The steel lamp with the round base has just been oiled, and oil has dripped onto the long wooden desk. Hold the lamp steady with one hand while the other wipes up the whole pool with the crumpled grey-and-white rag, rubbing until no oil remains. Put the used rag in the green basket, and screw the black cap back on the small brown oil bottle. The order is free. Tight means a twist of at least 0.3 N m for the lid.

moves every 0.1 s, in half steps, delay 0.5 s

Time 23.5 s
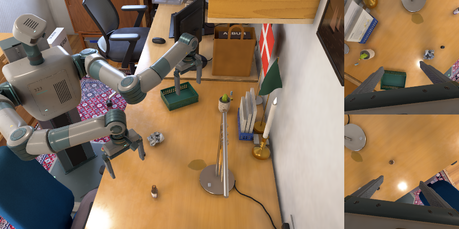C545 R444739419500600500422500438128e361690414 L510734537500600500422500438128e448689483

R496500502 L496500500
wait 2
L498502500500502498500
L498502500502504498500
L500502500504506496500
L500504500504508496500e493516491
L500504500506510494500
L500506500506512494500e495526492
L500504498509514493500
L502506498509516493500e489534487
L502506498511516491500
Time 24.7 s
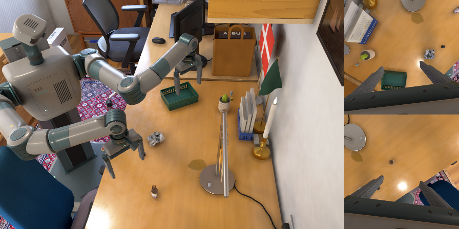C545 R444739420500600500422500438128e361690414 L511734536501600502420502440128e447691483

L504506500513516491500e487538487
L504508502515516491500e489542489
L506506506517518491500e491546491
L505506510519516489500
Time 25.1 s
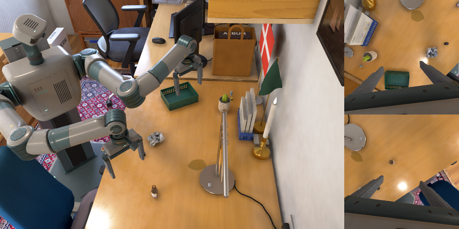C545 R444739419500600500422500438128e361690414 L511735536505600506416507446128e446695481

Re506500504 L507504517521514489500e487552491
L506500523523510488500e488556493
L510498531527506488500e492560497
L511494539529502486500e498564504
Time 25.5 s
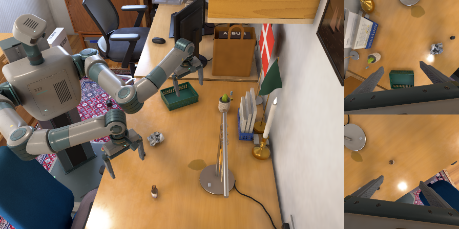C545 R444739419500600500422500438128e361690414 L512736536511598514411516456128e444703479

L515488549533496484500e501566508
L514480559535490480500e503570512
L515470567540484477500e505572516
L515458575542478473500e510572523
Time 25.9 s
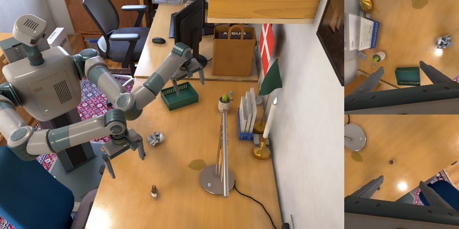C545 R444739419500600500422500438128e361690414 L514736539518596524410525464128e442712477

L512448579546474471500e512580529
L510436581549472465500e516580535
L508422579551470460500e517584541
L507408573553472456500e519584547
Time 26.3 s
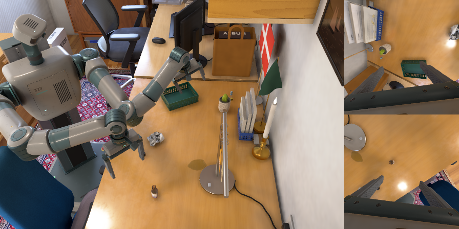C545 R444739419500600500422500438128e361690414 L516733549526586545415542468128e442724479

L504396562556474450500
L499386546560476446500
L494378528562480442500
L492374503564488440500
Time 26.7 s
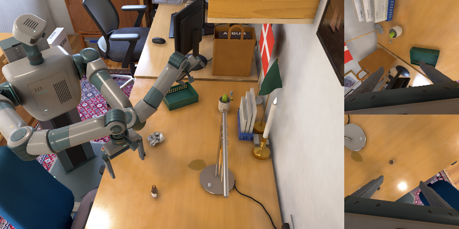C545 R444739419500600500422500438128e361690414 L519725561530568567427562470128e444738484

L489374479566496441500
L485376453568502441500
L483382427570508441500
L481394402572516445500
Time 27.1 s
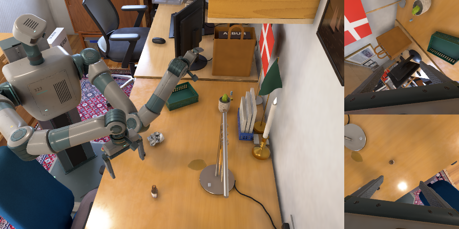C545 R444739419500600500422500438128e361690414 L519705571532527591456589489128e446753494

L478410382576520451500
L473430368579520462500
L470450360584514474500e518562638
L466472361587502484500e525550652
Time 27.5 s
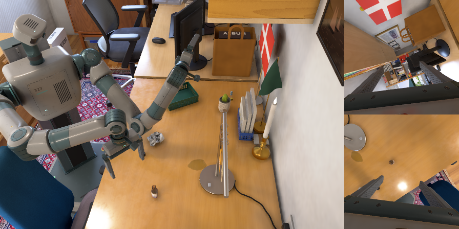C545 R444739419500600500422500438128e361691414 L518684565533480592488596525128e447768508

L461492369591486494500e529538662
L457510379592470501500e528524664
L448526384594452503500e524512664
L440538387592440499500e521502658
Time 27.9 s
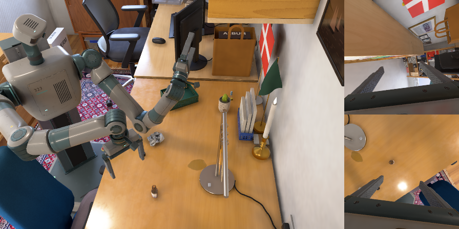C545 R444739419500600500422500438128e361690414 L515672547533440573511579560128e448781527

L498500500500500500500
hold
hold
hold
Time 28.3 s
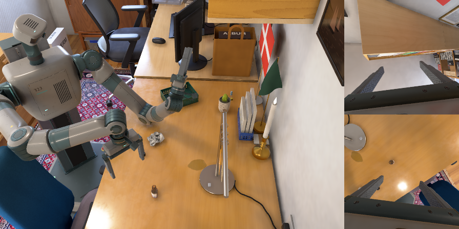C545 R444739420500600500422500438128e361690414 L509671523527409532503534594128e451787554

L496500504
hold
L498498502
R498500502 L498496496502502500500
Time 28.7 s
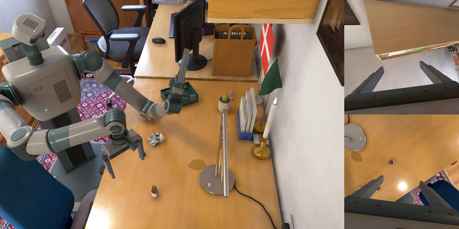C545 R444739420500600500422500438128e361691414 L509671523527409532503534594128e451787554

L499488484504504498500
L496478470508506497500
L495466454512510495500e519478481
L490458437516514495500e522476479
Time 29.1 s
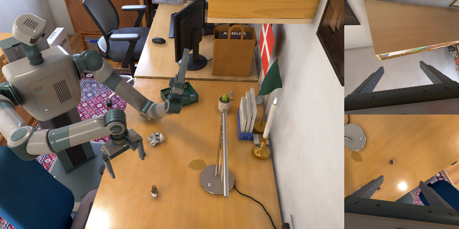C545 R444739419500600500422500438128e361691414 L508671523527409531503533594128e451787554

L490450421521518493500e526472478
L487444405527520492500e530466476
L484440391531522492500e534460476
L477438378535524490500e536454474
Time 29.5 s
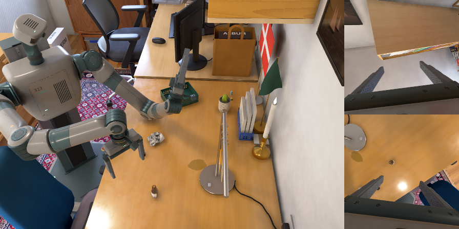C545 R444739420500600500422500438128e361690414 L509668518527407527506529595128e453785553

L469436365541526491500e540450475
L464438353545528489500e542444475
L459442347549528489500e544440475
L453450340553526490500e546434475
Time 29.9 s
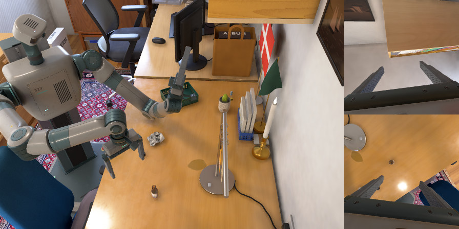C545 R444739420500600500422500438128e361690414 L508660505526404514516518597128e457781550

L450460336557526490500e546428477
L448470334561524490500e546424477
L448482336565522493500
L449498342569518493500
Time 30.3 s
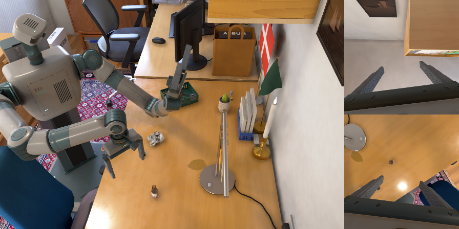C545 R444739420500600500422500438128e361690414 L504650483521403488531496595128e463773545

L455512350571514495500
L462526361571510495500e545404489
L471540374572504497500e543402493
L484550391572498497500
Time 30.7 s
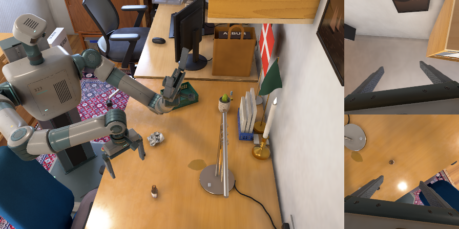C545 R444739420500600500422500438128e361690414 L497643455512411456544465583128e470762541

L498560412572494501500
L513566431572488503500e534398502
L526570452570484503500e531398508
L538570473568478505500e528396508
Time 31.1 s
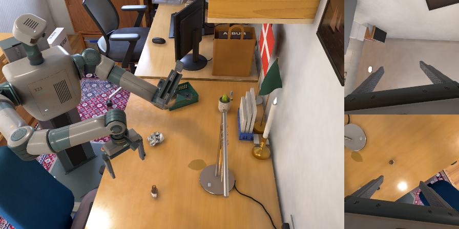C545 R444739420500600500422500438128e361690414 L490646427505438422548433556128e476748539

L548570495564474505500e522406508
L557566514562470506500e517410509
L564562533558466508500e515410511
L567554549554464508500e511414509
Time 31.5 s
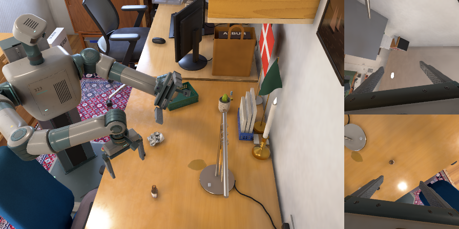C545 R444739420500600500422500438128e361690414 L492656413511474404548417528128e482733539

L570546563549462510500e509420513
L567538573543462509500e505426508
L564530581539460509500e503432510
L558524584536460507500e501436508
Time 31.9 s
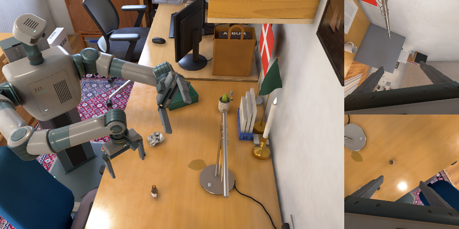C545 R444739420500600500422500438128e361690414 L500666413524505403548413507128e485719542

L552520586532462506500e501444512
L546514585528466506500e499448508
L540508583524468508500e499456510
L533506575522472506500e498460504
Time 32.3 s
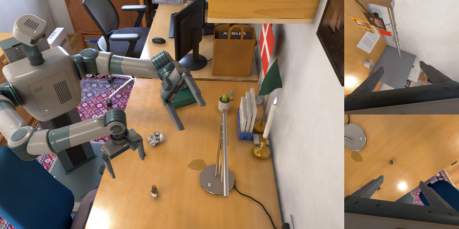C545 R444739420500600500422500438128e361690414 L512674424543532416553415494128e487707545

L525502566518474505500e498464506
L520502556514478503500
L515500545510482503500
L508502533508488503500
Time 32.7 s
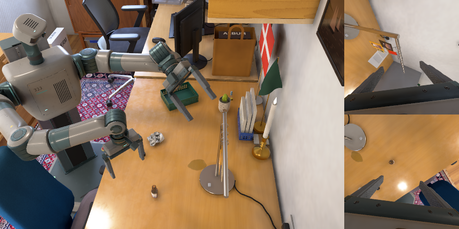C545 R444739419500600500422500438128e361690414 L521677438557548433558419492128e487699549

L503500520
hold
hold
hold
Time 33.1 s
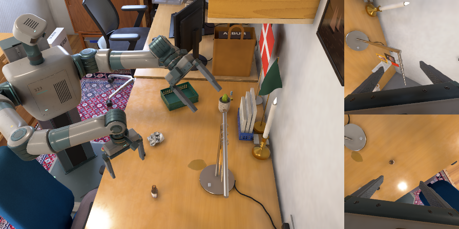C545 R444739420500600500422500438128e361690414 L526678450565556448562422493128e487695551

hold
hold
hold
L492500499
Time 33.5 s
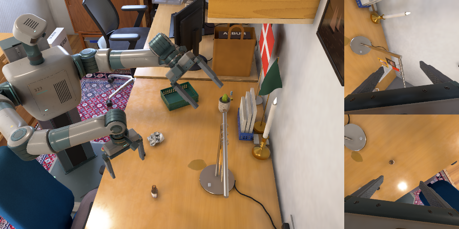C545 R444739420500600500422500438128e361690414 L527677453566557451563422493128e487694551

hold
hold
hold
L507510490504496502460
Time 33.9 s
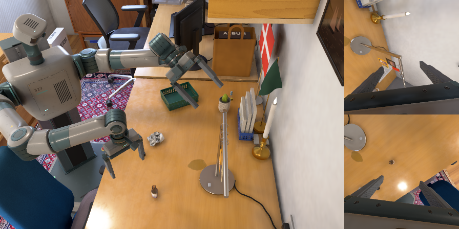C545 R444739420500600500422500438128e361690414 L527678453566557451563422493128e487694551

L518520479510492507460
L531534464515486511460
R496502500 L539544455519482515462
L546552449519480517500
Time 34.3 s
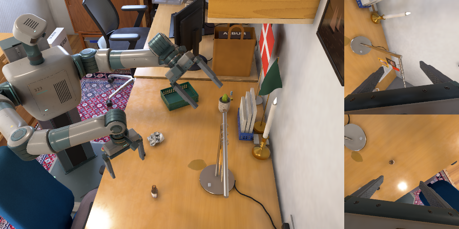C545 R444739420500600500422500438128e361690414 L526677452566557451563422493128e487694551

L548552451519482515500e466468411
L543550461513486511500e471478428
L538544471508492505500
L531540480504496502500
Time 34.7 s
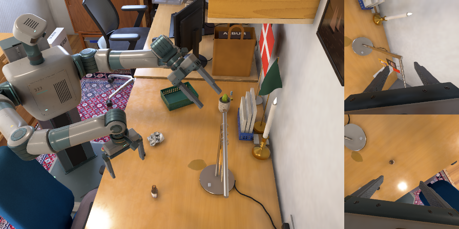C545 R444739420500600500422500438128e361690414 L531682447565565460568427492050e485692542

L527534486
L517522491
hold
hold
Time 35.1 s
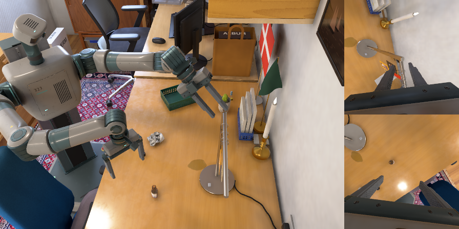C545 R444739419500600500422500438128e361690414 L539690441562573471574433492050e481689530

L496500502498500498460
L496500502498500498460
L496500502500500500465
hold
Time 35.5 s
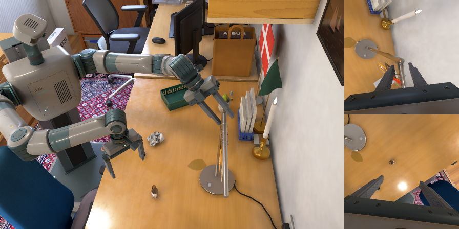C545 R444739420500600500422500438128e361690414 L543695438562574472575434492050e480690527

hold
hold
L498490502
L498482502
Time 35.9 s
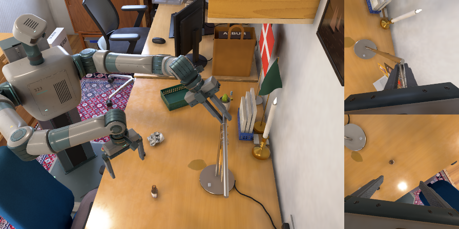C545 R444739420500600500422500438128e361690414 L543695438562573472574434492016e480691528

L498476500498508500500
L496474500498518498500
L494474498498532498500
L490474497496540498500
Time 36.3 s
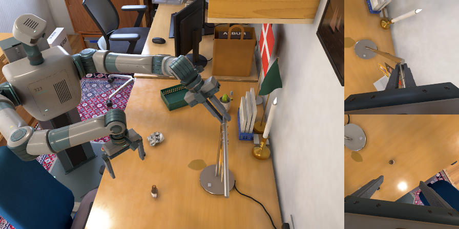C545 R444739420500600500422500438128e361690414 L543695438562573472575434491016e480690528

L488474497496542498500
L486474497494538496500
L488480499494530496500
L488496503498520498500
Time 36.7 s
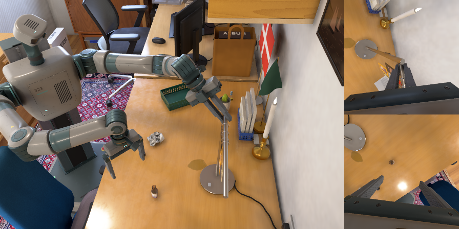C545 R445740419500600500422500438128e361690414 L544695438559574469575435486016e481690529

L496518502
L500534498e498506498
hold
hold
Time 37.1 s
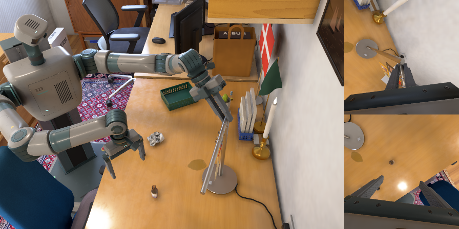C545 R444739419500600500422500438128e360690413 L544693437551573455569434470023e483692534

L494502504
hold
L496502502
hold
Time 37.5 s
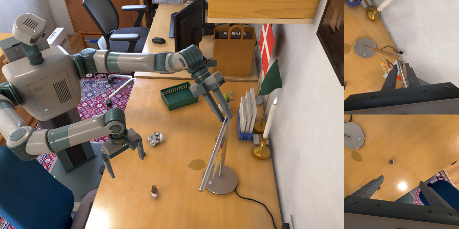C545 R444740419500600500422500438128e361691414 L544695437548573452567434466029e483693536

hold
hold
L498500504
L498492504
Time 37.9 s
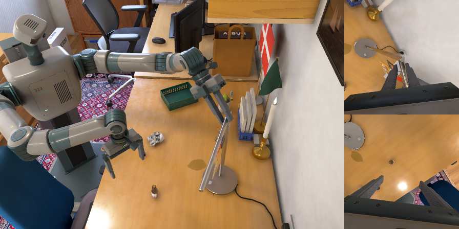C545 R444739420500600500422500438128e361691414 L543694437548573451567433467017e483693536

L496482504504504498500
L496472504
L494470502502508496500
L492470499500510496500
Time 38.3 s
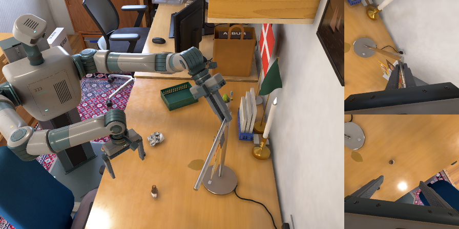C545 R444739420500600500422500438128e361691414 L543694437548572451567433468016e484693536

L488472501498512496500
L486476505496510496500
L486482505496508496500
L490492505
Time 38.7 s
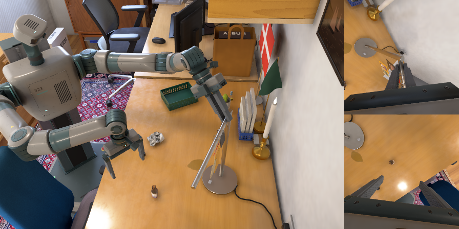C545 R445740420500600500422500438128e361691414 L544694437546574452567435465016e483692535

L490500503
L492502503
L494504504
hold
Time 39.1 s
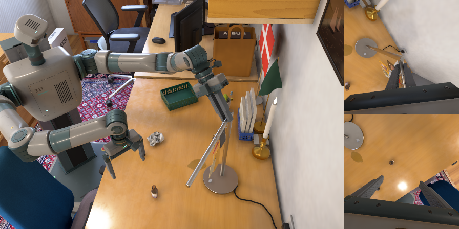C545 R444739419500600500422500438128e360690413 L544694437543574449565435460016e483692535

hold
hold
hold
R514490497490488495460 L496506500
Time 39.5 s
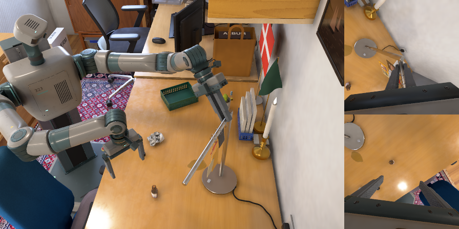C545 R444739420500600500422500438128e360690413 L543694437544574448564434460016e484693536

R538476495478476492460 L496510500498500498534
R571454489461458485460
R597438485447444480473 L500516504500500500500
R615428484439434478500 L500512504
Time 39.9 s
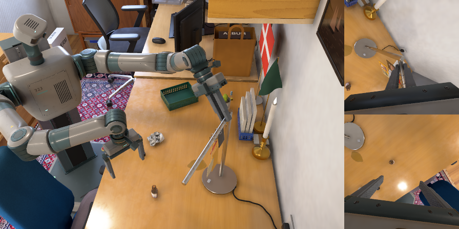C545 R444739420500600500422500438128e361691414 L543694437544574448564434460016e484693536

R623420485435428477500 L498504504
R625416485434426475500 L487488513
R625414485432426475500 L474472524502502500540
R625412485432426475500 L447466542506508498540e506480528
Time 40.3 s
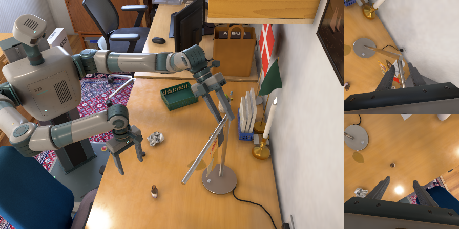C545 R454733418508598483436493424065e365685420 L543695437544573448563433461050e484694537

R619412484429428477500 L422474553512516495540
R602414469423432478500 L400506555523528492538
R578418451417438482500 L388538552531538490500
R545424427411446486500e460466469 L380562546535544490500
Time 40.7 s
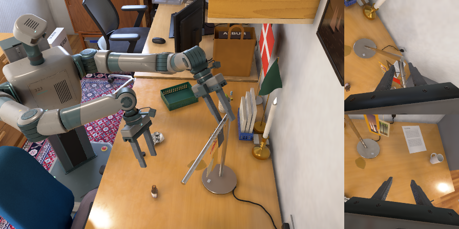C545 R473722416530587461464472411065e370678428 L542694438544573448564434461050e484694538

R517432407407454489500e448436474 L377570543537548491500
R490438391404462491500e443422480 L377572543537548491500
R470446388406470493500e444444474 L378574547539548491500
R465458401420476496500 L382576548537548491500e504502526
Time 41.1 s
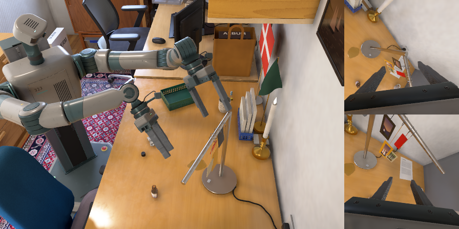C545 R494706412562558447496434425065e369674428 L527692447540576450554436446128e486694546

R469472424440482498500 L386580550537550491500e504492532
R481484455464490499500 L396586557535552492500
R489494481482496499500 L405592565534554494500
L420600575532556498500
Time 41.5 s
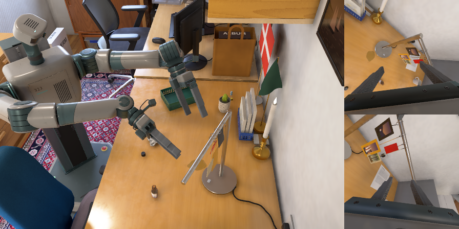C545 R496695395578521441503405470065e360664424 L508703454533584456533447422128e487698552

L432606577530556500500
L442610580526556502500
R496500500 L448610581524556502500
L452610583524556504500
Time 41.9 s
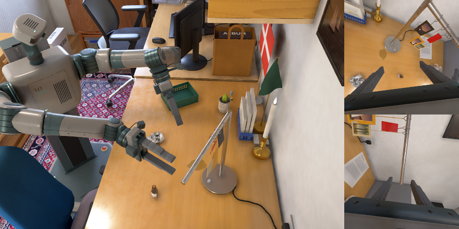C545 R493691385582505444503400496065e355664418 L492715461527589464509460409128e488699559

L456610585524556504500
L456610585524556504500e494528560
L458608585524556504500
R496500500 L456608583524556502500
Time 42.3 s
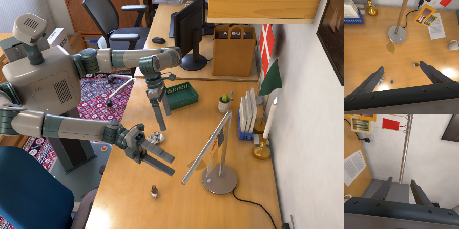C545 R493691385582504443503400498065e355665418 L480735475516595472474477406128e489706569

L458608585524554502500
L458608585524554502500
L462602582522552504500
L467586570520544503500
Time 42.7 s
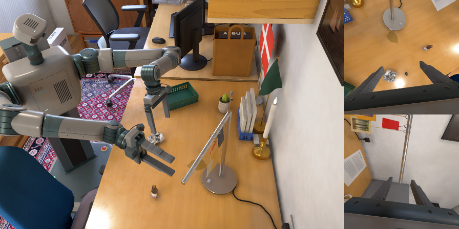C545 R493691385582504443503400498065e355665418 L472753489507598482445488417128e487712580

L474566554514534503500
L484540533510520501500
L491520515
hold
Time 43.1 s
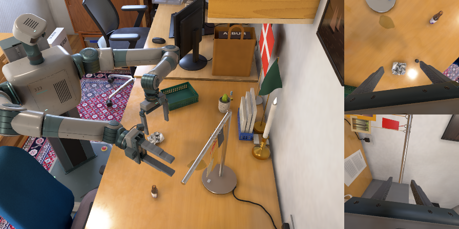C545 R493691384582504443503400498065e355665418 L466771503502600493422497438128e486717589

hold
hold
hold
hold
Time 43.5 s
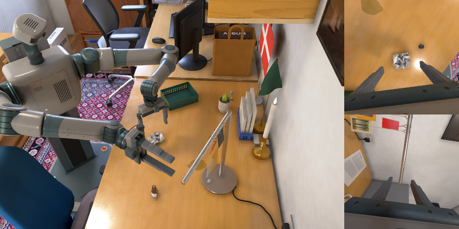C545 R493691385582504443503400498065e355665418 L463779510500600500413500450128e485719592

hold
R494500502 L500500500
hold
hold
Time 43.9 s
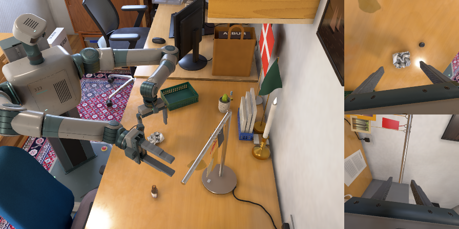C545 R493691384582504443503400498065e355665418 L462780510500600500413500450128e485719592

hold
R496500500
hold
R498500498500500500490 L498504500
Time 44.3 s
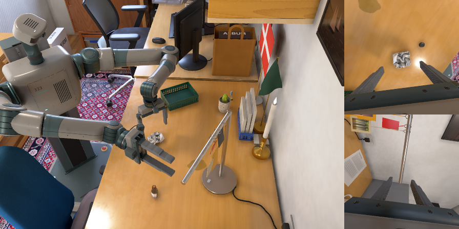C545 R493691385582504443503400498065e355665418 L463779510500600500413500450128e485719592

R511502491 L496522500
R527504480 L496544498
R544506469 L498568498
R555508460 L500580496
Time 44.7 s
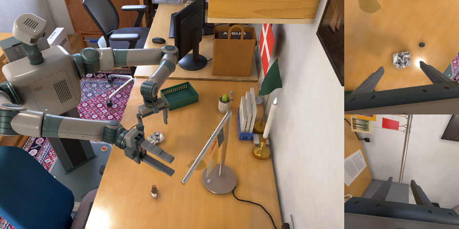C545 R492691385582504443503400498065e355665418 L463779510500600500413500450128e485719592

R555508460 L500576498
R549504463 L498566498
R538502469 L496554500e498514498
R530500476 L496546500e500506498
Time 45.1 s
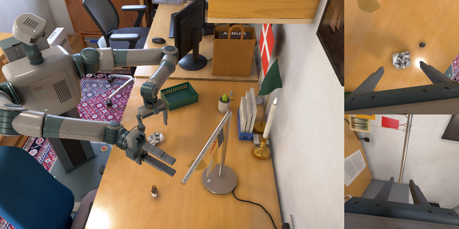C545 R496691383582504444503400498055e358668420 L462784510500600500413500450128e484722591

R517500485 L498530502e500502500
hold
hold
R496500500500500500460 L498500500500500500460
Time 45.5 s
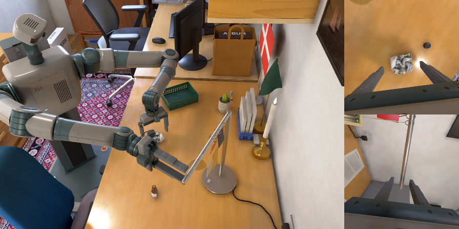C545 R506692375582504443503400498055e367675425 L463797509499600501413500450128e484726591

R494502500500500500460 L498500500500500500460
R496502500500500500463 L498500500500500500460
L498502500500500500460
L498500500500500498490
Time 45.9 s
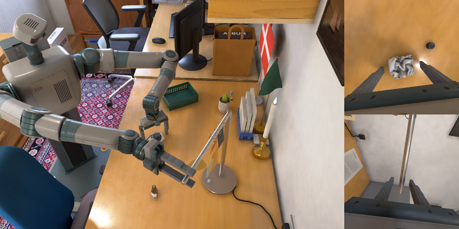C545 R509692373582504443503400498055e370678428 L463801509500600500413500450128e483727591

L498502500500500498490
L498502500500500500490
L498502500500500500490
L498502500500500500490
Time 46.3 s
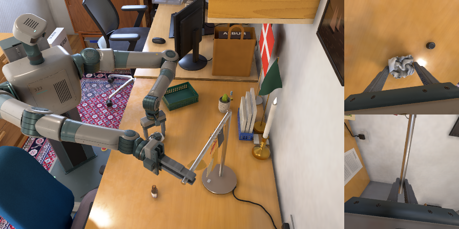C545 R509692373582504444503400498016e370679428 L462801509499600500413500450080e483727591

L498502500500500500490
L498502500500500500490
L498502500500500500490
L498502500500500500490
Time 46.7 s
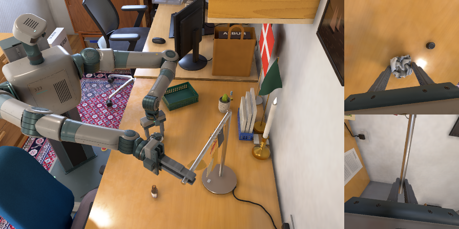C545 R509692373582504444503400498016e370679428 L463801509500600500413500450069e483727591

L498502502500500498490
L498502500500500498490
L498502500500502500490
L498502500500502500490
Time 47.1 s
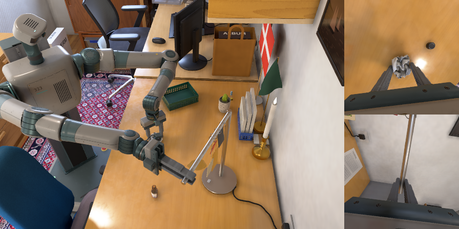C545 R509692373582504444503400498016e370679428 L463801509499600500413500450058e483727591

L498502500498500500490
L498502500498500500490
L498502500500500500490
L498502500500500500490
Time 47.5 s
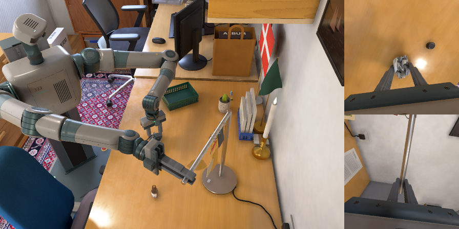C545 R509692373582504444503400498016e370679428 L462801509500600501413500450048e484727591

L498502500500500500490
L498502500500500500490
L498492500500500500490
L498474500
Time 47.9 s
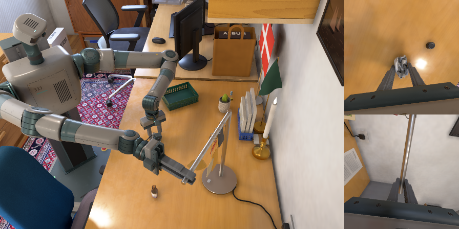C545 R509692373582504444503400498016e370679428 L462800509500600500413500450043e483727591

L507454492500498500500
L524440480500494500500
L547446461500490500500
L572468441500486500500
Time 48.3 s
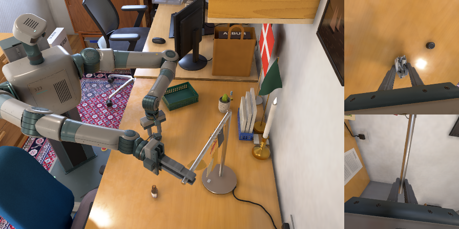C545 R509692373582504444503400498016e370679428 L462800509500600500413500450040e483727591

L587490428500482500500
L596502421500480500500
L598506419498478498500
L598508419498478498500e506504420
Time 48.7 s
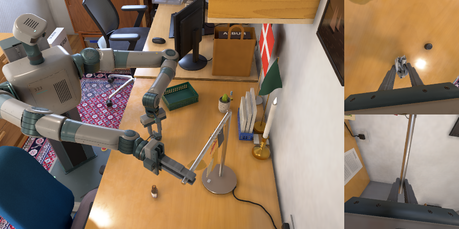C545 R509692373582504444503400498016e370679428 L465793507500600500414500449040e484724589

L600508419498478496500e504502418
L600508419498478496500e502500412
L598508419498480496500
L598506421498480498500
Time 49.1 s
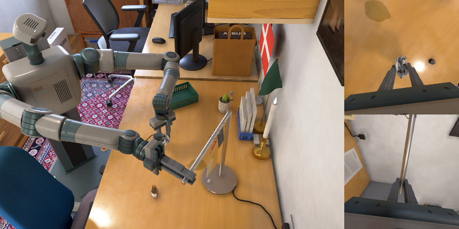C545 R509692373582504444503400498016e370678428 L480791496498600501420499440040e486726579

L587506428500482498500
L570504443500484496500
L547504461
L526502480498494496500
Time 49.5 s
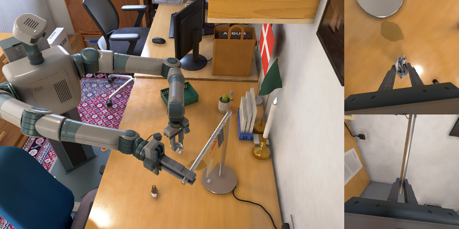C545 R509692373582504444503400498016e370678428 L499792481499600500429499430040e487726565

hold
hold
hold
hold
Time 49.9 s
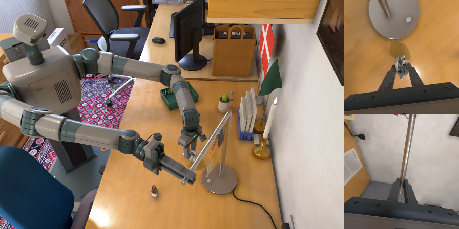C545 R509692373582504444503400498016e370678428 L512793471499600501436500423040e486726552

L502510496500502500500
L509522493500504500500
L513532487500506500500
L515536485500506498500
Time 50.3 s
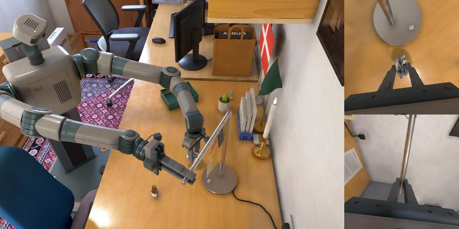C545 R509692373582504444503400498016e370678428 L514793470500600500437500423040e486726551

L513534485500506498500
L513532487500506498500
L509522493
hold
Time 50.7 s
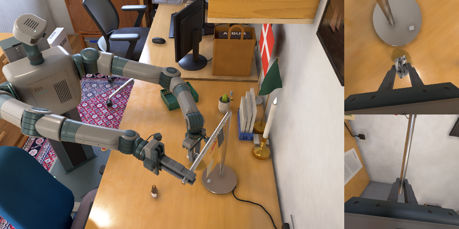C545 R509692373582504444503400498016e370678428 L515796469499600500435500424040e485728549

L504508494
L507508492
L509508489
L509508489
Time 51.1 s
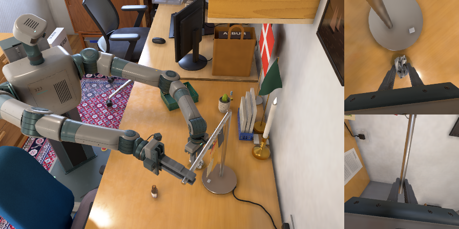C545 R509692373582504444503400498016e370679428 L518801467500600500433500426040e484729545

L507508490
hold
hold
hold
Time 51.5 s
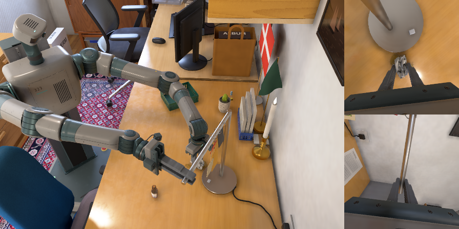C545 R509692373582504443503400498016e370679428 L519801466500600501433501426040e484729543

L491508491
L483508481
L474508472
L468508466e492498473
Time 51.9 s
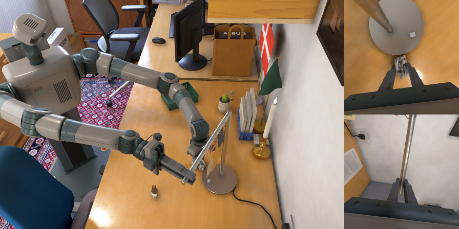C545 R509692373582504444503400498016e370679428 L520801465500600501433501426040e483729541

L466508466
L464508467
L457508479
L452508495
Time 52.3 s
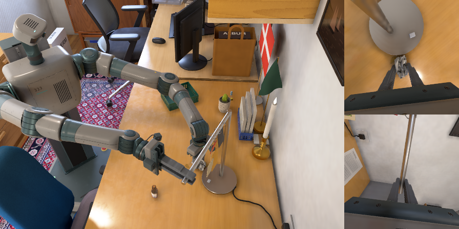C545 R509692373582504444503400498016e370679428 L519801463501600501433502426040e483729540

L466508524
L488508549
L516508563
L533508569
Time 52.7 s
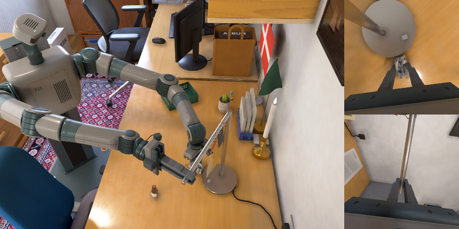C545 R509692373582504444503400498016e370678428 L515801458501600501433502426040e482729537

L545508565
R494500500 L554508562
L560508552
L563508539
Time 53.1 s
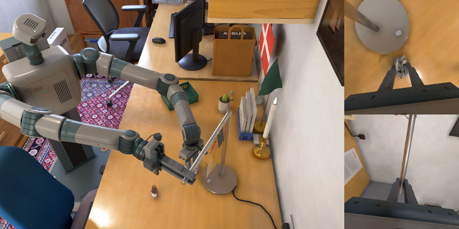C545 R509692373582504444503400498016e370678428 L511801461500600500433500426040e484730544

L557508516
L544508495
L520508479e493494459
R496500502 L498508470e495492464
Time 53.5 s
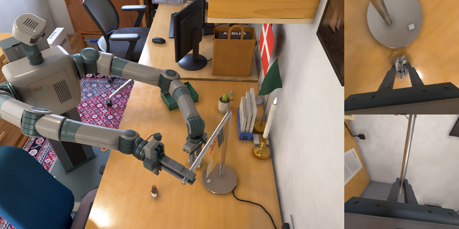C545 R509692373582504444503400498016e370679428 L518801471500600500432500426040e485730551

L480508467
L469508464
L464508465
L463508463
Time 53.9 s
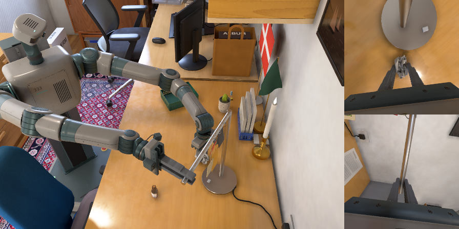C545 R509692373582504443503400498016e370679428 L526801474499600500433499426040e484729547

L463508463
L461508463
R496500502 L458508465
L454506473
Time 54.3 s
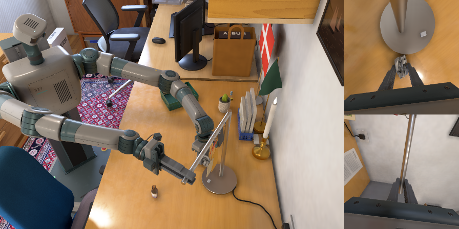C545 R509692373582504444504400498016e370678428 L524801469501600501433502426040e484728544

L453494489
L451480509
L457452535
R494500500 L460428559
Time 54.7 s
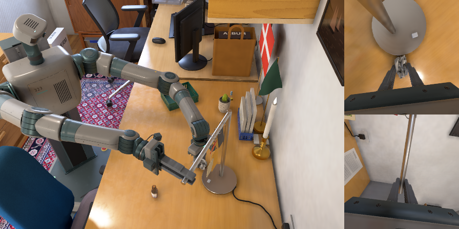C545 R509692373582504443504400498016e370678428 L520801464502600501433502426040e483729540

L458422585
L457430601e521462602
R494500502 L461446597e515466595
L468460580e509472573
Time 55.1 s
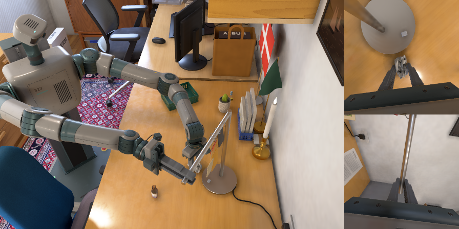C545 R509692373582504444503400498016e370678428 L513799462501600500433501426040e484729545

L478476551e503488542
hold
hold
hold
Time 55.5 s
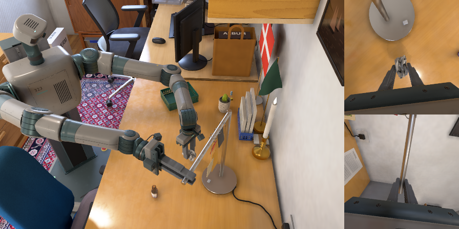C545 R509692373582504444503400498016e370679428 L506786478501600499433500426040e487723562

hold
L496498524
L494498550
L494496590500502500500
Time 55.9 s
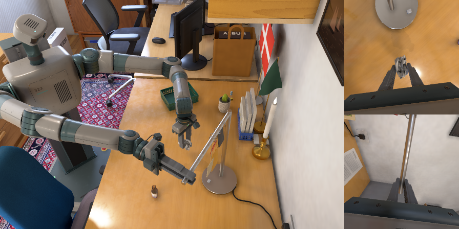C545 R509692373582504444503400498016e370678428 L503783484500600500433500426040e487722568

L494496618
R496500502 L492494636
L492494642500502502500
L490494644
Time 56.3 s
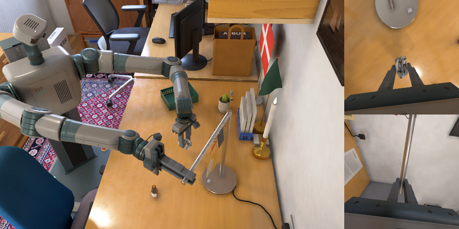C545 R509692373582504444503400498016e370678428 L503783487500600500433500426040e487722571

L490494646
R494500502 L492494646502502500500
L492494646
L492494644502504500500
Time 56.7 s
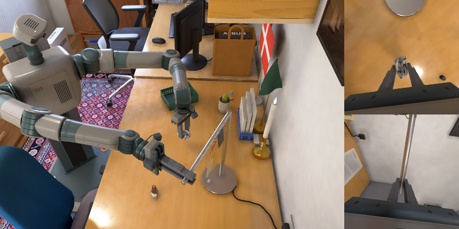C545 R509692373582504444503400498016e370679428 L502782505500600500432500427040e485719592

L490494646
L490494646
L490494646500502500500
L492494646e415442600
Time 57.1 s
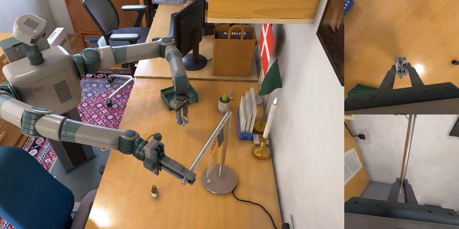C545 R509692373582504444503400498016e370679428 L500781532500600500431500428040e477712615

L492494646500502500500e411446592
L492494644500502500500e410454584
L490498642e413456572
L491522624502502500500e428468557
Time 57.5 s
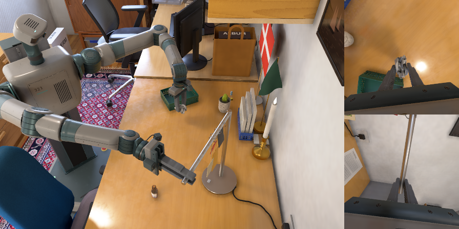C545 R509692373582504444503400498016e370679428 L499780554500600500430500429040e464702634

L493552602
L495582564
L496596532
L497590512
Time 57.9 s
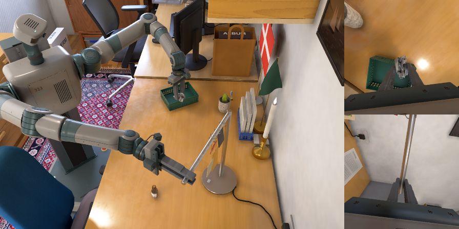C545 R509692373582504444503400498016e370679428 L497779581500600499429499430040e448694649

L498570504500500498500
L498544502
hold
hold
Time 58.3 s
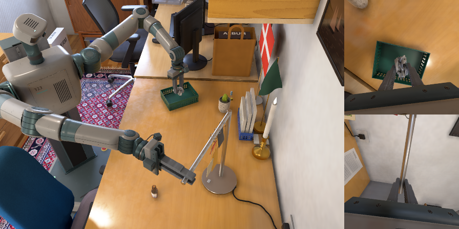C545 R509692373582504443503400498016e370679428 L496790594499600500429499430040e443691652

hold
R496500502500500498540 L498504500500500500540
R496500502500500498540 L498504500500500500540
R496502502500500500533 L498504500498500500540
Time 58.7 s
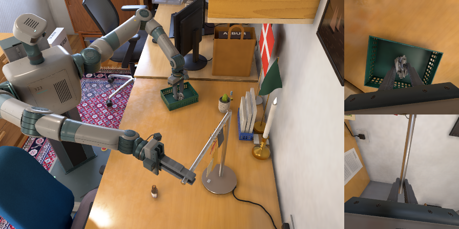C545 R509692373582504443503400498016e370679428 L496799594500600500429500430040e446693651

L498504500498500500540
L498504500500500500540
L498500500500500500529
hold
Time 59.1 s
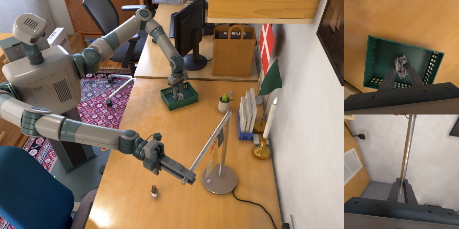C545 R509692373582504443503400498042e370679428 L496799594500600501429500430040e446693650

L496498500
hold
hold
R494500502 L498498500
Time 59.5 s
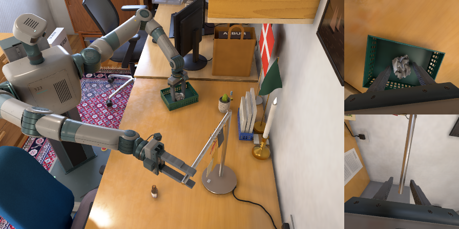C545 R509692374582504444504400498060e370679428 L496800594500600500429500430092e446693650

R481500511 L498480500
R462500523 L498454500e483496513
R435502543502502500500 L494420498e475494518
R416508560506504500515 L491396487500502500478
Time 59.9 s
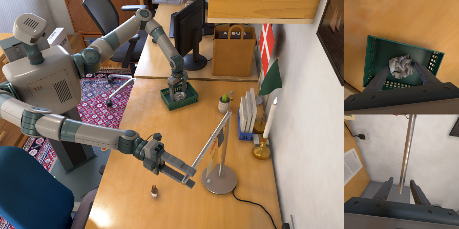C545 R509692373582504444503400498060e370679428 L496800594500600500429500430092e446693651

R411528570518514503500 L477404458500506500500
R417558572532526506500 L463428427500510500500
R431588569547540511500 L451462398500514500500
R439608566557548514500 L446488384500516502500
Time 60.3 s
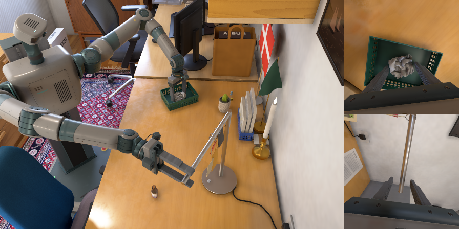C545 R506693376582504443503400498060e365674424 L496795594500600500429500430092e443692652

R445618568563554517500 L441502377500516502500
R443624570565554517500 L439506375500516500500
R443624574565554519500 L437508375500516500500
R445618572561552516500 L439508373500516500500
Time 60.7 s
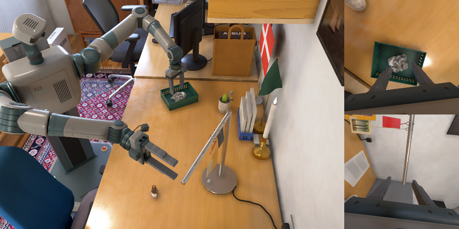C545 R491700387575515435505402482075e359665423 L491780584501600500425500433070e444691652

R455598565553544514500 L439508373500516502500
R466576552541534511500 L439508375500516500500
R478544532526520508500 L439506375498514500500
R485522515 L439506375498516500500
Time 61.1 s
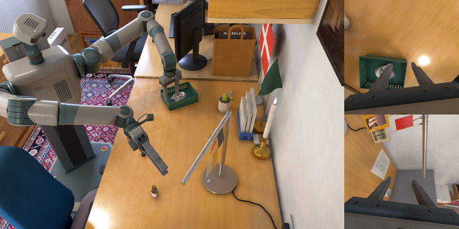C545 R483716397554542427503413452075e367666430 L483780566500600500420500440070e456697642

L439506373498516500500e568556368
L439506373500516500500e562552358
L439506375500516500500
L439506375500516500500
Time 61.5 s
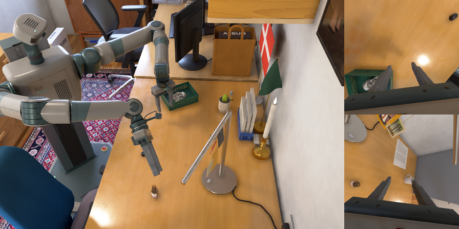C545 R476732406532566432495430429075e372672434 L474781544500600501415500447070e470707626

L439508375500516500500
L439508375500516500500
L439508377500516500500
L442506380498514500500
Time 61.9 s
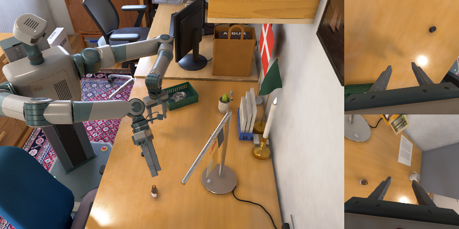C545 R475734407530569434495432427075e372673434 L465782523500600500411500455070e481717603

L451506398498512500500
L462504421498510500500
L475502454
hold
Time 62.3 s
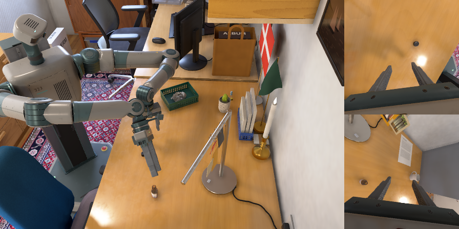C545 R475734407530569434495432427075e372673434 L454783499500600501406500465070e487725576

hold
hold
hold
hold
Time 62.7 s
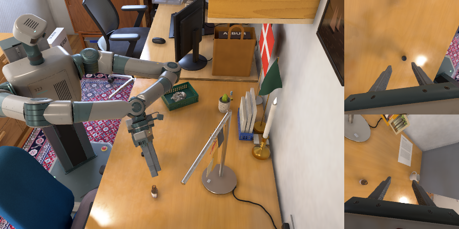C545 R475734407530569434495432427075e373673434 L448784484500600501404500471070e486728559

hold
L496524500500500500480
L496548502
L496574502
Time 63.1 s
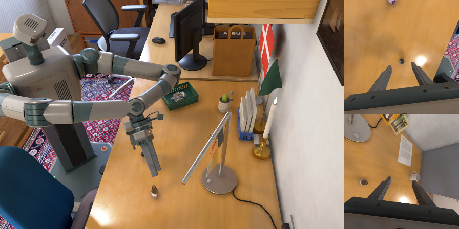C545 R475733408530569434495432427075e373673434 L447784483500600500404500471070e486728558

L498582502
L498576502e493526508
L498560500
L498536502
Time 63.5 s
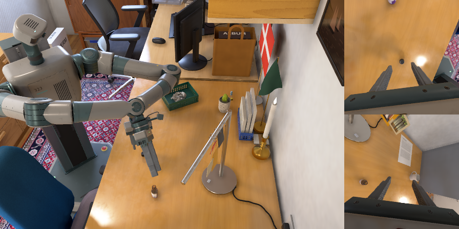C545 R475733407530569434495432427075e373673434 L447786483500600500404500471050e486730558

hold
hold
L498502500500500500460
L498502500500500500460
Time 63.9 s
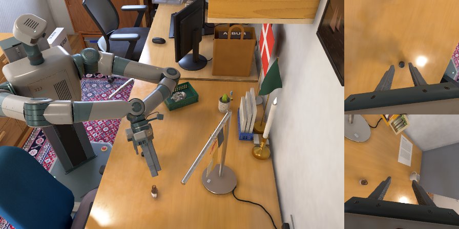C545 R475734407530569434495432427075e373672434 L447799484500600500404500471050e484735559

L498502500500500500470
hold
hold
hold
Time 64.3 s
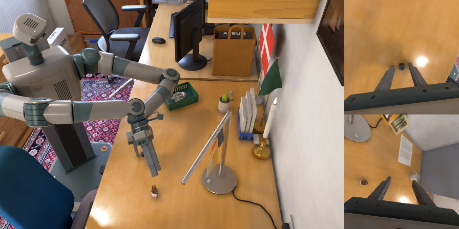C545 R475734407530569434495432427075e373673434 L447802484500600500404500471045e484736560

L500478502500498500500
R496502502500502498500 L510456503500494500500
R491516509503506492500 L548444507500474500500
R485534519507510482500 L585446514500452500500
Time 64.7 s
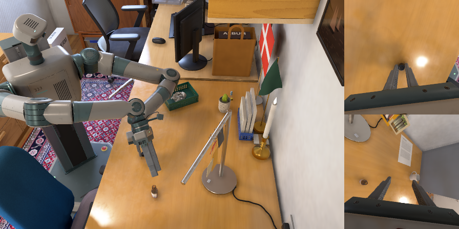C545 R475734407530569434495432427075e373673434 L447802484500600500404500471023e484736560

R478562532512518471500e488524471 L617454520500434500500
R471584546515524461500e485536463 L631456519500426500500
R464600554519528455500 L632454503500418498500
R462606557520530451500 L628450483500414498500
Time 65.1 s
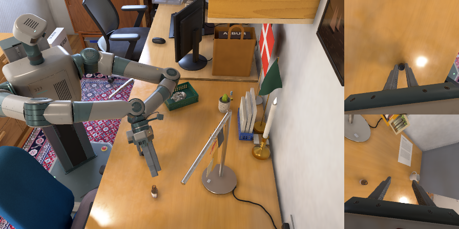C545 R475734407530569434494432427075e373673434 L448798484500600500405500469023e485733561

R460608557522530449500 L610448450500412498500
R462608557522532449500 L594448420500412498500
R462608557522532449500 L572448395500416498500e498476392
R462608557522532449500 L555450380500418498500
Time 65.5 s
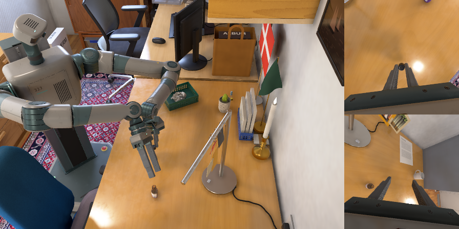C545 R472744413534568435475440424075e370677428 L468790487499600500423499437023e486727570

R462606557522530449500 L535452370500420498500
R462600555520528451500 L516454367498418498500
R467584546517524459500 L485458367498414496500
R475564536514518467500 L457466371498414496500
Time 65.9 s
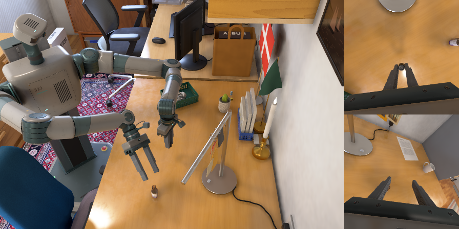C545 R464764424543564437444464425075e369689423 L488780476499600500469500405023e487724561

R484538523507512480500 L426474380500416498500
L406482389500420498500e450488384
L393488400500422498500e449488396
L392490408498426498500e447494400
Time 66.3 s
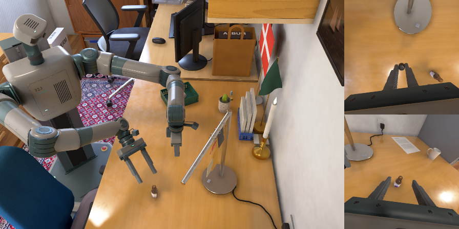C545 R459779432549560437427488433075e370705422 L494773458498600500511501401023e484721538

L405492421498436500500e450496414
L424494438498450500500
L452496465498470500500
R498500500 L475498484
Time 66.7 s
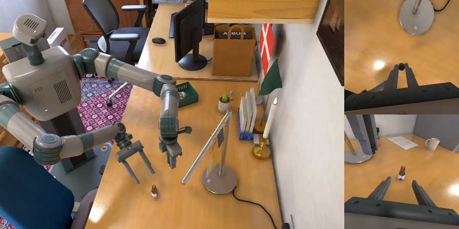C545 R457786435551557436422500437075e371711423 L480769435500600501561501421023e477719518

hold
hold
hold
hold
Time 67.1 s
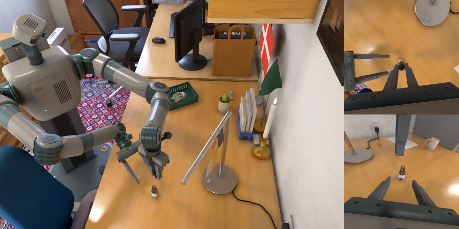C545 R457786435551557436422500437075e371711423 L467767424500600500583500444023e470719507

hold
R498502500
hold
hold
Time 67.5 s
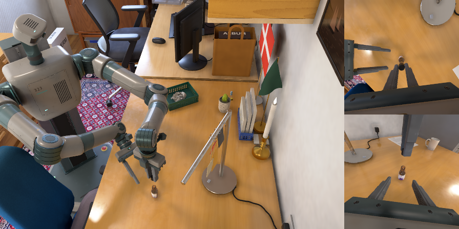C545 R457786435551557436422499437075e371711423 L467767423500600500584500445023e470719507

R507510488500500498495
R516520477
R525532464
R529538458
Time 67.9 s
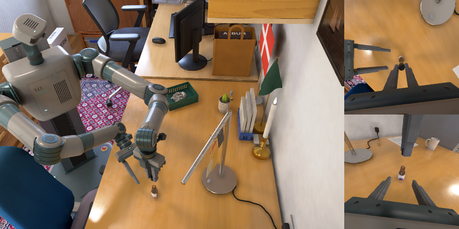C545 R457786435551557436422499437075e371711423 L466767423500600500583500445023e470719507

R527538458
R525532464
R522528468
R520526471
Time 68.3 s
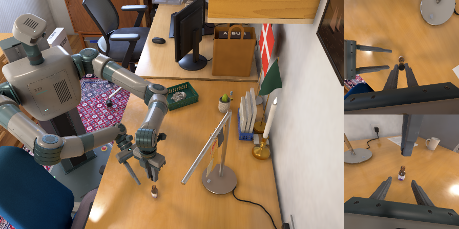C545 R459788433551557436422500438070e370713423 L466767423500600500583500445023e470719507

R518524475
R516520477
R509512485
hold
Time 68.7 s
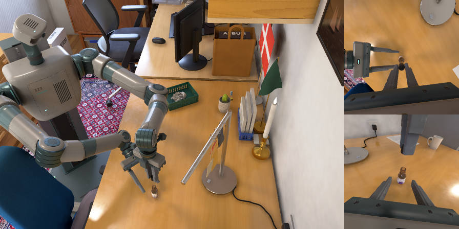C545 R464794425551557436422500438070e370717423 L467767423500600500583500445023e470719507

hold
R498502500500500500460
R498502500500500500460
R498502500500500500460
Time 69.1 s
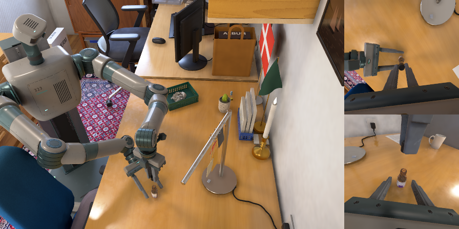C545 R467798422551557436422500438070e371719424 L467767423500600500583500445023e470719507

R496500500500500500490
R496500502500500500490
R498500500500500500490
R498500500
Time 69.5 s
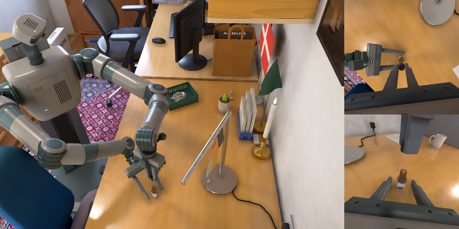C545 R468798421551557436422500438037e371719424 L466767423500600500583500445023e470719507

hold
hold
hold
hold
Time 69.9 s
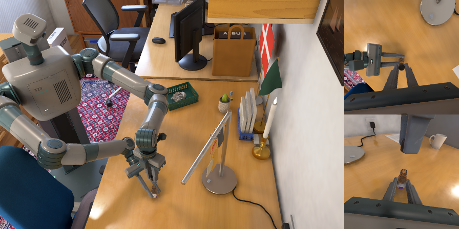C545 R468798421551557436422500438031e371719424 L467767423500600500583500445023e470719507

L496516498
L494534496
L494554496
L494564496
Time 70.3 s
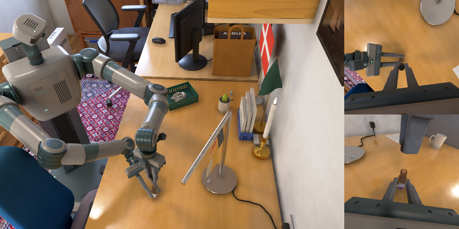C545 R468798421551557436422500438031e371719424 L467767423500600500583500445023e470719507

L494562500
L496550500
L498530502
hold
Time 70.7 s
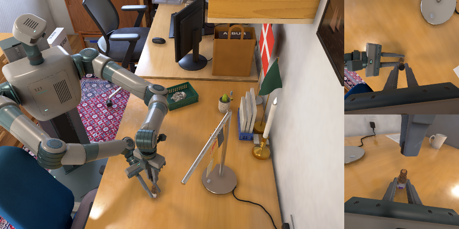C545 R468798421551557436422500438031e371719424 L466771423500600500583500445023e469722506

L498504500
hold
hold
hold
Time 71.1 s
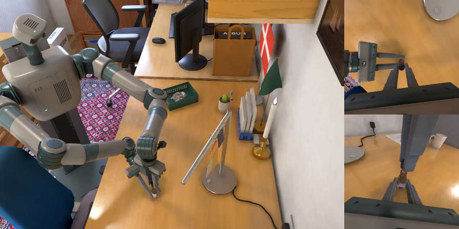C545 R468798421551557436422500438031e371719424 L466780422500600500583500445023e469727507

L496502502
L496504502
L496506502
L498508502
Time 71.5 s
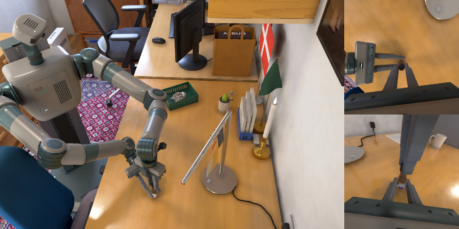C545 R468798421551557436422500438031e371719424 L466781422500600500583500445023e468727507

L498512502
L498516502
L498520500
L498520500
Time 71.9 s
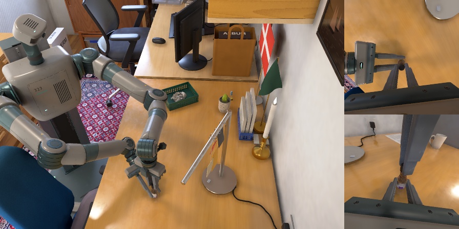C545 R468798421551557436422500438031e371719424 L466781422500600500583500445023e468727507

hold
hold
hold
L498504500500522500500
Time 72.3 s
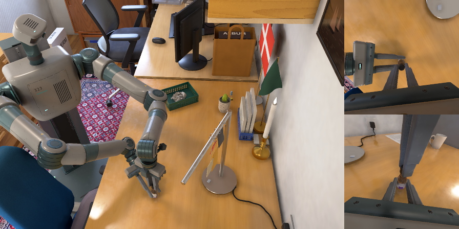C545 R468798421551557436422500438031e371719424 L466783422500600500583500445023e468729507

L498504500500548500500e500486496
Re498502498 L498504500500584498500
L498504500498610498500
L498504500498628498500
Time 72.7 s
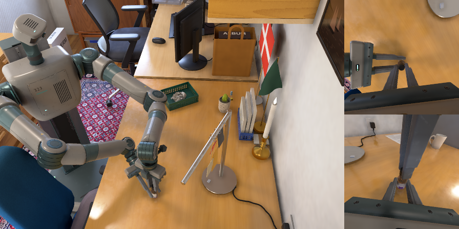C545 R468798421551557436422500437031e371719424 L466785422500600500583500445023e468729507

L498504500498634500500
L498504500498636500500e504480498
L498504498498638498500
L498504498498638498500
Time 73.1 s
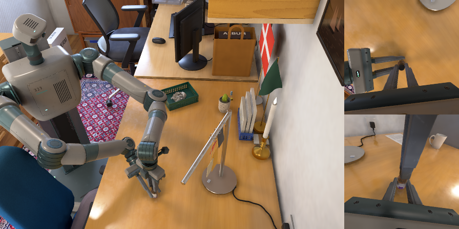C545 R468798421551557436422500438031e370720424 L466785422500600501556501417023e468727507

L498504498498638498500
L498502498498638500500
L498502498498638500500e502482498
L498502498498638500500
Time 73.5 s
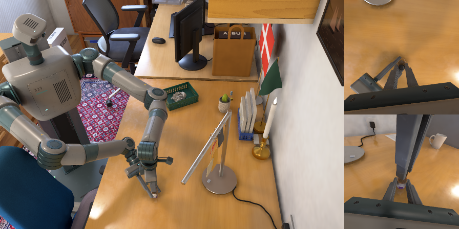C545 R468798421551557436422500438031e370720424 L466785423499600500492500400023e469725507

L496502498498638500500
R498500504 L496502498500638500500
L496502498500638500500
L496502498500638500500e498484496
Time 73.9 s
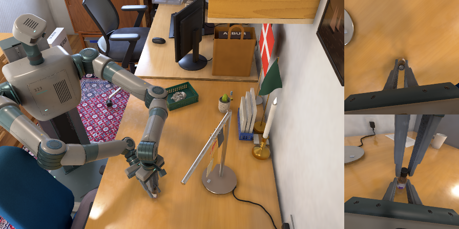C545 R468798421551558436422500438031e370720424 L466785423500600500423500436023e470723508

L494500498500640500500
L494500498500640500500
L494500500500638500500
L494500500500638500500
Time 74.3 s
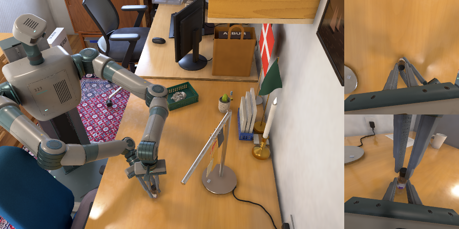C545 R468798421551558436422500438031e370720424 L466785423500600500402500520023e470722508

L494500500500638500500e498486496
L494500500500638500500
L494500500500636500500
L494500500500620500500
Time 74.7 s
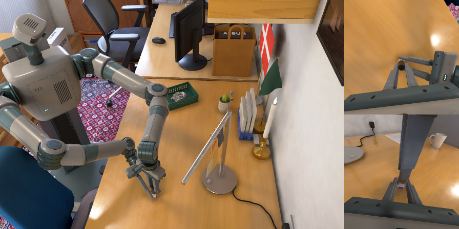C545 R468798421551558436422500438031e370720423 L466785423500600500438500578023e471720508

L496498500500602500500
L496498500500584500500
L496498500500570498500e497488492
L496498500500548498500
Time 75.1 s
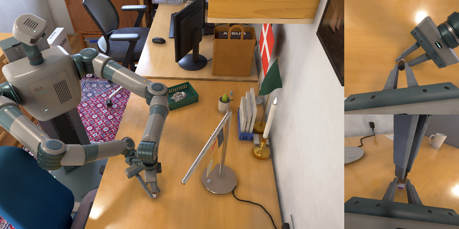C545 R467798421551557436422501438031e370720423 L466786422500600500512500599023e471718508

hold
hold
hold
hold
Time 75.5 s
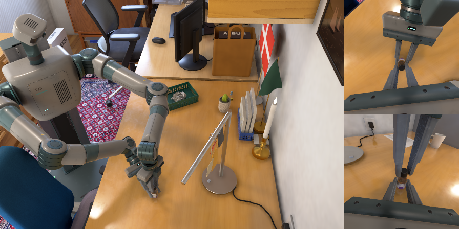C545 R468798421550557435421500439031e371720424 L466786423500600500566500575023e471718508

L496500500500504500523
hold
hold
hold
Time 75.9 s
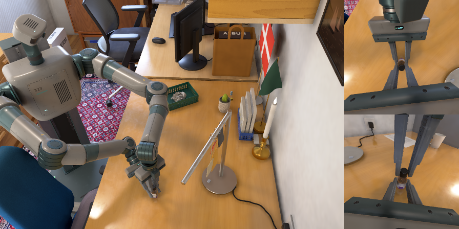C545 R468798421550557435421500439031e371720424 L466785423500600500574499568022e471717508

R496500498500500500539
hold
hold
hold
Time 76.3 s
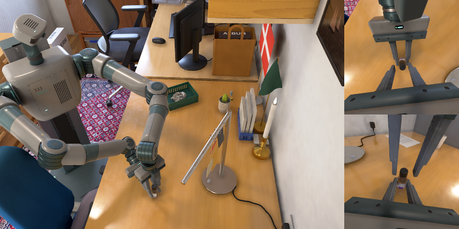C545 R468798421551557436422500437031e370720424 L466785422500600500574500567045e471717507

L498498500
L498484500
R496498504 L498466500
R489490515 L498440502
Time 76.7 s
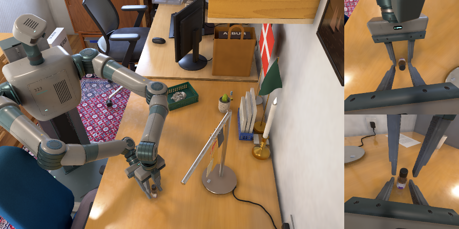C545 R468798421551557436422500437070e370720423 L466785422500600500575500566045e471717507

R476476530 L498422502
R460456551 L498406502
R445440568 L496404502
R438430578e498466494 L496416502e496448494
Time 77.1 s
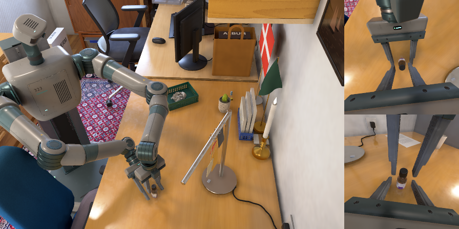C545 R468798421551557436422500437070e370720423 L466783422500600500575500566045e471716507

R436430582e502454498 L496436502500500500500
R445438570 L498462502
R456452555 L498482500
R473472534
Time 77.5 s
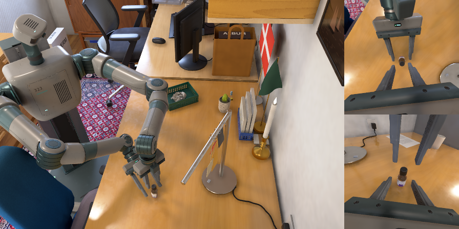C545 R463793427552557436422500437070e370715422 L466771422500600500575500567045e471709507

R485488517
hold
hold
R498500500
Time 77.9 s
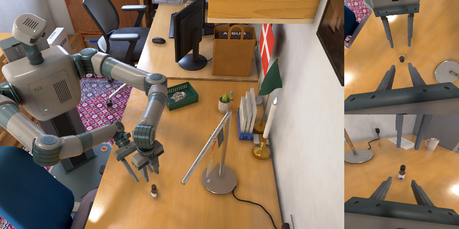C545 R453782439552557436422500437070e370709422 L466761423500600500575500567045e471704507

hold
hold
L502498524500488500540
L507494549500474500540
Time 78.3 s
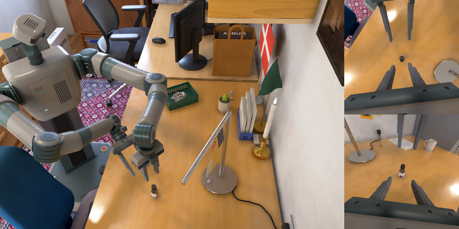C545 R451780442551557436422500437070e371708423 L466760422500600500575500567045e471704507

L514490585500456500540
L518488612500442500528e553494596
L523486632500434502500e558494616
R498496498500500500495 L522486640500430502500e553494622
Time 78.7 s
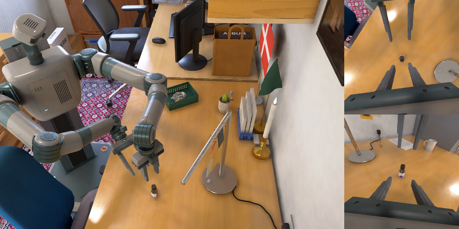C545 R451780442551557436422500437070e371708423 L466760423500600500574500568054e471704507

R505482486492496503500 L522484642500428502500e547494630
R514462473481492509500 L522486642502426502500
R527432452469484516500 L524484642502426502500
R537406436458478523500 L524484642502426502500
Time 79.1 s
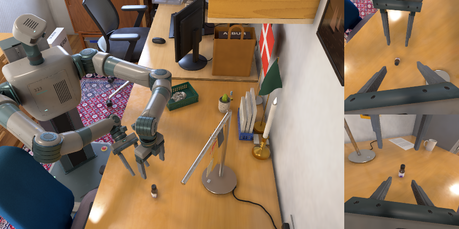C545 R451780442551557436422500437070e371708423 L468759436501600500555500584112e480704523

R543390425450474527500 L524484642502428502500
R546384421446472528500 L524484642502428502500
R548382421446472528500 L524486640502426502500
R548382421446472528500 L524486640502426502500
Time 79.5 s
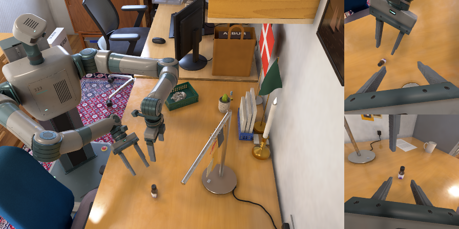C545 R453776439552555434424494435065e371702423 L472756460500600499516501599112e487704546

R548382423446472528500 L524494642502426500500e486490635
R548382423446472526500 L524502642502426500500
R548380423446472526500 L522512642502426502500
R547382425446472528500 L522522638502426502500
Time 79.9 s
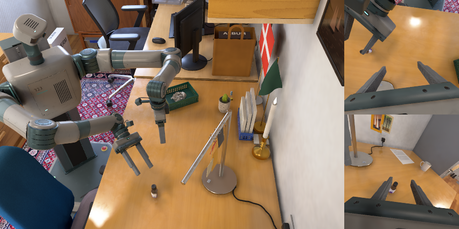C545 R461758427555542428438464431065e370685426 L476753484500600499474501597112e488704570

R549382425446472528500 L522530636502426502500
R549384425446472528500 L522538636502428500500
R547384427446472526500e472460494 L524542636502428500500
R547384427446472526500e469472484 L522544636502428500500
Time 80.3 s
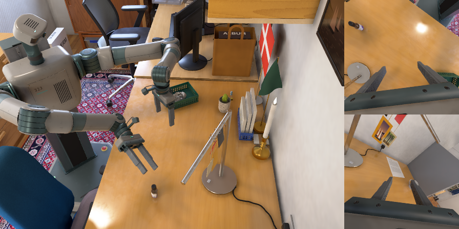C545 R470738414562528426457434438065e367670428 L480752507501600499436501577112e485703594

R547386427446472526500e466486472 L523542634500428500500
R545390429448472526500e470490474 L523544634500428500500
R538406441456476523500e477492482 L523544634500428500500
R529426456465482518500 L523544634500428500500
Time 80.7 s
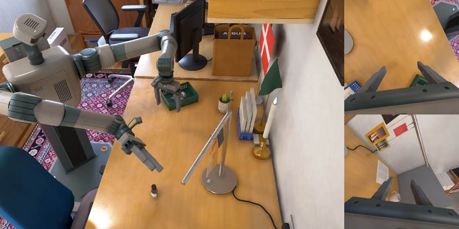C545 R479718402570515430478412458065e363660430 L484757530500600500410500543112e475705617

R516456473479488511500 L524544636500428500500
L525544634500426500500e418494576
L523544634502428500500e421498569
L521542630502430500500
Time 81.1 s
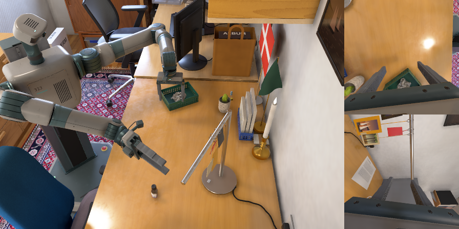C545 R489697389580506440498401488065e358657426 L488766556500600500400500496112e462705637

L518536612502440500500
L514528585500454500500
L508516553500472498500
hold
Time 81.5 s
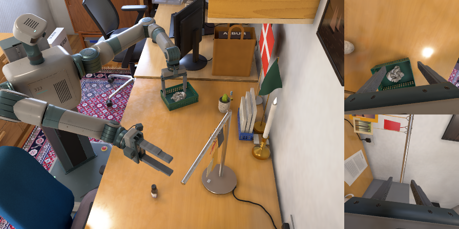C545 R491692385582504444504400498065e357656426 L492772576500600499408499460112e447704651

hold
hold
hold
hold
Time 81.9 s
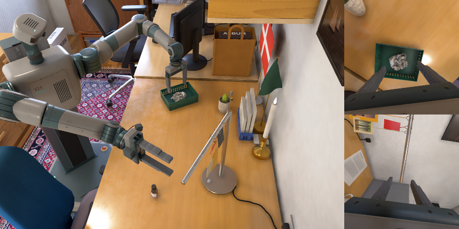C545 R491692385583504444503400498065e357657425 L494778593499600500427499432112e437703657

hold
R496500502
hold
R496500502
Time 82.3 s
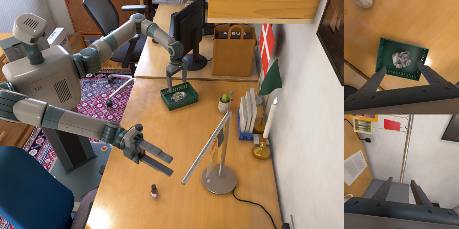C545 R491692385583504444503400498065e357657425 L495778595500600500429500430112e437703658

hold
hold
R513500491500500500490 L498522500500500500494
R530502478 L500544498
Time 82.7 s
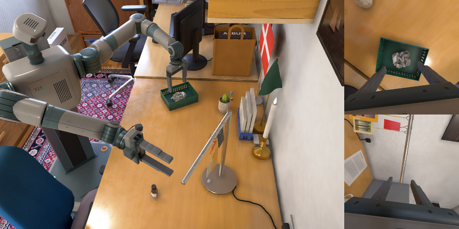C545 R491692385583504444503400498065e357657425 L495778595500600500429500430112e437703658

R549504463 L502568498
R559504456e549564514 L502578496e519508487
R559504458e549574510 L500576498e517510489
R551502462 L498566498e515512491
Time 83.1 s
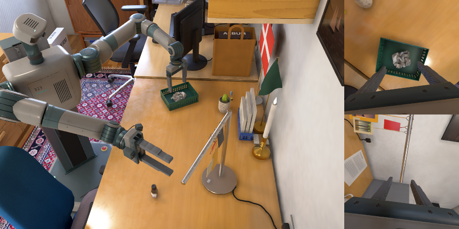C545 R491692385583504444503400498065e357657426 L495778595500600500429500430111e437703658

R540500467498500498500 L498554500e511506493
R532498472 L498544500
R519500483 L498528500
L498514500
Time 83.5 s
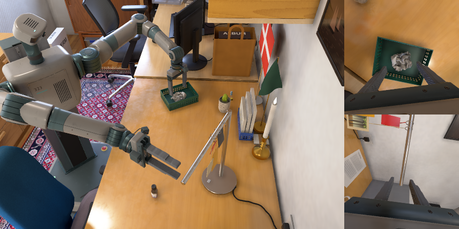C545 R502693379582505444504400497055e364666427 L495791595500600500429500430106e440704656

hold
R494500502500500500460 L496500502500500500460
R496500502500500500460 L496500502500500500460
R496502502500500500460 L498500500500500500460
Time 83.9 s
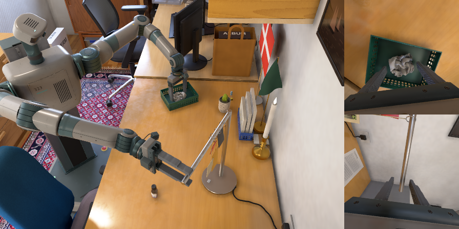C545 R509693374583504444503400498055e371675430 L496799595500600500429500430106e441704655

R496502502500500500481 L498502500500500500490
L498502500500500500490
L498500500500500500490
L498500500500500500490
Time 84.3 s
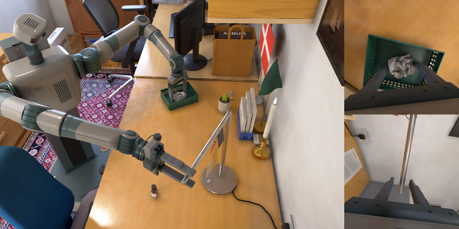C545 R509692373583504444503400498034e371676431 L495799595500600500429500430086e441704655

L498500500500500500490
L498500500500500500490
L498500500500500498490
L498504500500500500490
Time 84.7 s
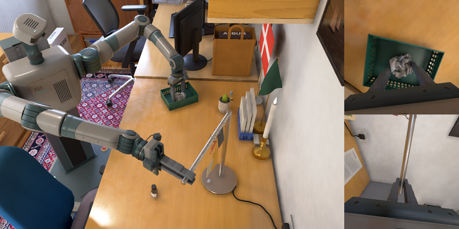C545 R509692373583504444503400498015e371676431 L495799595500600500429500430070e441704655

L498504502500500500490
L500504502500500500490
L500504502500500500490
L498504502500500500490
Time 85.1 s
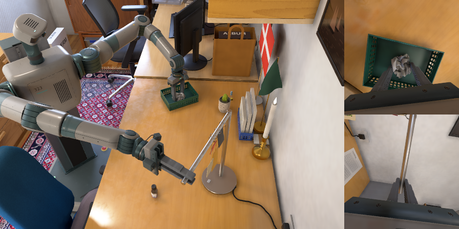C545 R509692373582504444503400498016e371676431 L495799595500600500429500430059e441704655

L498504500500500500490
L498504502500500500490
L498500500500500500490
L498482502500500500490
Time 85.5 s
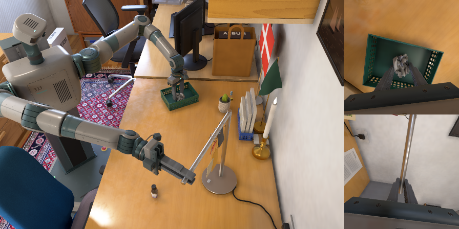C545 R509692373582504444503400498016e371676431 L495799595500600500429500430049e441704655

L498456502500500500490
L498424500500500500490
L498402494500500500490e485498511
L502400472500502500500
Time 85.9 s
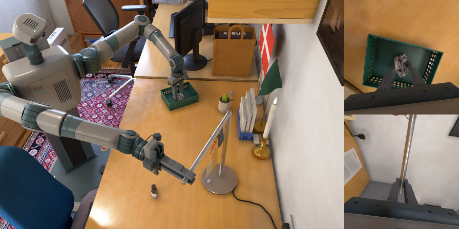C545 R509692373582504444503400498016e371676431 L495799595500600500429500430043e441704655

L508414444
L515450409500504500500
L521484381500504500500
L524508365500506500500
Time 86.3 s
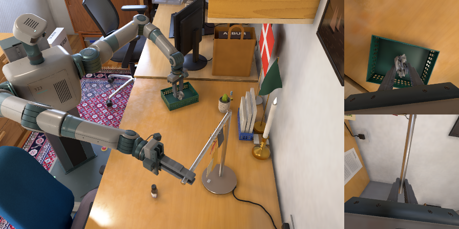C545 R509692373582504444503400498016e371676431 L495789594500600500429500430040e439703656

L524518359500506500500
L524520357498506500500
L524522357
L524520357498506498500
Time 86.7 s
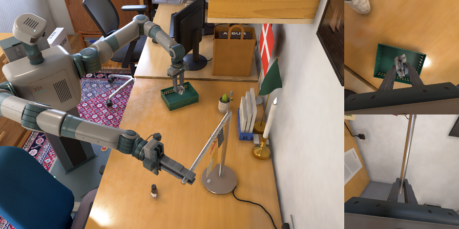C545 R509692373582504444503400498016e371676431 L498778582500600500428500431040e447703650

L524520357
L524520359500506498500
L524520359500506500500e565514372
L524520359e558510368
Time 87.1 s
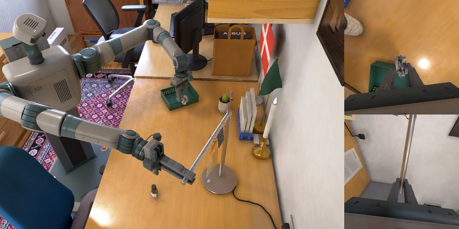C545 R509692373582504444503400498016e371675431 L502781561499600500426500433040e464706634

L524520357498506498500
L524520357
L524520359498506498500
L524520359
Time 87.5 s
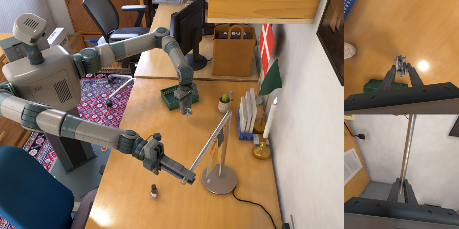C545 R509692373582504444503400498016e371675431 L508785535499600501424500436040e477709614

L524520359500506498500
L524522359500506498500e509514352
L522520363e500508354
L518516383498504498500
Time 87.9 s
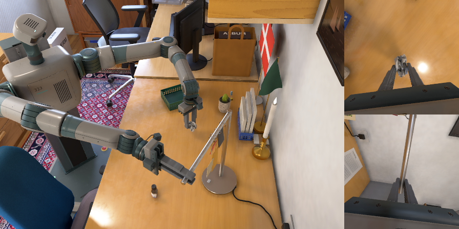C545 R509692373582504444503400498016e371675431 L513788511499600500422500438040e485711591

L514512411
L510508447
L504504476498502498500
L500502494
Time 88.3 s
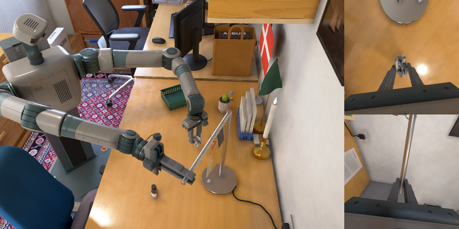C545 R509692373582504444503400498016e371675431 L517791490499600501420499440040e488714566

hold
hold
L502514496
L505528490
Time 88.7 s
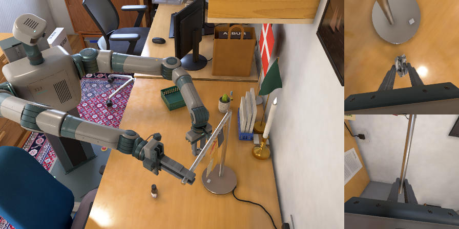C545 R509692373582504444503400498016e371675431 L520793476499600500419500441040e488715554

L507540486
L509544485
L511534483
L511524483
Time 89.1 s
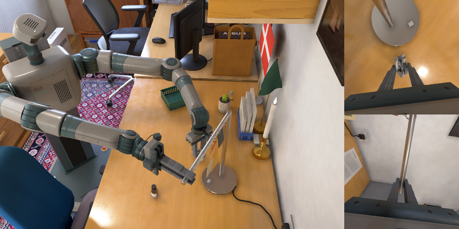C545 R509692373582504444503400498016e371675431 L520793475500600500419500442040e488716554

L511512481
L509512481
L509512481
L507512482
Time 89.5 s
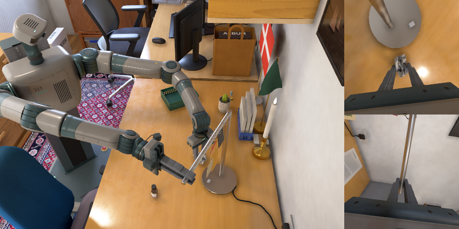C545 R509692373582504444503400498016e371675431 L522800473499600500419499442040e487719550

L505512486
hold
hold
hold
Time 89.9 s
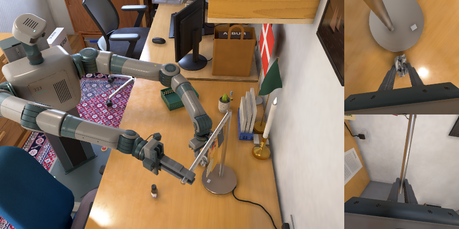C545 R509692374582504443503400498016e371675431 L524800471500600501419500441040e486720545

L496510494498498500500
L495510492498494500500
L493510489498492500500
L489510487498490502500
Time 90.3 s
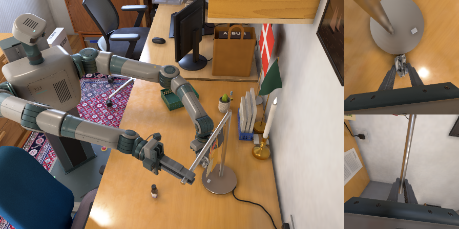C545 R509692374582504443503400498016e371675431 L525800470500600501419501442040e485720543

L487510487498490502500
L487510485498488502500
L487510485
L487510485496494502500
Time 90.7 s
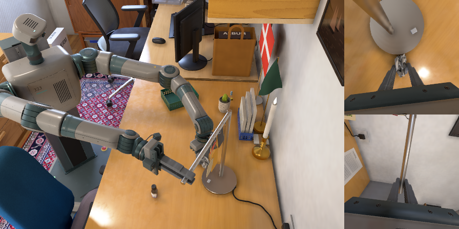C545 R509692374582504443503400498016e371675431 L525800470501600501419501441040e485720543

L493510487496500502500
L497510490496504502500
L501510492494508502500
L502510494494510502500
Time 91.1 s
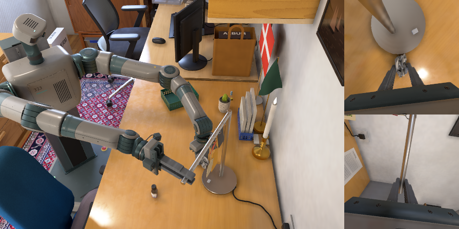C545 R509692373582504443503400498016e371675431 L524800469501600502424502436040e485720543

L506510496494512502500
L508510501496512500500
L510510501496512500500
L512510503496510500500
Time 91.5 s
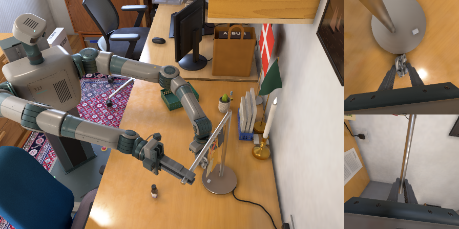C545 R509692373582504443503400498016e371675431 L524800469501600502424502435040e485720542

R498504500 L512510505498510498500
L514510507498510498500
L516510507498510498500
L515510509498508498500
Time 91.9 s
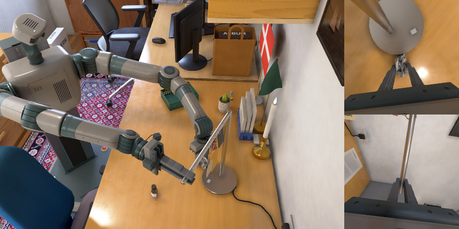C545 R509692373582504443503400498016e371676431 L524800469499600501419500441040e485720542

L515510509498506496500
L513510509500504496500
L510510507500498496500e500494498
L504510502500494496500e500492496
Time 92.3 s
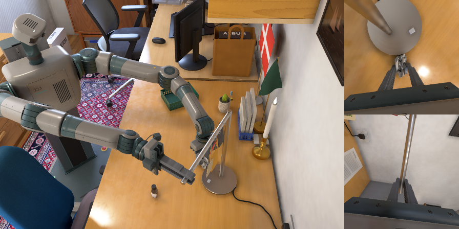C545 R509692373582504443503400498016e371676431 L525800469499600500415499447040e485720542

L500510500500490496500
L498510498500488498500
L494510498498486498500
L492510495498486500500
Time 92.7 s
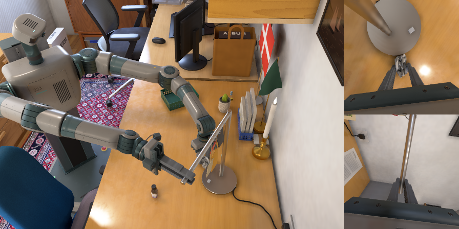C545 R509692373582504443503400498016e371676431 L526800470499600500414499450040e485720543

R498504502 L490510493498486500500
L489510491498486500500
L489510491498488500500
L487510489498488500500
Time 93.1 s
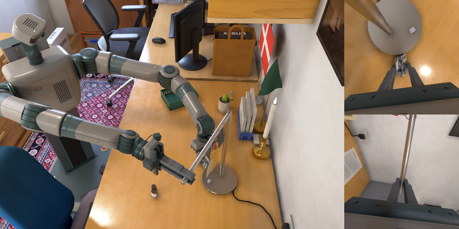C545 R509692373582504443503400498016e371675431 L526800470500600501416500446040e485719543

L486510493
L486510497
L485508509496502502500
R498504502 L486504523496508502500
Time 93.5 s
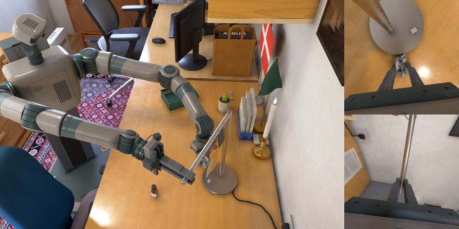C545 R509692373582504443503400498016e371675431 L525800470501600502419501441040e485719543

L483482539
L480454553498506502500
R496504500 L477426567
L475416576
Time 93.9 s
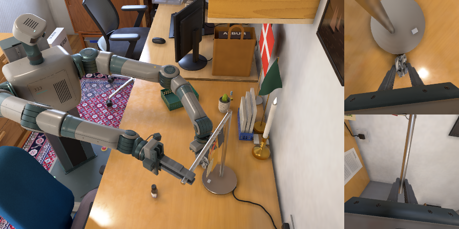C545 R509692373582504443503400498016e371675431 L524800469501600502421502438040e486719543

L477426575
L479442563
R496504502 L487466539e502478534
L493484520e501484510
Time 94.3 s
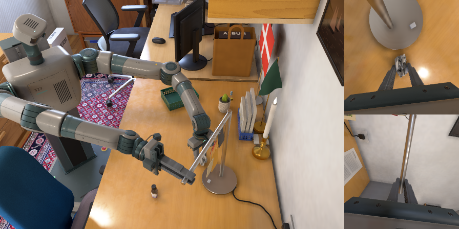C545 R509692373583504444503400498016e371675431 L521795476501600499419500442040e488716555

hold
hold
hold
hold
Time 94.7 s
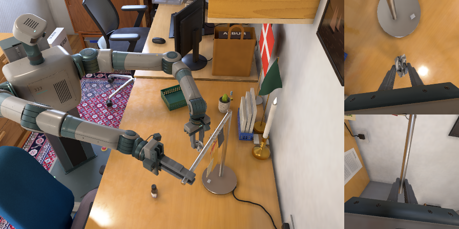C545 R509692373583504444503400498016e371675430 L518784487500600499419500442040e488712568

R496504502500500500540 L492498524500498500500
R496504502500500500540 L488498549
R496502502500500500536 L482496587500496500500
R492496503 L476494615500496500500
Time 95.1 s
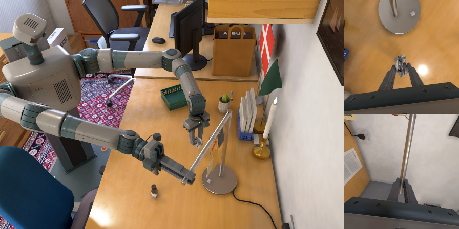C545 R509692373583504444503400498016e371675431 L518783488500600500419500442040e488711568

R477496512 L473492632500494500500
R460496523 L470492638500494502500
R435496541 L470494640502494502500
R416492556 L470494642502494502500
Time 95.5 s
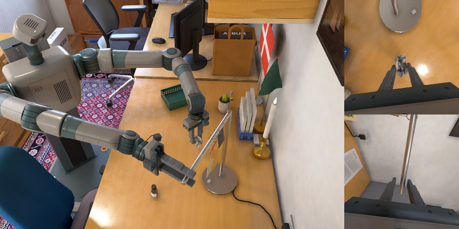C545 R509693373583504444503400498059e371675431 L517783495500600500419500441040e488710576

R405476563 L470496642
R409458562 L470494642500494500500
R426450551 L470494642500494500500
R447456536 L470494642502494500500
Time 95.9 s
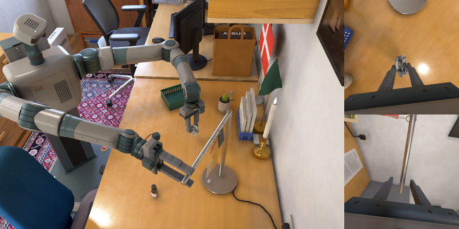C545 R506692376583504444503400498060e366669428 L512782514501600499421500439040e484710598

R469472520 L470494642502494502500
L470494640502494502500e422488609
L470494640e414490604
L470496640500494500500e409494600
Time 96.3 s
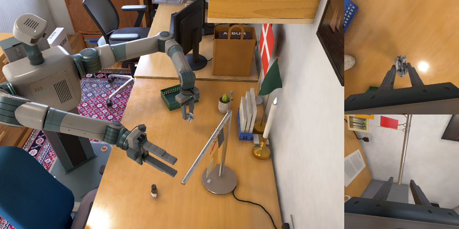C545 R491688386583503444503400498060e354655424 L507781538500600499423500436040e474708620

R496498502 L470494640500494500500e405494591
L470500638500494500500e404492583
L473524622502496500500e417494566
L479554599502496500500e439498546
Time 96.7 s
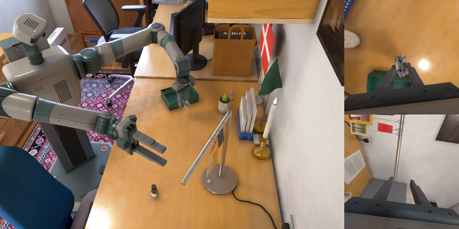C545 R486683389583504444503400498060e351651424 L502780561500600500425500434040e460705639

L488582561
L494596530
L497588512
R496502500 L498570504
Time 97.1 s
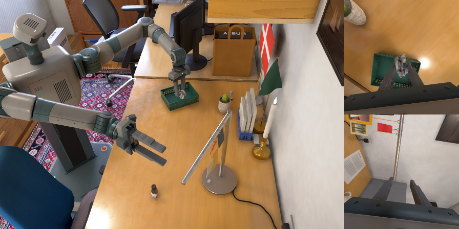C545 R486683389583504444503400498060e351650424 L496780587500600499428500431040e443704654

L498542502
hold
hold
hold
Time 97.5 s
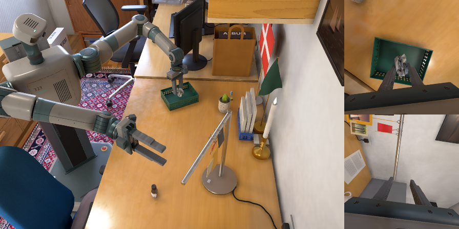C545 R486683389583504444503400498060e351650424 L495792595499600500428500430040e440704655

hold
L496504500498500500540
L496504500498500500540
L498502500498500500532
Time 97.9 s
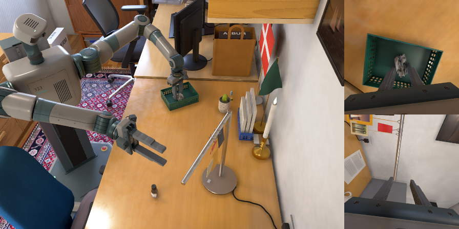C545 R486683389583504444503400498060e351650424 L495799595500600500428500430040e441704655

hold
hold
hold
L498496500
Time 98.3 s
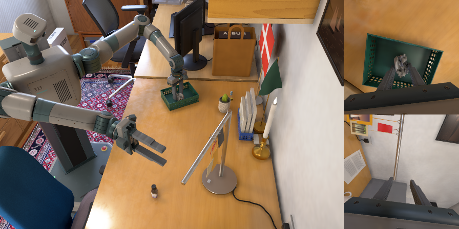C545 R486683389583504444503400498060e351650424 L495800595500600500428500430080e441704655

L498482500
L496462500e492502505
L494432502e483502511
L488408501e479500513
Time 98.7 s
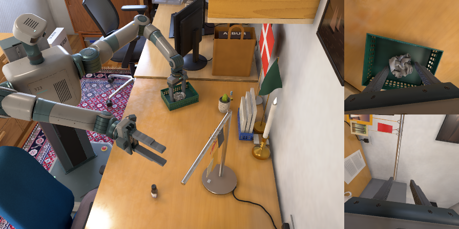C545 R486683389583504444503400498060e351650424 L495799595500600500428500430092e441704655

L476394504e473494516
L462396505e466492522
L459412507e469494520
L464434505
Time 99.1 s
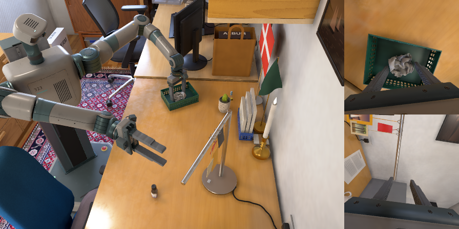C545 R486683389583504444503400498060e351650424 L495796595500600500428500430092e439704656

L476464504
hold
hold
L496498500
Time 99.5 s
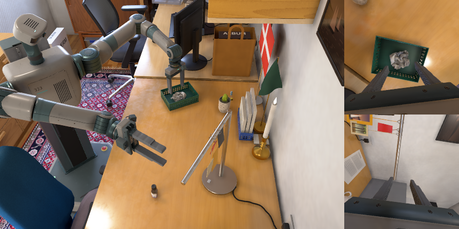C545 R486683389583504444503400498060e351650424 L491778595500600499428500430092e433703660

hold
hold
hold
hold
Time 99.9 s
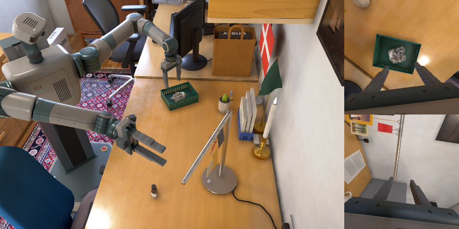C545 R486683389583504444503400498060e351650424 L487772596500600500428500430092e432703661

hold
hold
hold
hold
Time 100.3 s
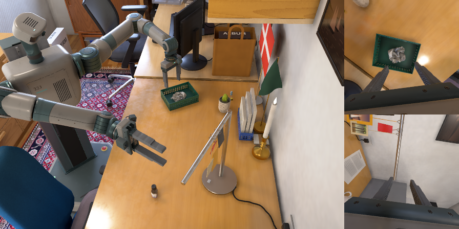C545 R486683389583504444503400498060e351650424 L487772596500600500428500430092e432703661

hold
hold
hold
hold
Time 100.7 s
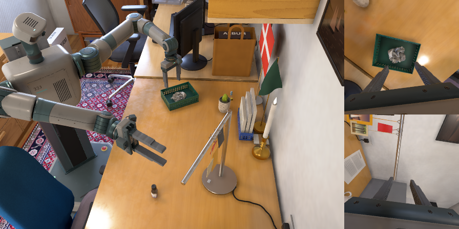C545 R486683389583504444503400498060e351650424 L487772596500600500428500430092e432703661

hold
hold
hold
hold
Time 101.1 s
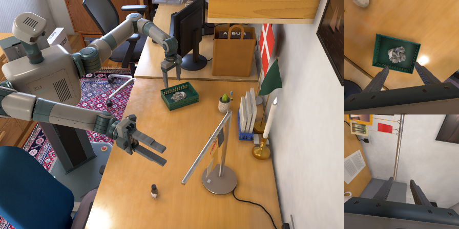C545 R486683389583504444503400498060e351650424 L487772596500600500428500430092e432703661

hold
hold
hold
hold
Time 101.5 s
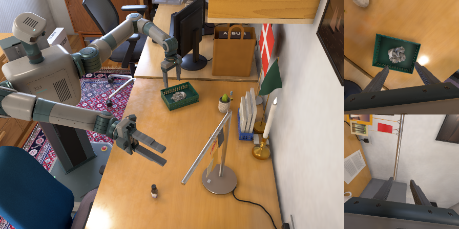C545 R486683389583504444503400498060e351650424 L487772596500600500428500430092e432703661

done
